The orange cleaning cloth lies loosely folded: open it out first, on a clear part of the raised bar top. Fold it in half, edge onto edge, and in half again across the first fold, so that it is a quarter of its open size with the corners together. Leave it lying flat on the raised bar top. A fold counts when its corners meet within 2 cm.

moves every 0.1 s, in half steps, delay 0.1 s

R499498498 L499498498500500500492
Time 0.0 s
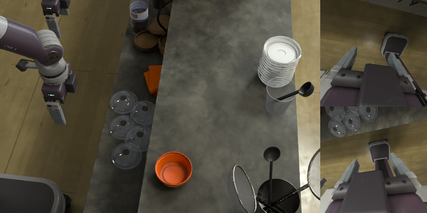C555 R433748420499600499487499401094e388644397 L415766516500600500488500401094e389647495

R509490471500500494500 L520506489501498498500
R525478432499500483500 L556518475500496494492
R535470406498500479500 L579524466500494492500
R537466398496500478500 L584524463500492492492
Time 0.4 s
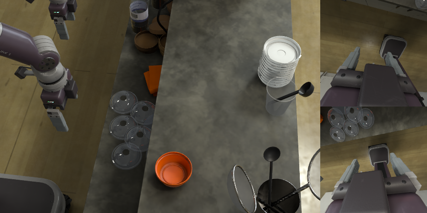C555 R437745411507600499487500401094e386642393 L423769513503600500490500401078e393649495

R537466398495500475500 L586524465500492492500
R537466400495500475500 L586526465499494489491
R537466400496500478500 L584526465499494489500
R537466398496500478500 L586524465499492489492
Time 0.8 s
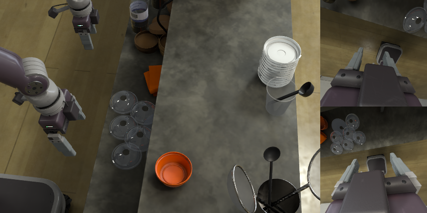C555 R446739390524597497488500401094e382636382 L442775506508600500495501400061e403657491

R538466397495500475500 L586524465499492489500
R537464398495502475500 L586524465501492490492
R525472424497502482500 L586526465501494490500
R511486464 L586526465499494489491
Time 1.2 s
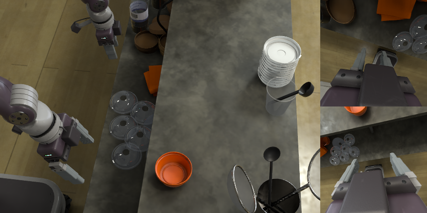C555 R454732369540592496487501401094e378633372 L461781498513599501501501400045e413666486

R500496492497500497500 L586524465499492489500
R498498499 L586524465499492489500
L562518475
L527506487499498496500
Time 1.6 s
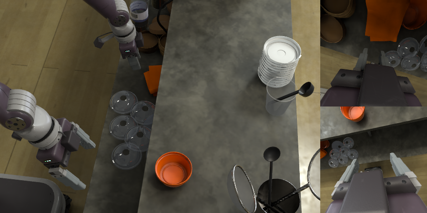C555 R455731367542591494488500401094e378633371 L479787491519598501506500400036e421678481

hold
hold
L498498499501500498500
hold
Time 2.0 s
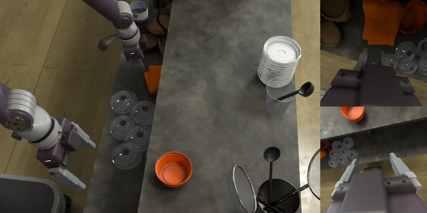C555 R455731366542591494488499401094e378633371 L481787490520598501507500400036e422680480

L506506500
L531534501
L549560502501498498500
L537562501
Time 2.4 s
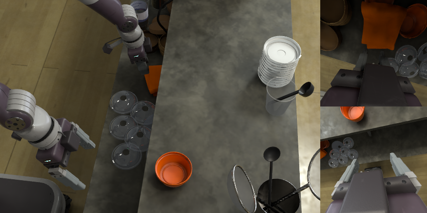C555 R455731366542591494488500401094e378633371 L486792490520598501507500400036e424685480

L519546499
L504520499
hold
hold
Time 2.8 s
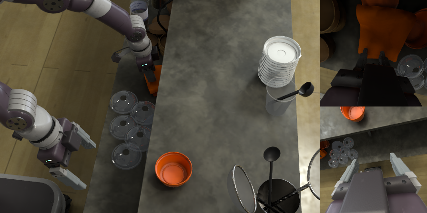C555 R455731367542591494488499401094e378633371 L490801491521598502508500400036e426699480

L499498498
hold
L500502500
L498504499
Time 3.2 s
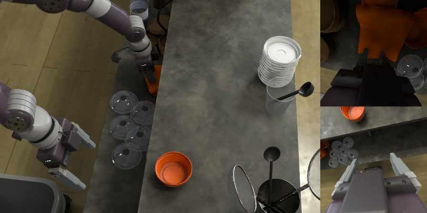C555 R455731366542591494488499401094e378633371 L490801490521598502508500400036e426699480

L498506499
L498506499
L498506499
L498506499
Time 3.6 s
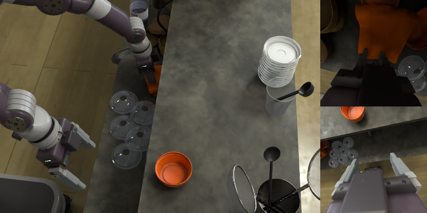C555 R455731366542591494488499401094e378633371 L490803490521598502508500400036e426701480

L498496499
hold
hold
hold
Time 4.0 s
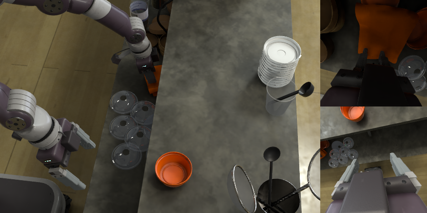C555 R455731366542591494488499401094e378633371 L490803490521598502508500400036e426701480

hold
hold
L498498499500500500490
L498498499500500500490
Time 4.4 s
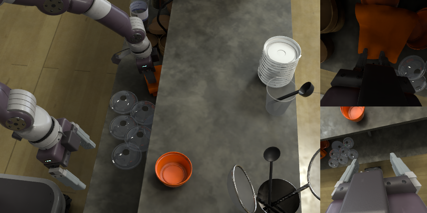C555 R455731366542591494488499401094e378633371 L490803490521598502508500400036e426701480

L498498499500500500490
L498498499500500500490
L498498499500500500490
L496498499500500500492
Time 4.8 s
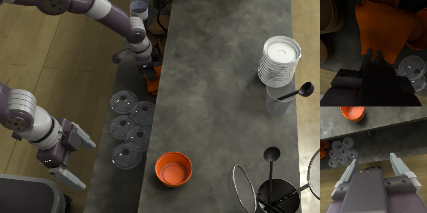C555 R455731366542591494488499401094e378633371 L490803491521598502508500400015e426701480

L496498499500500500492
L498498499500500500495
L498498499500500500495
hold
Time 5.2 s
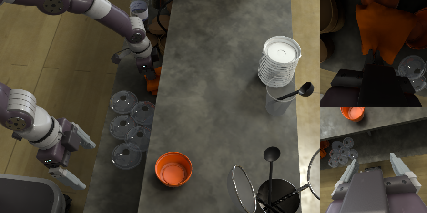C555 R455731366542591494488499401094e378633371 L490803491521598502508500400008e426701480

hold
hold
hold
hold
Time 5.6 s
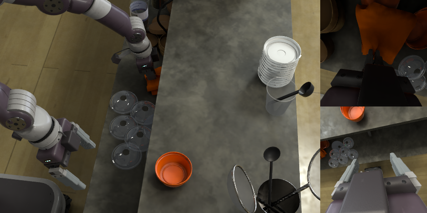C555 R455731366542591494488499401094e378633371 L490803491521598502508500400008e426701480

L497498497
hold
hold
L489476501
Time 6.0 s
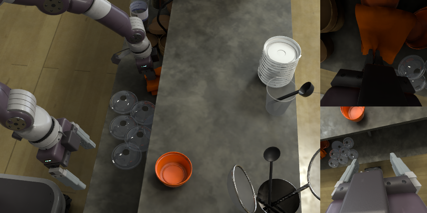C555 R455731367542591494488499401094e378633371 L490803490521598502508500400008e426700480

L483454501
L479444500
L481448501
L487468500
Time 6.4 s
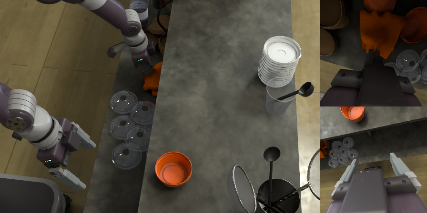C555 R455731367542591494488499401094e378633371 L487794491522598502508500400008e425691480

L494488500
hold
hold
hold
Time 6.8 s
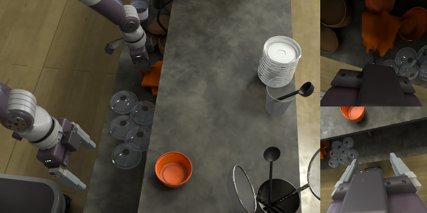C555 R455731367542591494488499401094e378633371 L486791491521598502508500400008e424687480

L479456502496490501500
L461416503493480504500
L461398497489474507500
L467400490488470507500
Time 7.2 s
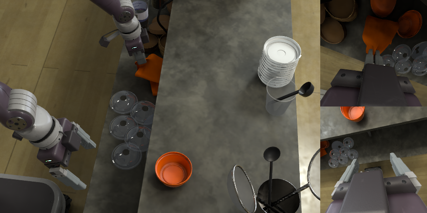C555 R455731367542591494488499401094e378633371 L481780491520598500517496402008e421677481

L482398482486464504500
L493398475486460504500
L498396472488460505500
L499394470488460505500
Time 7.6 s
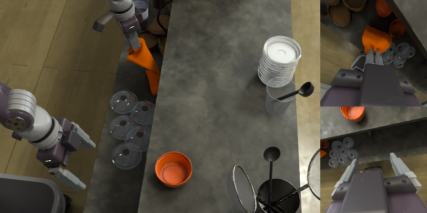C555 R455731367542591494488499401094e378633371 L478758487518598496544488411007e415660479

L499394470487458502500
L499394470487458502500
L499394470487458502500
L499396470487458502500
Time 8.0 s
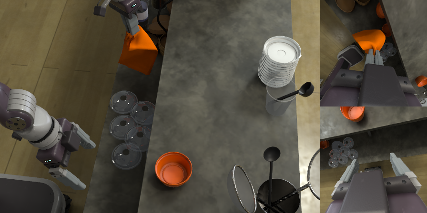C555 R455731366542591494488499401094e378633371 L478736481519598492569481430007e408647475

L507398471486460498500
L515402471486460492500
L530408469484464485500
L543416469483470480500
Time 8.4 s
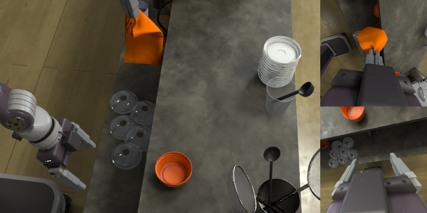C555 R455731366542591494488499401094e378633371 L481714475526596489585472456007e401638473

L554422468479476479500
L560426466475478480500
L563440465472482481500
L565458463472486481500
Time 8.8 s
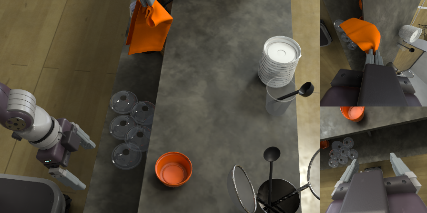C555 R455731366542591494488499401094e378633371 L493698468542589480586454478007e401636471

L574486458476496482500
L575510452480504483500
L562534446484508491500
L543548440488506498500
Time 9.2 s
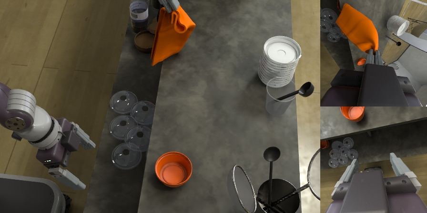C555 R455731366542591494488499401094e378633371 L509697458551579467581443488006e409644471

L518558434490504505500
L496560430493504510500
L488562429494502513500
L488564429496502513500
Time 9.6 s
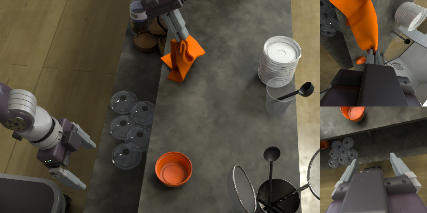C555 R455731366542591494488499401094e378633371 L512710444544580460585448489006e417654467

L488566429496502513500
L490564430496502513500
L490560430498500512500
L488558429501498509500
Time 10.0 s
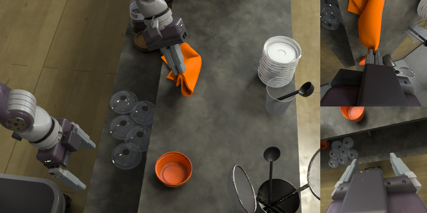C555 R455731366542591494488499401094e378633371 L511724428535583457590457489006e422662460

L486554431504498507500
L487550433506498508500
L489546434508496507500
L489546434509496505500
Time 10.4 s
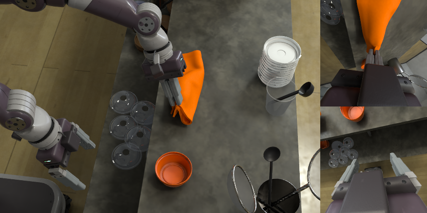C555 R455731366542591494488499401094e378633371 L508737413530587461592464489006e425670451

L489542434510496501500
L490536438509496499500
L490528443510494495500
L491520447509494492530
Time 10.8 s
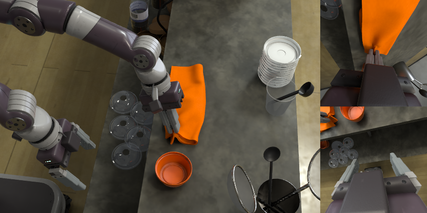C555 R455731366542591494488499401094e378633371 L507746399530590469593465490006e425680441

L492512466506496494500
L494498486503498497520
L488472498
L482444503
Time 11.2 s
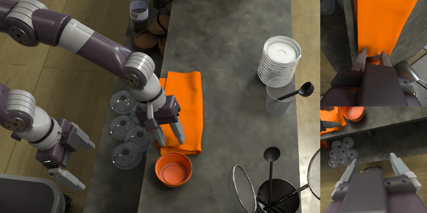C555 R454731366542591494488500401094e378633371 L506746393534590474592462490042e423682435

L486450504
hold
hold
L499498502
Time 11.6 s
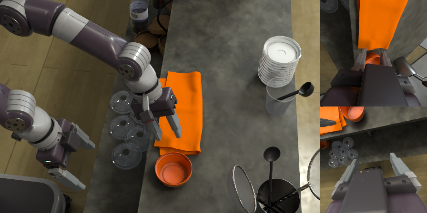C555 R454731366542591494488500401094e378633371 L504739393534590474592462491043e421674435

hold
R501498502500500500488 L496496507504504499500
R513500512 L494494542531522493500
R529502521500500500488 L493492577563542486500
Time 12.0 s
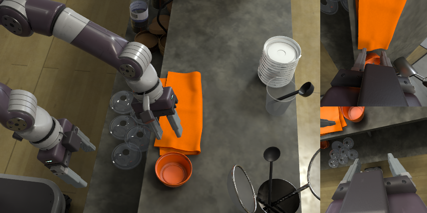C555 R455731367542591494487500401082e378633371 L504739394534591476591462486043e421674435

R536504526 L496490595578550484500
R538504526501500498488 L499488598581552487500
R537506528 L500486596585552490500
R541506531500500500492 L501488592580552493497
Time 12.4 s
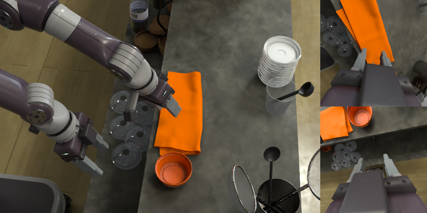C555 R464732372542591494487500401057e384636373 L504737414543589514572476435043e419668434

R551510539501500504500 L503494587551558505500
R564516551502500507492 L500504584520562523497
R574522560501500509500 L500512584501564532500
R577524563503500511492 L502516582492564533497
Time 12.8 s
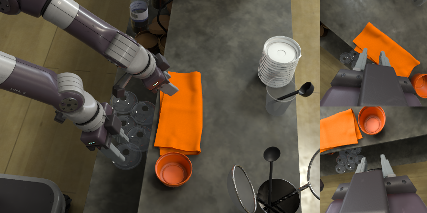C555 R477736381537593495487500401041e394644377 L505737432545587520535503406037e417662440

R577524563503498511500 L501516580490566533500
R570522557501498509500 L499514573491562531500
R541514536501500504500 L497506543494538519500
R511504512502500501500 L496500513498514508500
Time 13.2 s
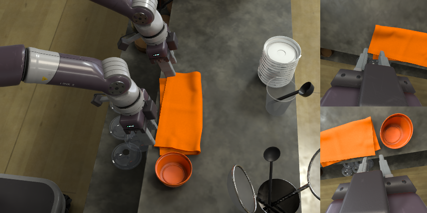C555 R493741393529596495487499401033e409663384 L506741449528596497490500401034e423663456

L492496498
hold
hold
hold
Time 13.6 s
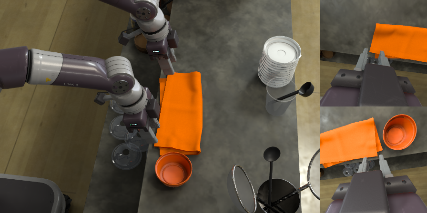C555 R493741394529596496488500401033e411666385 L505741449527596496487500401034e424664458

L500500500
L500500500
hold
hold
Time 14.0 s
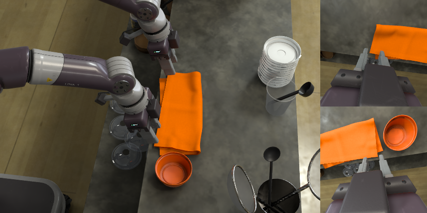C555 R494741394529596496487500401033e411666385 L506741449526596496487500401034e424665458

hold
hold
R510522495 L507522504496498499500
R520542489 L514542508494498500500
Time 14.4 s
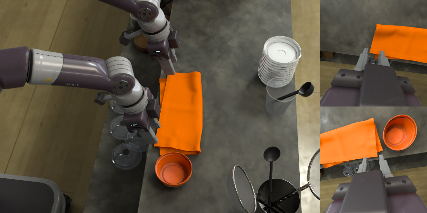C555 R494741394529596496488500401033e411666385 L506742449527596496487499401034e424665458

R515534492 L511532505
R505510497
hold
hold
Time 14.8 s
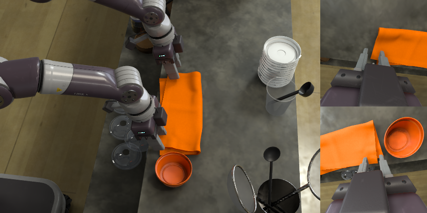C555 R497748393529596496487500401033e414673384 L508748451526596494488497401034e426671459

R494498498
hold
R499500498 L498500499
R497498497 L496498499
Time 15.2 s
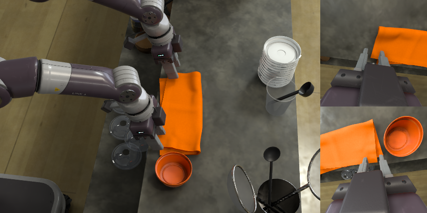C555 R497747393529596496488500401033e414673384 L508747451526596494488497401034e426671459

hold
R494498498
hold
hold
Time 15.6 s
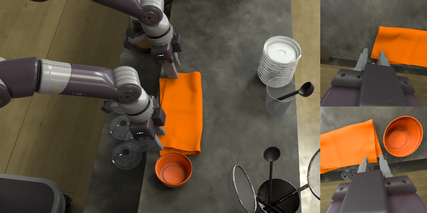C555 R496747393529596496487500401033e414673384 L508747450527596494488497401034e426670459

R498500499
R496502499 L496502499
R496504499 L496506499
R496506499 L496506499
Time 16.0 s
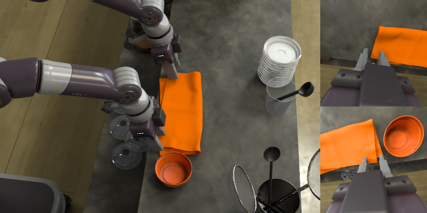C555 R496748393529596496487500401033e414673384 L508748450526596494488497401034e426671459

R496506499 L498504499
R496506499 L498506499
R496506499 L496506499
R496498499 L496496499
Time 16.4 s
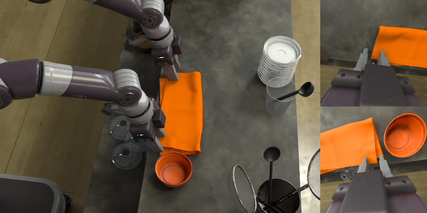C555 R496750393529596496487500401033e414674384 L508749450527596494488497401034e427672459

hold
hold
hold
hold
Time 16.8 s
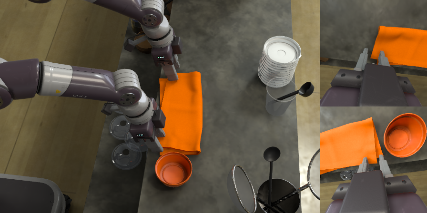C555 R496750393529596496487500401033e414674384 L508749450526596493488497401034e427672459

hold
hold
R498500499
R498504499
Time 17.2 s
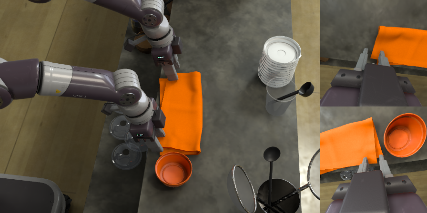C555 R496750393529596496487500401033e414674384 L508749450526596494488497401034e427671459

R496506499
R496506499
R496506499
R496496499
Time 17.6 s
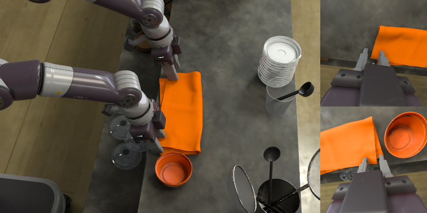C555 R496751393529596496487500401033e414675384 L508749450526596494488497401034e427671459

hold
hold
hold
hold
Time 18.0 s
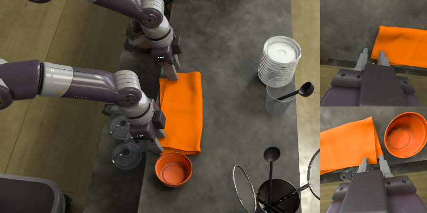C555 R496751393529596496487500401033e414674384 L508749450526596494488497401034e427672459

hold
R498498506500500500490 L497498491500500500490
R500498515500500500466 L495498482500500500466
R499500516 L493498481
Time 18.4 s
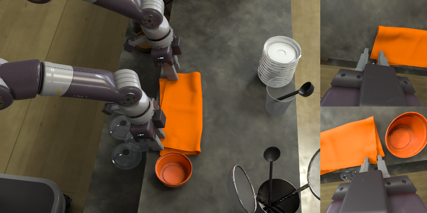C555 R497751394529596496487500401010e414675384 L508749449526596493488497401015e427672459

R498500514 L494498486
R498498508 L497496491
hold
hold
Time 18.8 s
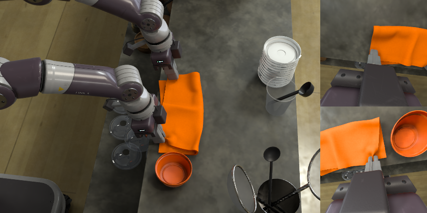C555 R497751396529596496487500401004e414676386 L507749447526596494487497401000e426671457

R496498499
R496494499 L498494499
R501480498501500496500 L500480500501500498500
R505464497502500492500 L502464499499500496500
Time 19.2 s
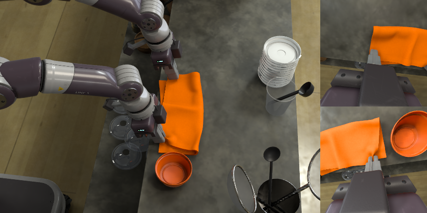C555 R497750396529596496488500401004e414676386 L508748447526596494488497401000e426671457

R505454497502500492500 L505454497498500493500
R503456497502500494500 L504458499500500492500
R501474498 L502474499
L499490498
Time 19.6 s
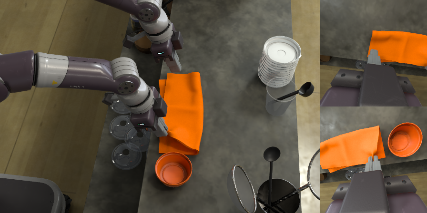C555 R499741396534594498488502401004e413671385 L509740447531595493487497401000e425666458

R498498499
hold
hold
hold
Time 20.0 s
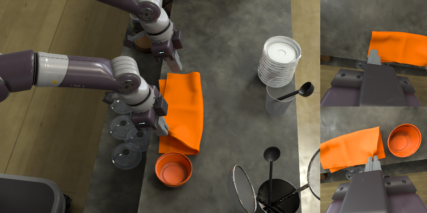C555 R499741396534594498488502401004e413670385 L509740446531595493487497401000e424666457

L496496501
R494496500 L496496501
hold
hold
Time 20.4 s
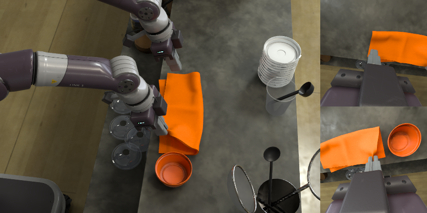C555 R499741396534594498488502401004e412670385 L509739447531595493487497401000e424666457

L496498499
hold
L495502503498500501516
L491510508494500505500
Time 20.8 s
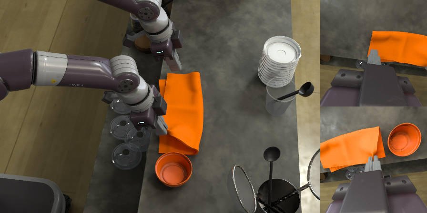C555 R499741396534594498488502401004e412670385 L509739447531595493487497401000e424666457

L490516512492500506519
L490518512490500505500
L491524510493502504500
L492534506
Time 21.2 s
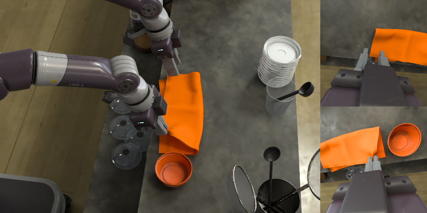C555 R499741396534594498488502401004e412670385 L508743449527595487488490401033e425668460

L495530503499500502500
hold
hold
hold
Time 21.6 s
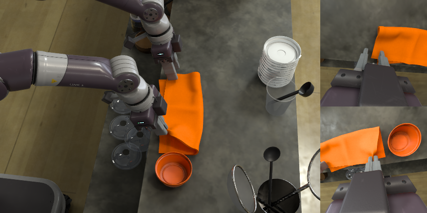C555 R499741396534594498488502401004e412670385 L508749450526596486487489401033e426671461

hold
L496500499
L496504499
L496506499
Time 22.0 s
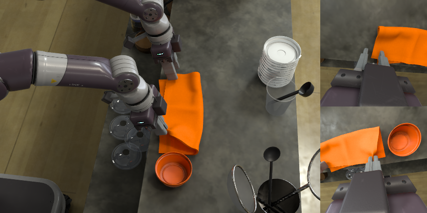C555 R499741396534594498488502401004e412670385 L507749450526596486487490401033e426671461

L496506499
L496506499
L496506499
L496498499
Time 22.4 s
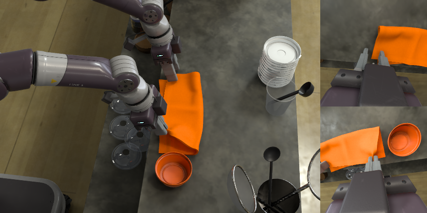C555 R498741396534594498488502401004e412670385 L507750450526596486487489401033e427672461

hold
hold
hold
L496498499
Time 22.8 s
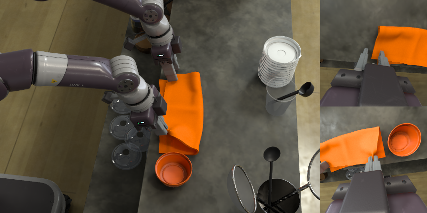C555 R499741396534594498488502401004e412670385 L507750450526596486487489401033e427672461

hold
L497498497500500500491
L497498489
L495500482501500498473
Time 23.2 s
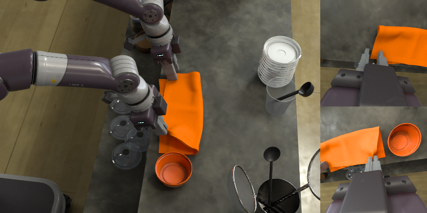C555 R499741396534594498488502401004e412670385 L507750449526596486487489401024e427672461

L495500482
L494502486500500500500
hold
hold
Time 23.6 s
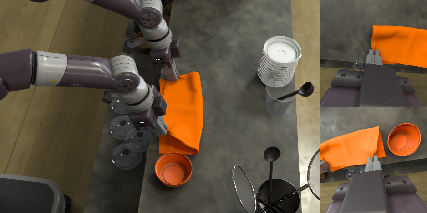C555 R498741396534594498488502401004e412670385 L507750446527595486487489401004e426671459

hold
L496498499
L501482498
L505466497
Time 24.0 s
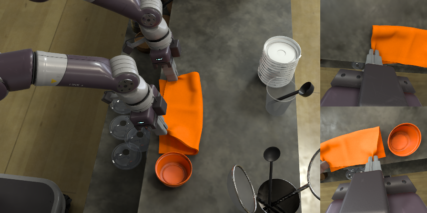C555 R499741396534594498488502401004e412670385 L507749446526595486487489401004e426671459

L507456498499500496500
L504456499500500494500
L500472500499500496500
hold
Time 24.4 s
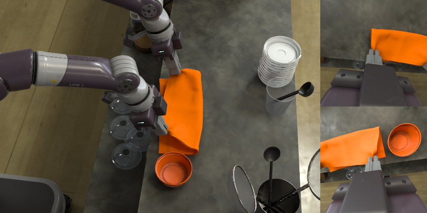C555 R499741396534594498488502401004e412670385 L509741446529595486487489401004e425668459

L498498499
hold
hold
R505454489499500491500 L502452492505500491500
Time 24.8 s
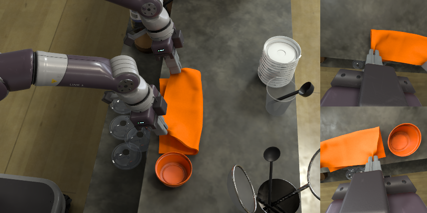C555 R499741396534594498488502401004e412670385 L509740446529595486487489401004e425667460

R517408480496500484500 L510404486510498482500
R520392475495500482500 L513384485511498478500
R526398477494500479500 L519392485511498478500
R544402480494500471500 L540400487506498473500
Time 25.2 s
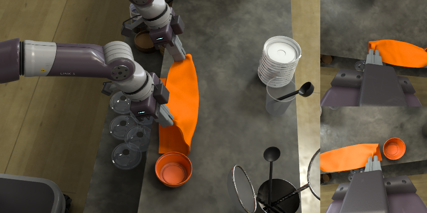C555 R503723392544590495488501401004e410662384 L512721444542591492487497401004e421658457

R562408483495498463500 L560406487500500465500
R573412487496494457500 L572412489497500461500
R579420488496494451500 L581420489494500456500
R585442488495494446500 L587444489495500448500
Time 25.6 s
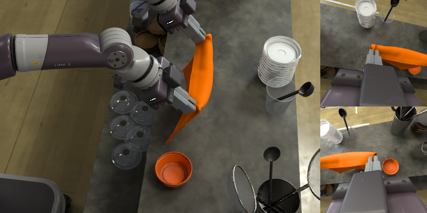C555 R517703389567574494491500400004e409660382 L526702441563578492487500401004e420656455

R590470488495494442500 L591472488493500441500
R594502487497492434500 L594506487493500435500
R585532490498490439500 L583532490494500438500
R534556498499492477500 L533556493497500476500
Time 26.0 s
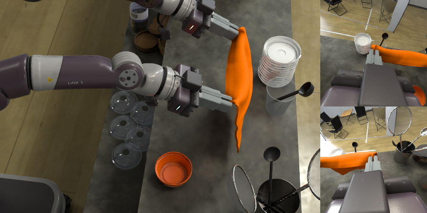C555 R537700386592539496496500400004e414671381 L546698438589545489488500401004e425666455

R480568502501498519500 L480566502502500521500
R438560506503504547500 L437556508506500550500
R415554512503508557500 L415550510507500559500
R410556514503508557500 L414556509506500556500
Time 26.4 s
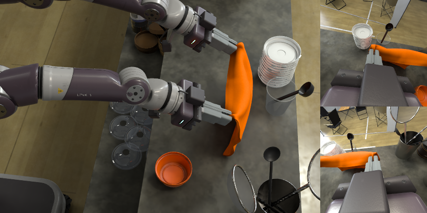C555 R534713387585553496495500400004e416676381 L542711439580559490488500401004e426671454

R417566510503506551500 L418566508506500550500
R424572508503504545500 L422572510506500544500
R422574508504504543500 L422572508505500539500
R422570510504504541500 L422568508505500537500
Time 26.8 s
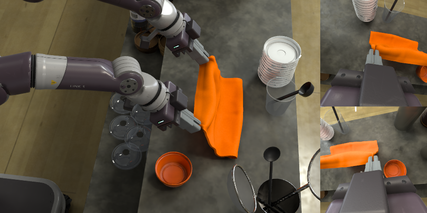C555 R517727389561579494491500400004e413669382 L525726441556583493488500401004e425667455

R422568510505504539500 L422568510505500537500
R424566508503502537500 L426564509504500535500
R431560506504502535500 L431560508503500532500
R438554506503502530500 L437552508502500528500
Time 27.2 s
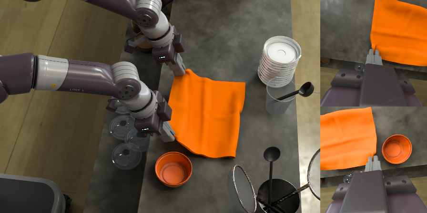C555 R501741391537593496488500401004e413669383 L510740443534594496488500401004e424666455

R446544506503500524500 L446542506504500522500
R465524504 L465524504502500513500
R485506500501500504500
L494500500
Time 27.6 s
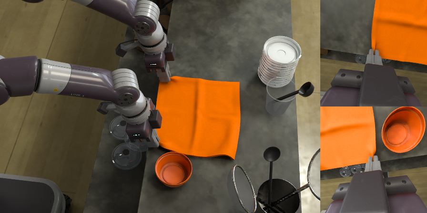C555 R493749392525597497488500401004e413670384 L501747444521598497488500401004e424667455

R496500499
hold
R496498499500500500514 L496498499500500500515
R496498499500500500510 L496496499500500500510
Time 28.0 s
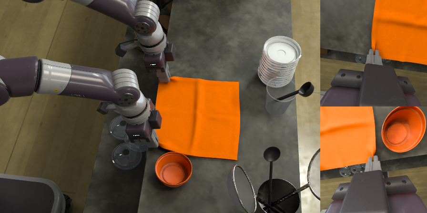C555 R493749392524597497488500401004e414671384 L501748444521598497488500401006e424667455

hold
L498498499
R497498497500500500520 L498498501500500500520
R496496486 L498496512
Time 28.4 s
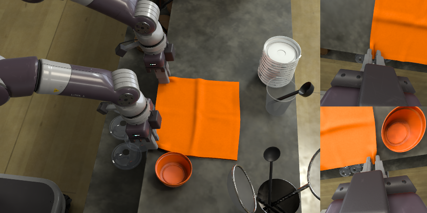C555 R493749392524597497488500401014e414671384 L501748444521598497488500401015e424667455

R494492477 L500492521
R491484483 L495484517
R488474492 L491474510
R487462496 L486464504
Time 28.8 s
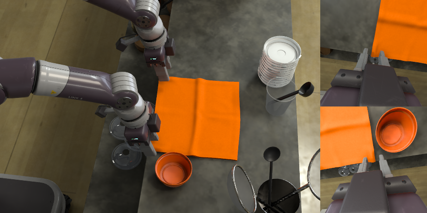C555 R492747389524597497488500401034e413668382 L501745448521598497488500401034e424666457

R486458498 L487456500
R487460500 L487458500
R489466501 L490466499
R492478500 L492480500
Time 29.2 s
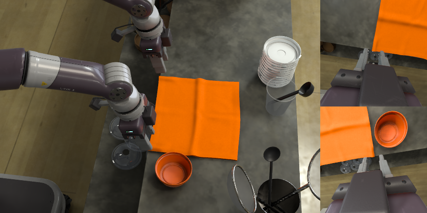C555 R490739389524597497488500401034e410662381 L499737448521598497488500401034e421660457

hold
hold
hold
hold
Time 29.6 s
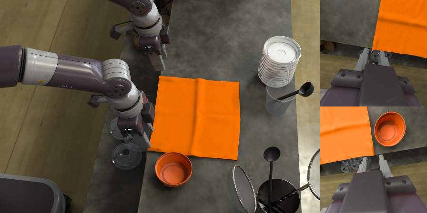C555 R489737389524597497488500401034e409660381 L499736448521598497488500401034e421658457

R515532507501502496500 L507532492501500498500
R530564511 L515564486501500496500
R525566508501500496500 L514566490
R510546503 L506544495500502500500
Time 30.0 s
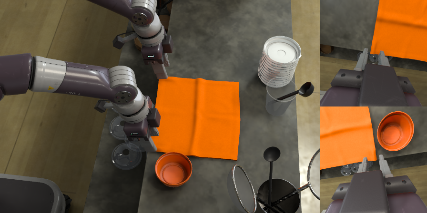C555 R493746390525597497487501401034e413667382 L501744446522598498488500401034e423663456

R498520501 L496520499
L492502500500500500500
L494496500
R498500499
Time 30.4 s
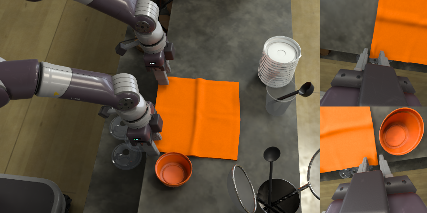C555 R494750391526596498487501401034e414671383 L501748446521598498487500401034e424667456

hold
hold
hold
hold
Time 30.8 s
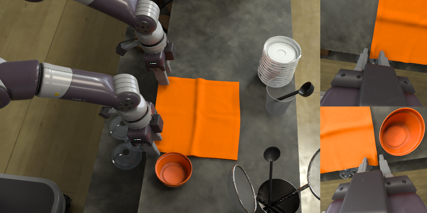C555 R494751391526597498487501401034e414671383 L501749446521598498487500401034e424667456

R496498499 L496500499
R496502499 L498504499
R498506499 L498506499
R498508499 L498504499
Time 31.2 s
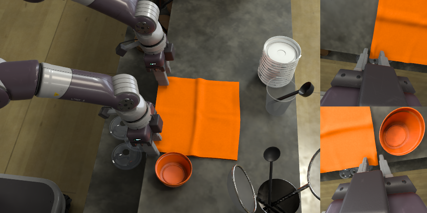C555 R494751391526596498487501401034e414671383 L501750446521598498487500401034e425668456

R496498499 L496498499
hold
hold
hold
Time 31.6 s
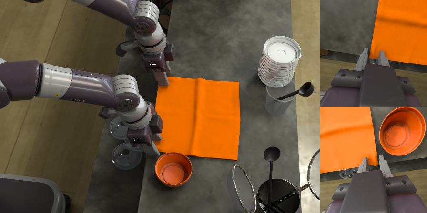C555 R494751391526596498487501401034e414672383 L501750446521598498487500401034e425668456

hold
hold
hold
L498500499
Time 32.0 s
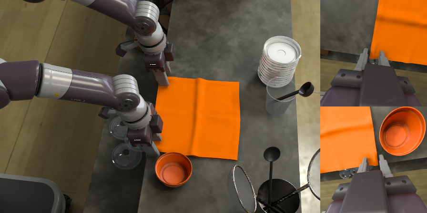C555 R494751391526596498487501401034e414672383 L501750446521598498487500401034e425668456

L498504499
L498506499
L498498499
R498498499
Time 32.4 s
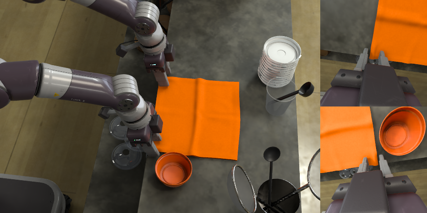C555 R494751391526596498487501401034e414672383 L501750446521598497487500401034e425668456

L498498499
hold
hold
hold
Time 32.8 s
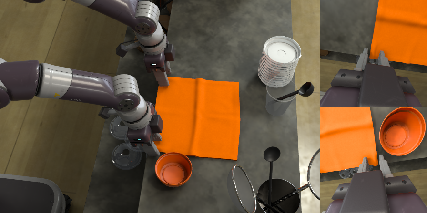C555 R494751391526596498487501401034e414672383 L501750446521598498487500401034e425668456

R498500508500500500490 L495500490500500500490
R499500516500500500466 L495500484500500500466
R499500516 L495500482
R498500512 L496500486
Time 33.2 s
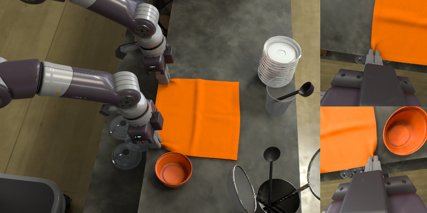C555 R494751393526596498487501401004e414672384 L501750444521598497487500401004e425668455

hold
hold
hold
R500482500501500496500 L501480498501500498500
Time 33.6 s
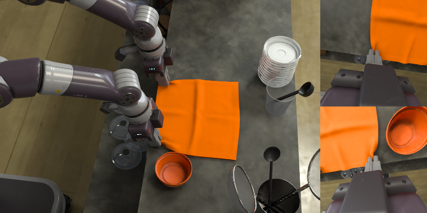C555 R494751394526597497487501401004e414673385 L501750443521598498487500401004e425668454

R504462499502500492500 L505462497499500496500
R505454497502500492500 L507454498498500493500
R505456497502500494500 L505456497499500491500
R502472499 L502470499
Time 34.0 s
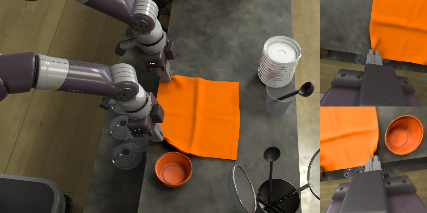C555 R496744394530595499487503401004e413669384 L502743442525597497487500401004e423665454

hold
hold
hold
hold
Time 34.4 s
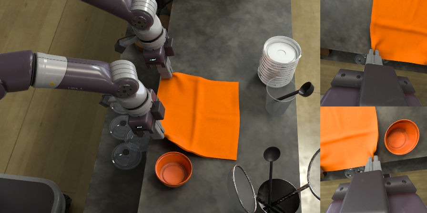C555 R497742394531595499487503401004e412668384 L503741442526597497487500401004e422663454

R494496498
R490476505499500498500 L491476508501500498500
R484438518496500493500 L483438522499500496500
R475410528495500490500 L474412532500500494500
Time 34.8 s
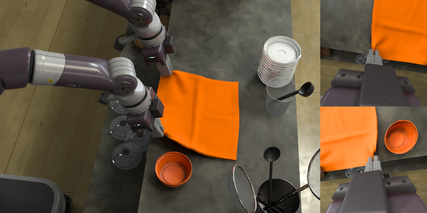C555 R496739395532595498487502401004e412666384 L502737444527596497487500401004e422661455

R467402527494500492500 L469404534500500494500
R464404521496500493500 L467402527500498494500
R465406512499500491500 L464404516499500491500
R462406507499500491500 L462404507499500491500
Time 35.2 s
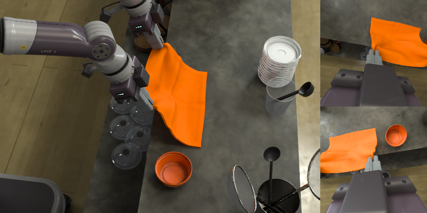C555 R490718401540592495488500401004e402651387 L496717450533594496488500401004e412646459

R457404504499500491500 L459404504499500491500
R468422501500500492500 L470422503500500492500
R492454500500500494500 L492454500500500494500
R526494497499500496500 L525494495
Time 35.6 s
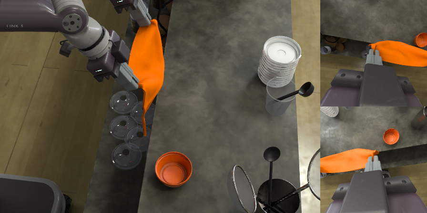C555 R483700401546588494488500401004e391638386 L489699451540591495487500401004e399633461

R554532494 L555532492501500498500
R567554491499500496500 L567554491499500496500
R566556491499500489500 L564556490498500493500
R557552490498500485500 L557550492499500491500
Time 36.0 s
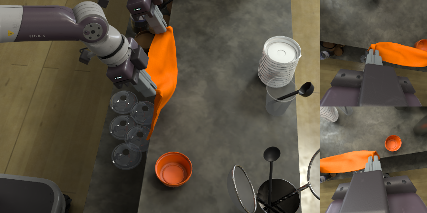C555 R495708400548588494488499401004e399645387 L501707450541591495487500401004e407640460

R555550490498500485500 L555550492500500492500
R557552490500500487500 L559552493500500492500
R564556490500500487500 L563556492499500491500
R550556492 L550556494499500496500
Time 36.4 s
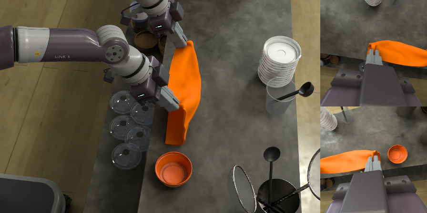C555 R508719398555583493487500401004e408659388 L514718448545589495487500401004e419654458

R520554498501500502500 L520554498501500502500
R481548501502500515500 L481548501501500511500
R446544505503500526500 L446544505502500520500
R442532505505500525500 L442532505503500518500
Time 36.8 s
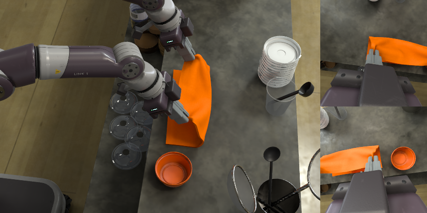C555 R510732398550586493487499401004e413671388 L517730448540591495487500401004e425666458

L468512501501500509500
R490504497501500504500 L492502500
hold
hold
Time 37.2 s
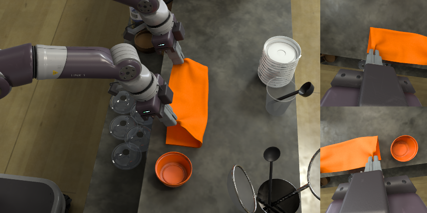C555 R505735399542590494487500401004e413671388 L511734449534594496487500401004e424664458

L496496499500500500500
hold
hold
R496496499
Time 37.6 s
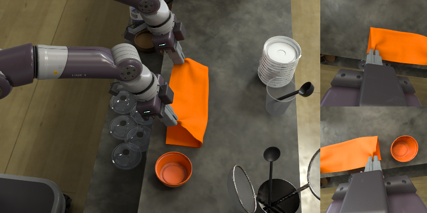C555 R505735399542590494487500401004e413671388 L511733449534594496487500401004e424664458

hold
R496498499
hold
R496500499 L498500499
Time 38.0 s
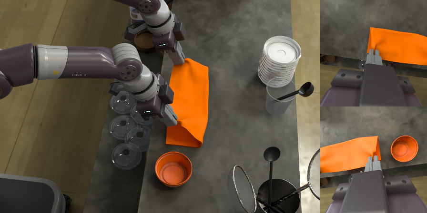C555 R505735399542590494487500401004e413671388 L511734449534594496487500401004e424664458

R506518500501498498500 L504518499500498500500
R515538500499496496500 L508536500500496500500
R513546500 L506542502499496502500
R502540501500498500500 L499538502501498504500
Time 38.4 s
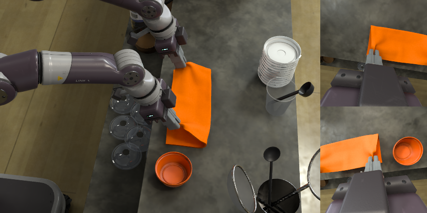C555 R507740399543590495489500401004e415675388 L513739449533594496489500401004e425668458

R489536501501498504500 L487534500501500504500
R481530501502498507500 L481530501500500506500
R484518499 L485516500
L492506500
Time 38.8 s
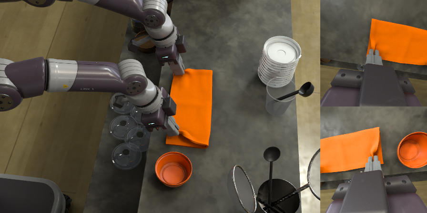C555 R506748399541591496490500401004e416680388 L511747449529596497490500401004e427673458

hold
hold
hold
hold
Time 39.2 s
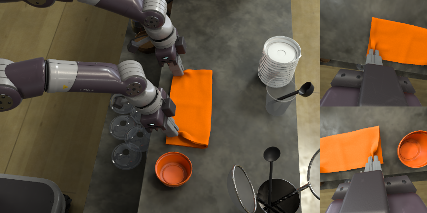C555 R506748399540591496490500401004e416680388 L511747449529596497490500401004e427673458

hold
R496500499
hold
hold
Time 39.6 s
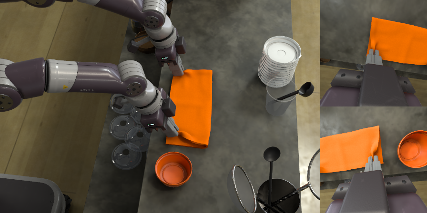C555 R506749399540591496490500401004e416680388 L511747449529596497490500401004e427673458

hold
R494496498500500500514 L496498499500500500514
R494498498500500500510 L496498499500500500510
R496498499
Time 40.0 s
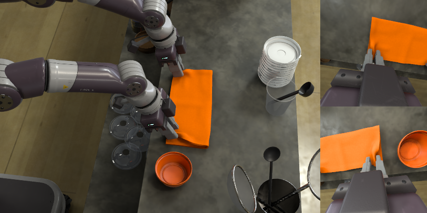C555 R506748399540591496490500401016e416680388 L511747449529596497490500401019e427674458

hold
hold
hold
hold
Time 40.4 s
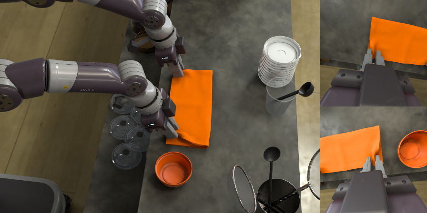C555 R506749399540591496490500401014e416681388 L511747449529596497490500401014e427674458

hold
hold
hold
hold
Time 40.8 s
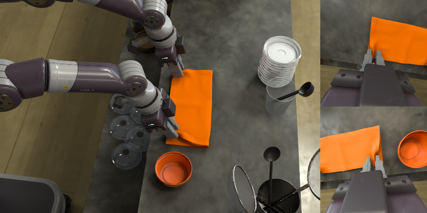C555 R506748399540591496490500401014e416680388 L511747449529596497490500401014e427674458

hold
hold
hold
hold
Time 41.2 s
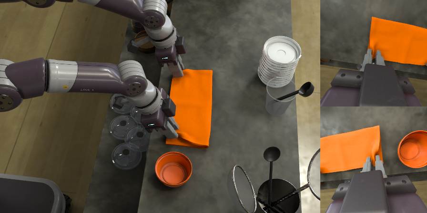C555 R506748399540591496490500401014e416680388 L511747449529596497490500401014e427674458

hold
hold
hold
hold
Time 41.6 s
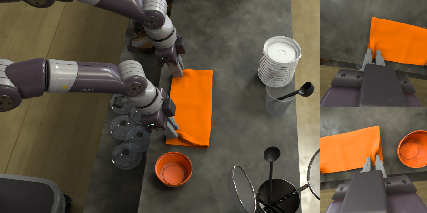C555 R506748399540591496490500401014e416680388 L511747449529596497490500401014e427674458

hold
hold
hold
hold
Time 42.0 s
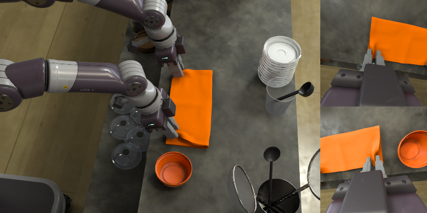C555 R506748399540591496490500401014e416680388 L511747449529596497490500401014e427674458

hold
hold
hold
hold
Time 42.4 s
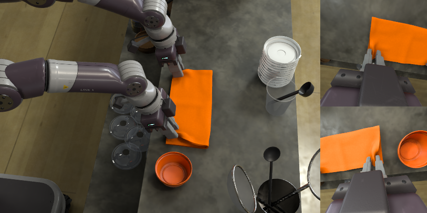C555 R506748399540591496490500401014e416680388 L511747449529596497490500401014e427674458

hold
hold
hold
hold
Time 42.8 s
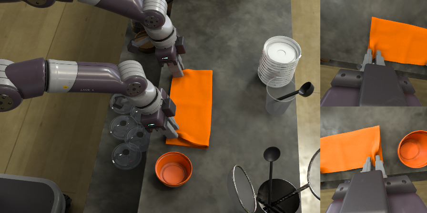C555 R506748399540591496490500401014e416680388 L511747449529596497490500401014e427674458

hold
hold
hold
hold
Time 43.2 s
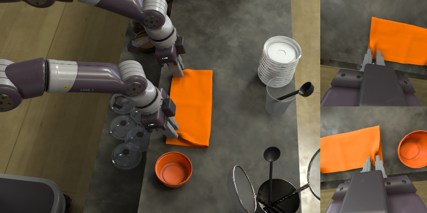C555 R506748399540591496490500401014e416680388 L511747449529596497490500401014e427674458

hold
hold
hold
hold
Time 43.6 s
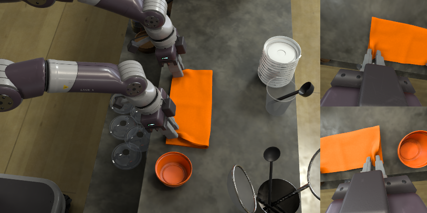C555 R506748399540591496490500401014e416680388 L511747449529596497490500401014e427674458

hold
hold
hold
hold
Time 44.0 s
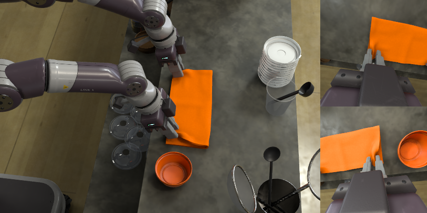C555 R506748399540591496490500401014e416680388 L511747449529596497490500401014e427674458

hold
hold
hold
hold
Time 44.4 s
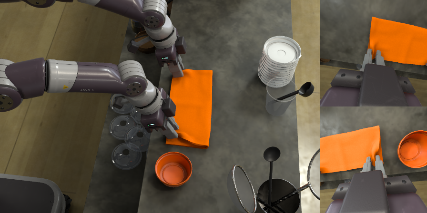C555 R506748399540591496490500401014e416680388 L511747449529596497490500401014e427674458

hold
hold
hold
R495498496500500500520 L496496501500500500520
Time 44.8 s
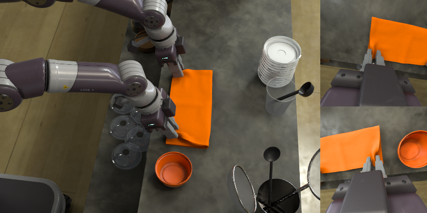C555 R506748399540591496490500401014e416680388 L511747449529596497490500401014e427674458

R494496486 L497494511
R493492475 L497492522
R489484480 L495484517
R488472490 L491472508
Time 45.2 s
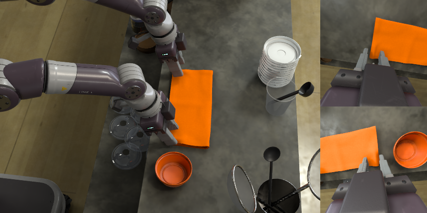C555 R505748396540591496490500401034e415678387 L511746452529596496490499401034e427673459

R487462496 L488462505
R484458499 L487458502
R485460500 L485460500
R488466498 L488464498
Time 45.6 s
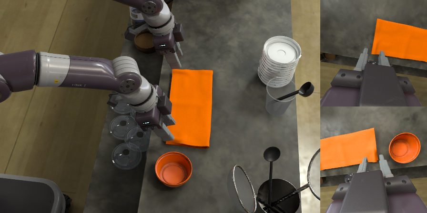C555 R503740396540591496490500400034e413671386 L509738453529596497490500401034e425667460

R492480500 L492478500
R496492499
hold
hold
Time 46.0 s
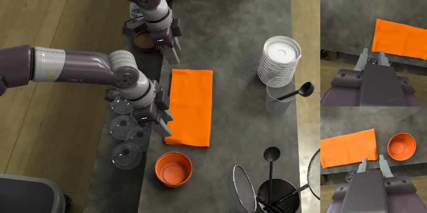C555 R502736396540591496490500401034e412668386 L508735454529596497490500401034e424664460

hold
hold
R462488466500500506500 L502500459500500494500
R431480431502502515500 L508504419500500487500
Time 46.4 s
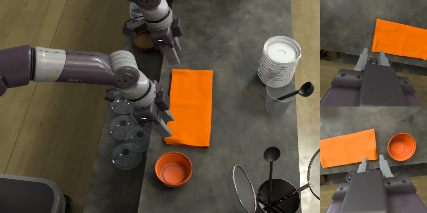C555 R501737395539592496490500400034e412668386 L509735453530595497490500401034e424664460

R419476415503502518500 L509504400500500485500
R419476415503502518500 L509506400500500485500
R419478417502502520500 L511508403498502485500
R420478419502502521500 L512506405497502482500
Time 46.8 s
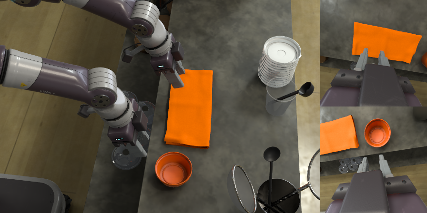C555 R485732378529596497489501401034e404652377 L511737432539592497490501401034e423666450

R419476421500502521500 L512506405499500483500
R425478425501502519500 L510506405498500485500
R452486452500502513500 L510506405498502485500
R480494483500500506500 L511508409498502485497
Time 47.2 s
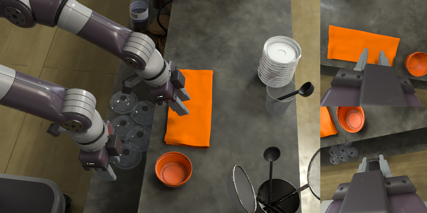C555 R469727362516599499487501401034e397643368 L514738411549587496489501401034e422672439

L508516433497500489500
L504524459499500491500
L501532484
L497532495499502498500
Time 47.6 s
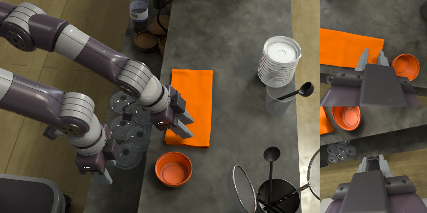C555 R468727361514599499487500401034e396642367 L516743398555583495489501401031e422682431

R498498501 L498520501
hold
hold
hold
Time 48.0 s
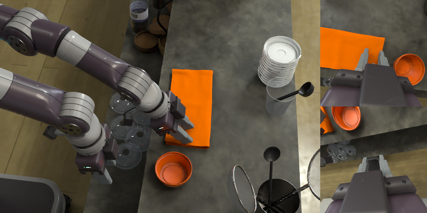C555 R468727361514599499487500401034e396642367 L516747398555583494489501401031e422686431

hold
hold
hold
R499498504 L496498505
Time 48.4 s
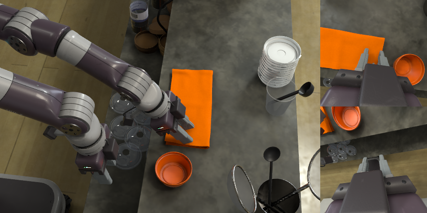C555 R468727361514599498487500401034e396642367 L516747398555583494489501401031e422685431

hold
hold
hold
L495500503
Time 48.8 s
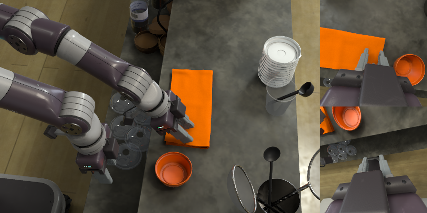C555 R468727361514599498487500401034e396642367 L516747398555583494489501401031e422685431

L495504503
L498506501
L498506501
L495506503
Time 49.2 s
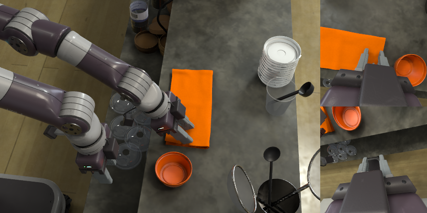C555 R468727361514599498487500401034e396642367 L516748398555583494489501401031e423686431

L495506503
L495508503
L498498501
hold
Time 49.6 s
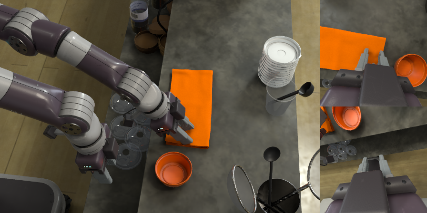C555 R468727361514599498487500401034e396642367 L516748398556583494489501401031e423686431

hold
L495498503
hold
hold
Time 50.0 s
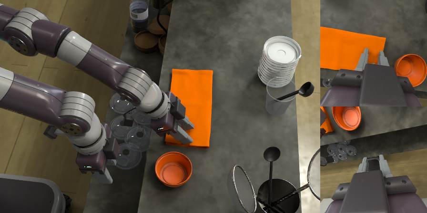C555 R468727361514599499487500401034e396642367 L516748398555583494489501401031e423686431

L497500510500500500490
L497500518500500500490
L496500520500500500490
L497498516500500500490
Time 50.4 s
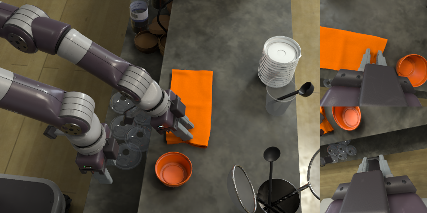C555 R468727361514599499487500401034e396642367 L516748400556583494489501401012e423684432

L497500510500500500494
L498500506500500500494
hold
hold
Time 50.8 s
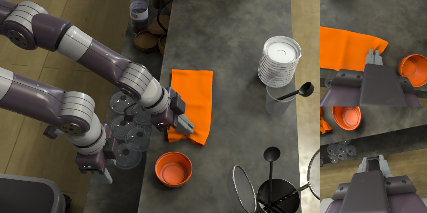C555 R468727361514599499487500401034e396642367 L516748402556583494488501401005e423683433

hold
L497500503500500500490
hold
hold
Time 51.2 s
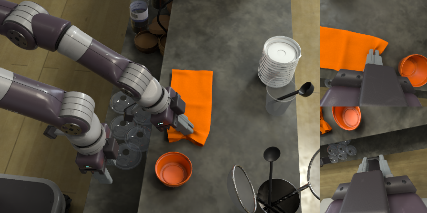C555 R468727361514599499487500401034e396642367 L516748402556583494488501401004e423683433

L498500501
hold
L497496503
L498480508
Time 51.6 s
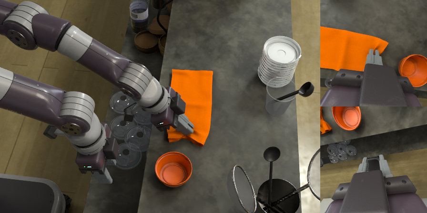C555 R468727361514599499487500401034e396642367 L516748402556583494489501401004e423683433

L498462514
L499450518
L497450518
L497470510
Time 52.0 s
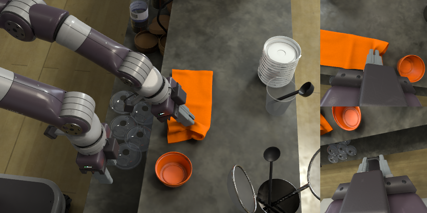C555 R468727361514599499487500401034e396642367 L517740405556583494489501401004e422677435

L497488503
L498498501
hold
hold
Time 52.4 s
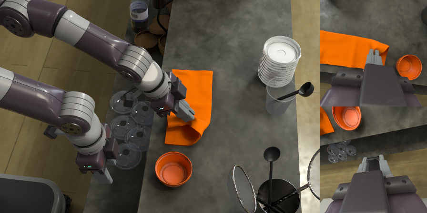C555 R468727361514599499487500401034e396642367 L517738405555583494489501401004e422675435

hold
hold
L495516494
L496534486
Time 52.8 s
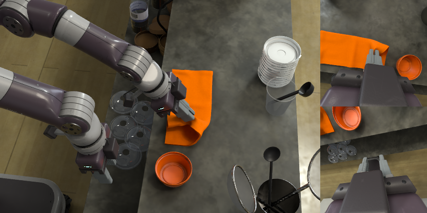C555 R468727361514599498487500401034e396642367 L517738405556583494489501401004e422675435

L496540484
L496538486
L496522493
hold
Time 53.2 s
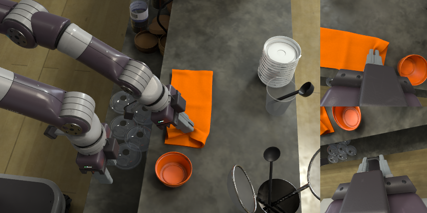C555 R468727361514599499487500401034e396642367 L516747402555583494489501401004e422682433

hold
hold
L498498501500500500514
L498498501500500500510
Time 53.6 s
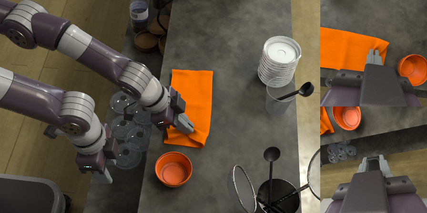C555 R468727361514599498487500401034e396642367 L516747402556583494489501401004e422682433

hold
hold
L496498501500500500519
L495496488
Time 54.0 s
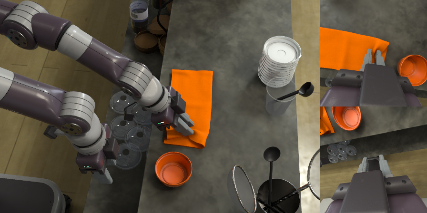C555 R468727361514599498487500401034e396642367 L516747402556583494489501401014e423682433

L494494477
L495492484
L497488497
hold
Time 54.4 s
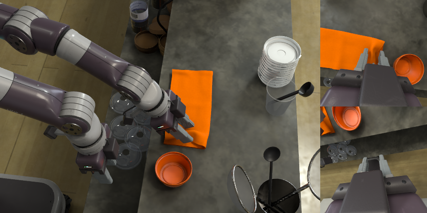C555 R468727361514599499487500401034e396642367 L516746398555583494489501401033e422685431

hold
hold
hold
L496508501492500500500
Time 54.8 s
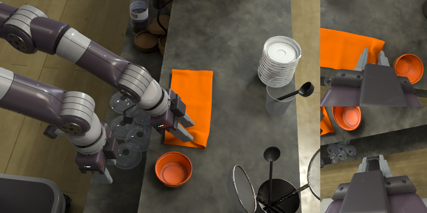C555 R468727361514599498487500401034e396642367 L516745399555583494489501401033e422684431

L496516501485500502500
L496514501489500501500
L495508503
hold
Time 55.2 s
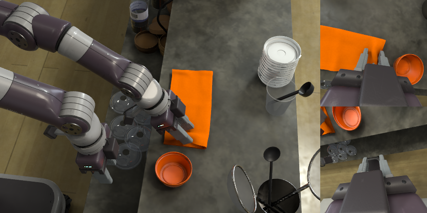C555 R468727361514599498487500401034e396642367 L516748398555583489489494401033e423683433

L498504501
hold
hold
L496504505500500500491
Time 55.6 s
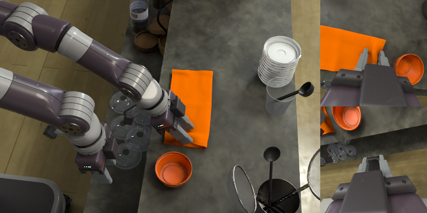C555 R468727361514599498487500401034e396642367 L516748398555583489489494401033e423684433

L497506510500500500490
L498506514499500502490
L497504516499500502490
L498504514499500502491
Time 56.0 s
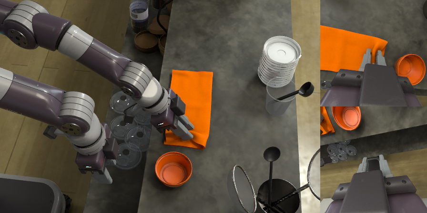C555 R468727361514599499487500401034e396642367 L516748400555583488489494401013e423683434

L497504511500500500494
L496504507500498500495
L496504505
hold
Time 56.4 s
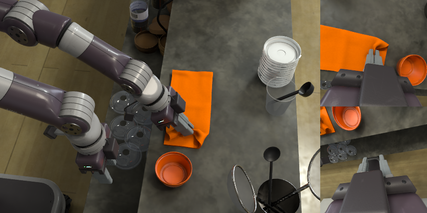C555 R468727361514599499487500401034e396642367 L516748401556582488489493401006e423681434

hold
L497484510
L497464516
L499450518
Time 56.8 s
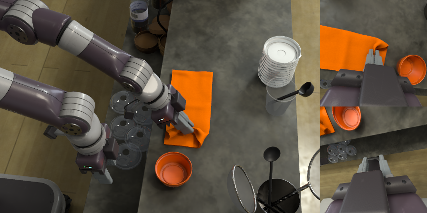C555 R468727361514599499487500401034e396642367 L517746402555583489489493401006e423680435

L499450518
L497468511
hold
hold
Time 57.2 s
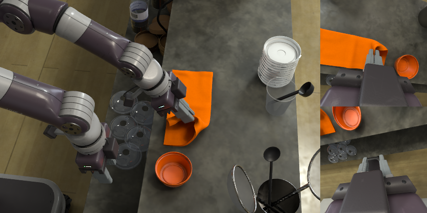C555 R468727361514599498487500401034e396642367 L517738405555583489489493401006e422674437

hold
hold
L496510493
L496524486
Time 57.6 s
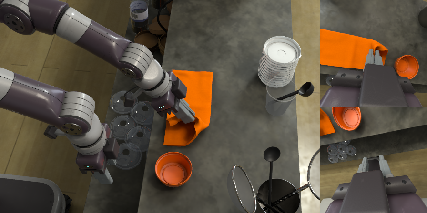C555 R468727361514599498487500401034e396642367 L517739405555583489489494401006e422674437

L495530482
L495528484
L497516491
hold
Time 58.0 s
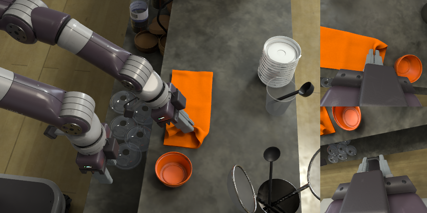C555 R468727361514599498487500401034e396642367 L516745401555583489489494401006e422679435

L496498501
hold
L496498501500502500514
L498498501500500500511
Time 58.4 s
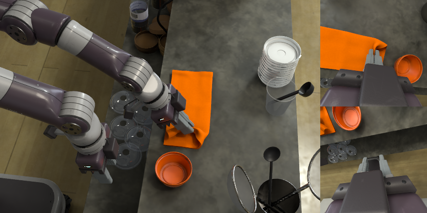C555 R468727361514599498487500401034e396642367 L516745401555583489489494401006e423680434

L497498503
L497498503500500500500
L496498499500500500524
L496498486496500501500
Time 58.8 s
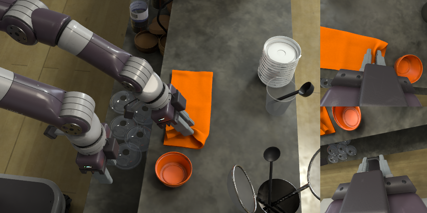C555 R468727361514599498487500401034e396642367 L517745401555583489489494401017e423680434

L495496475492500500527
L494496479492500500500
L495498488492500500500
L497498497494500500500
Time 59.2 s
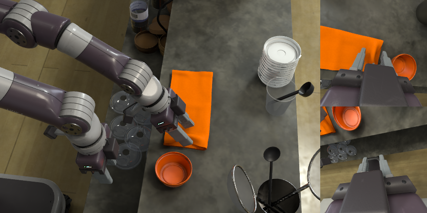C555 R468727361514599499487500401034e396642367 L516745396555582485489489401047e422681433

hold
hold
hold
L496500499514502496497
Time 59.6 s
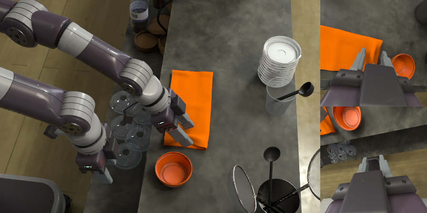C555 R468727361514599498487500401034e396642367 L516745396555582483489487401047e423681434

L495500496528504492497
L495502494533502489500
L497504497533500489500
L496508499521500492500
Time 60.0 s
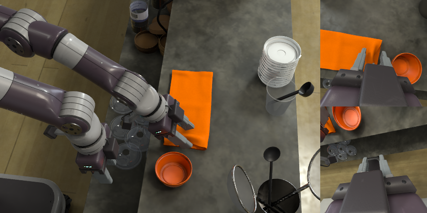C555 R468727361514599498487500401034e396642367 L516746395559581497487506401044e421685429

L498512501
L497512503
L495508503
L495504503
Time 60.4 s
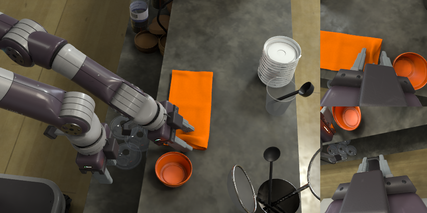C555 R468727361514599498487500401034e396642367 L516749395561579502487513402044e421690427

hold
hold
L496504505499500502493
L495502509499500502490
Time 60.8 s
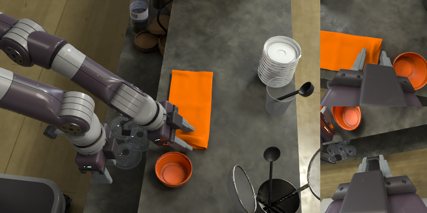C555 R468727361514599498487500401034e396642367 L516749395561579502488512402044e421690427

L496502513502500501490
L498500514500500500490
L497500516500500500490
L497502516500500500490
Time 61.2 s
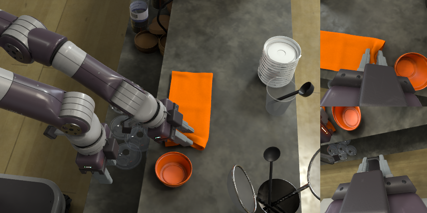C555 R468727361514599499487500401034e396642367 L516749397561579502487512402019e421688427

L497502516500500500491
L498502514499500502493
L497502510499500502494
L496502507500500500495
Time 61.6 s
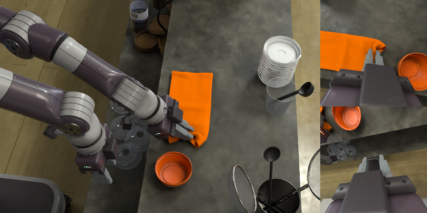C555 R468727361514599499487500401034e396642367 L516748399561579502487512402009e421686429

L496502505
hold
L496500505499498502500
L498482512493498504500
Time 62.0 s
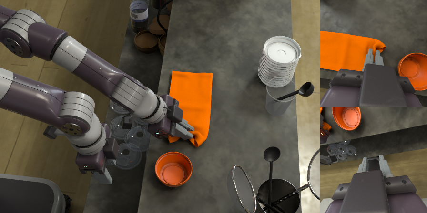C555 R468727361514599499487500401034e396642367 L516748399561579502487513402009e421685429

L499460518486500504500
L498446520484500505500
L496448520486498506500
L497468511491500503500
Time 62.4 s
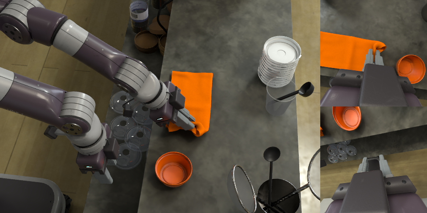C555 R468727361514599499487500401034e396642367 L517740403559581495488503401009e421678433

L498486506
hold
hold
hold
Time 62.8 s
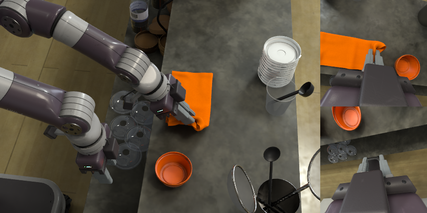C555 R468727361514599499487500401034e396642367 L517738404558581493488500401009e421674435

L496498501
hold
L496500499
hold
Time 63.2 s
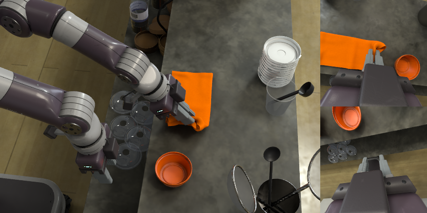C555 R468727361514599498487500401034e396642367 L517738404558581493488500401009e421674435

hold
hold
L497470522489496503500
L499448544477494506500
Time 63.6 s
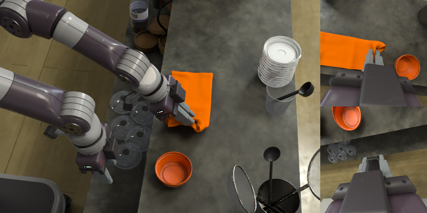C555 R468727361514599499487500401034e396642367 L517738404558581492488499401009e421675435

L498450554469498507500
L500468556463500505500
L503480559461500505500
L504490562463500503500
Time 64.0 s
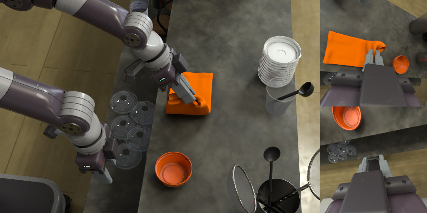C555 R468727361514599499487500401034e396642367 L517728415555579474491475404008e421664445

L505502560463500503500
L503516557466500502500
L502524555468500503500
L502528549470500501500
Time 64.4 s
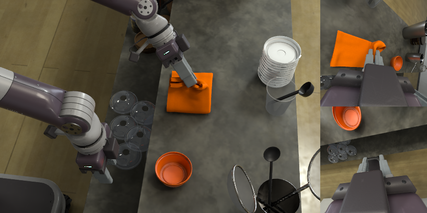C555 R468727361514599499487500401034e396642367 L519731428553572454492451413008e422665458

L500518529481500501500
L497506510492500500500
hold
hold
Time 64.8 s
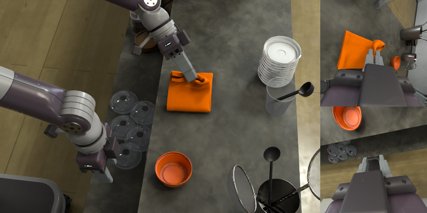C555 R468727361514599498487500401034e396642367 L520734434552566446492441420008e424671465

hold
hold
hold
L498498499
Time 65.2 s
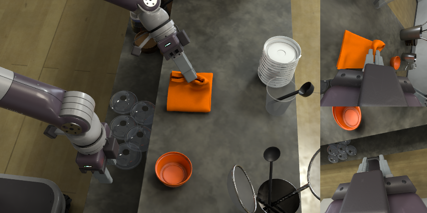C555 R468727361514599498487500401034e396642367 L520734433552566446492441420008e424671465

hold
hold
L497508511498502499500
L499520525496502501500
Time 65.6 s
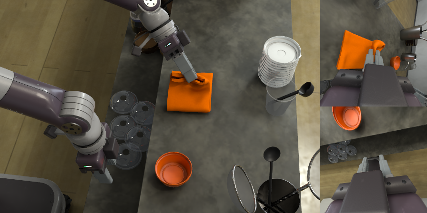C555 R468727361514599498487500401034e396642367 L520734433552566446492441420008e424671465

L501524532494502500500
L500524534494500500500
L499524531494500500500
L498522529496502501500
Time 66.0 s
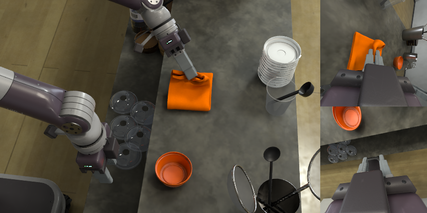C555 R468727361514599498487500401034e396642367 L520740440551564443492437423008e426676469

L499510518
L498502506
hold
hold
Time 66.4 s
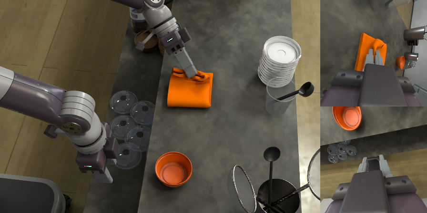C555 R468727361514599498487500401034e396642367 L521743444551563441491436424008e427680472

hold
hold
L496498501500500500522
hold
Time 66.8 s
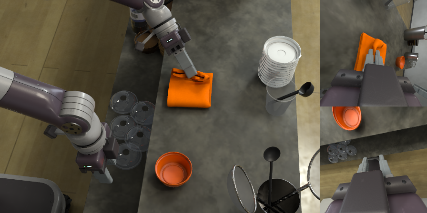C555 R468727361514599498487500401034e396642367 L520743443551563441491436424008e427680472

hold
hold
hold
hold
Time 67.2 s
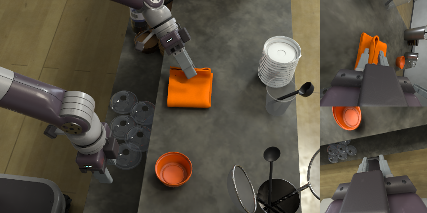C555 R468727361514599498487500401034e396642367 L520743444551563441491436424030e427680472

hold
hold
L499486523498500499512
L495476544502500501500
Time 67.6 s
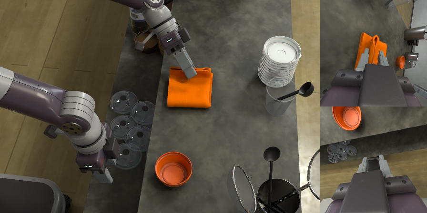C555 R468727361514599498487500401034e396642367 L520742444550563441491436424030e427680472

L472470544524506509500
L446466532549510519500
L431460521561512525500
L426458517567514527500
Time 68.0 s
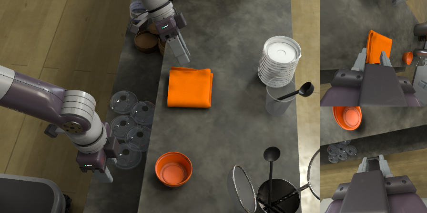C555 R468727362514599498487500401034e396642367 L513736453542579455492454411042e424670473

L425456519569512521500
L429456520565510513500
L454470513541506508500
L482488505
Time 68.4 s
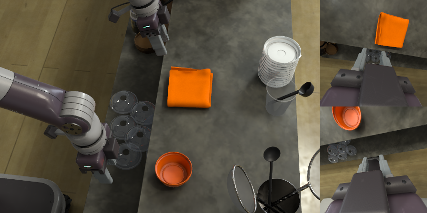C555 R468727361514599498487500401034e396642367 L499727457529595493488497401042e416653464

hold
hold
L518510468501502496489
L537520434501502490478
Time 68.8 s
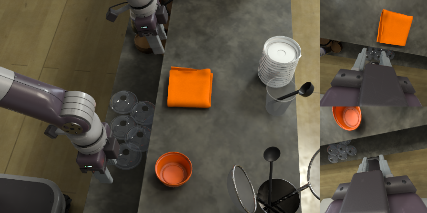C555 R469727361514599498487500401034e396643367 L499727457528596496488500401041e416652462

L544524417500500487500
L546524418498500487490
L547526420498500487500
L547526422498500487490
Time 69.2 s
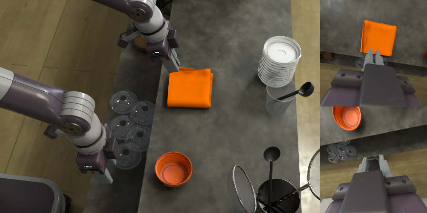C555 R468727361514599498487500401034e396642367 L509733439535593496487501401010e421661454

L541526429498500487500
L533530439499502489500
L520536462499502491500
L507540485
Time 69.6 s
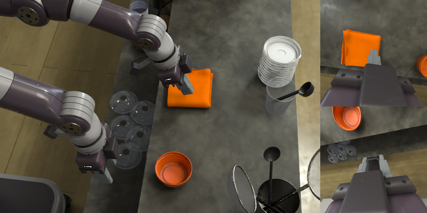C555 R468727361514599498487500401034e396642367 L517740425542591495487501401000e426677446

L501528498499500498500
L498516501
L497508503
L498502508
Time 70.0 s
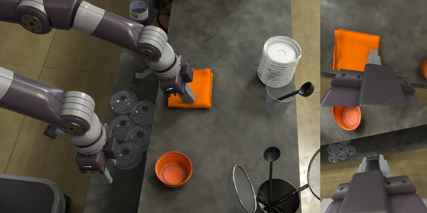C555 R468727361514599498487500401034e396642367 L518746424543590495487500401000e427682445

L497498510
L497498511
L497498511
L497498510
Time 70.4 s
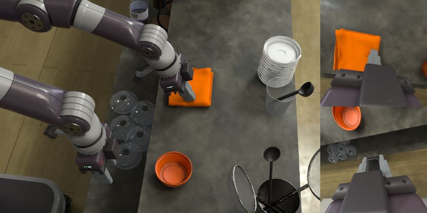C555 R468727361514599498487500401034e396642367 L518746426543590495487500401000e427682446

L496490505
L497478503500500500514
L497460503500500500509
L493448508500500500516
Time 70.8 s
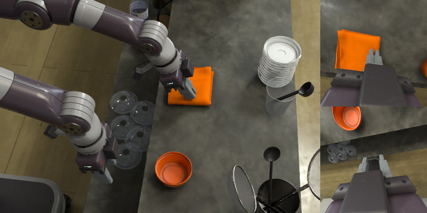C555 R468727361514599498487500401034e396642367 L519743427543590495487500401014e427681447

L476454530501500504500
L456468556501500509529
L444472573500500513500
L440470580502500513514
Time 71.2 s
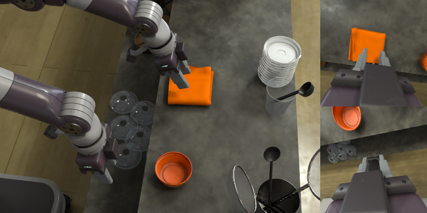C555 R468727361514599499487500401034e396642367 L513735435540592495487500401037e424669450

L442470581502500513500
L446472575502498515509
L454478563500498513500
L463482547501500511500
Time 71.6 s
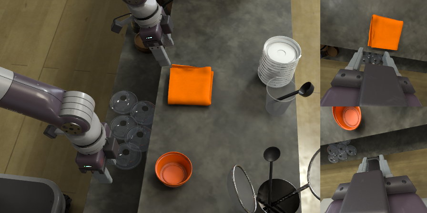C555 R468727361514599498487500401034e396642367 L502729452531595496488500401060e418655459

L477490527
hold
hold
hold
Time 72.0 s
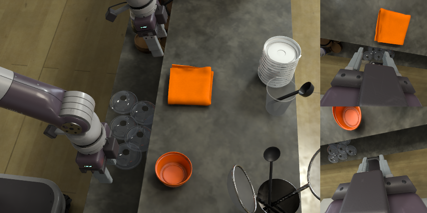C555 R468727361514599498487500401034e396642367 L498727457528596496487500401060e415652462

L543508484498500485500
L587518468497500470500
L605524459496500465500
L607522457497500463500
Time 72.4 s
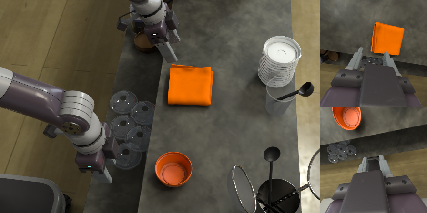C555 R468727361514599498487500401034e396642367 L510730453540592495487500401060e419657461

L604522461495498461500
L593524463495500463500
L559534476497500474500
L526544489
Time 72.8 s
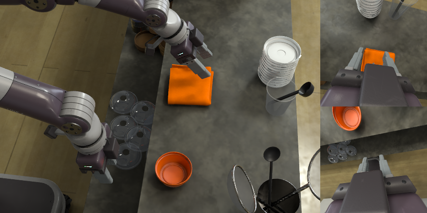C555 R468727361514599498487500401034e396642367 L531736444560579493488500401060e427676457

L507540496500500494500
L501530498
L498518499
L496514499
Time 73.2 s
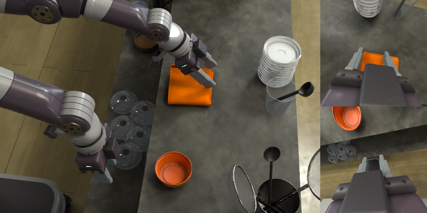C555 R468727361514599498487500401034e396642367 L534744444563577493488501401060e429685456

L496512501
L496508501
L496504501
hold
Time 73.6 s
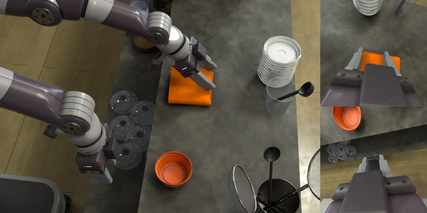C555 R468727361514599498487500401034e396642367 L534746444564577493488501401060e429687456

hold
R498498499500500500520 L496472501
R498498499500500500540 L491444501499500502505
L475438507500500506500
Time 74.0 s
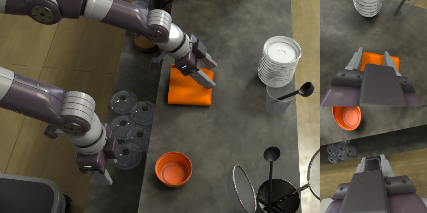C555 R469727361514599498487500401057e396642367 L534743444564577493488500401060e429685456

R496498501500500500522 L451448516502500513509
L425460525502500521500
L406470534502500528510
L397476538503500532500
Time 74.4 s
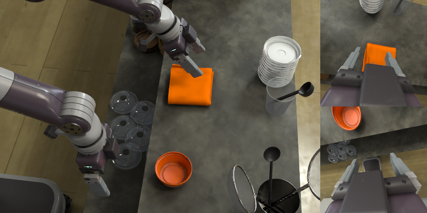C555 R468727361514599499487500401094e396642367 L522733448554584493488500401084e425669458

L395476537504500535510
L395476537504500535500
L404478535503500532500
L437484521502500521500
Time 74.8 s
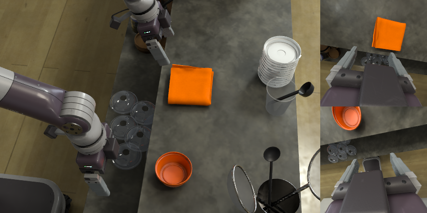C555 R468727361514599499487500401094e397643367 L500728456534594496488500401094e416653461

L477494508
hold
hold
hold
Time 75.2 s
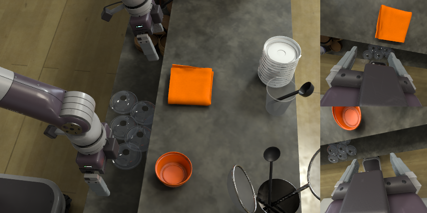C555 R468727361514599498487500401094e397643367 L495727458528596496488500401094e413649463

L496496501
L494494500
R494496498 L496494501
L498496501
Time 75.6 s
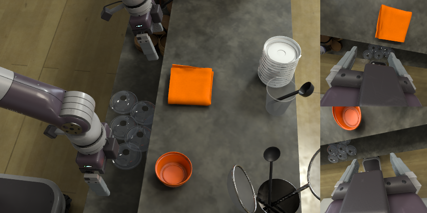C555 R468727361514599498487500401094e396643367 L495727458528596496488500401094e413649463

hold
R498500499
hold
hold
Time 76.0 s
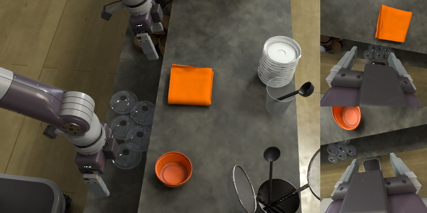C555 R468727361514599498487500401094e396642367 L495727458528596496488500401094e413649463

hold
hold
hold
hold
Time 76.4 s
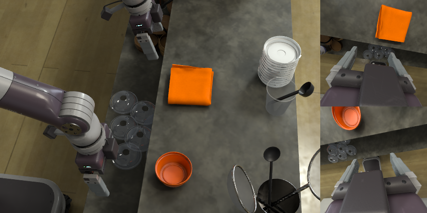C555 R468727361514599498487500401094e396642367 L495727458528596496488500401094e413649463

hold
hold
hold
hold
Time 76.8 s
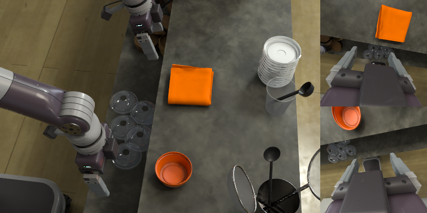C555 R468727361514599498487500401094e396642367 L495727458528596496488500401094e413649463

hold
hold
hold
hold
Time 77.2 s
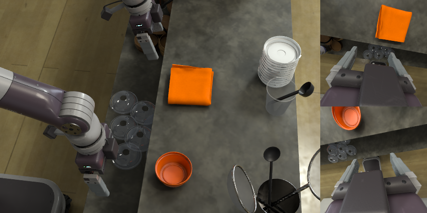C555 R468727361514599498487500401094e396642367 L495727458528596496488500401094e413649463

done
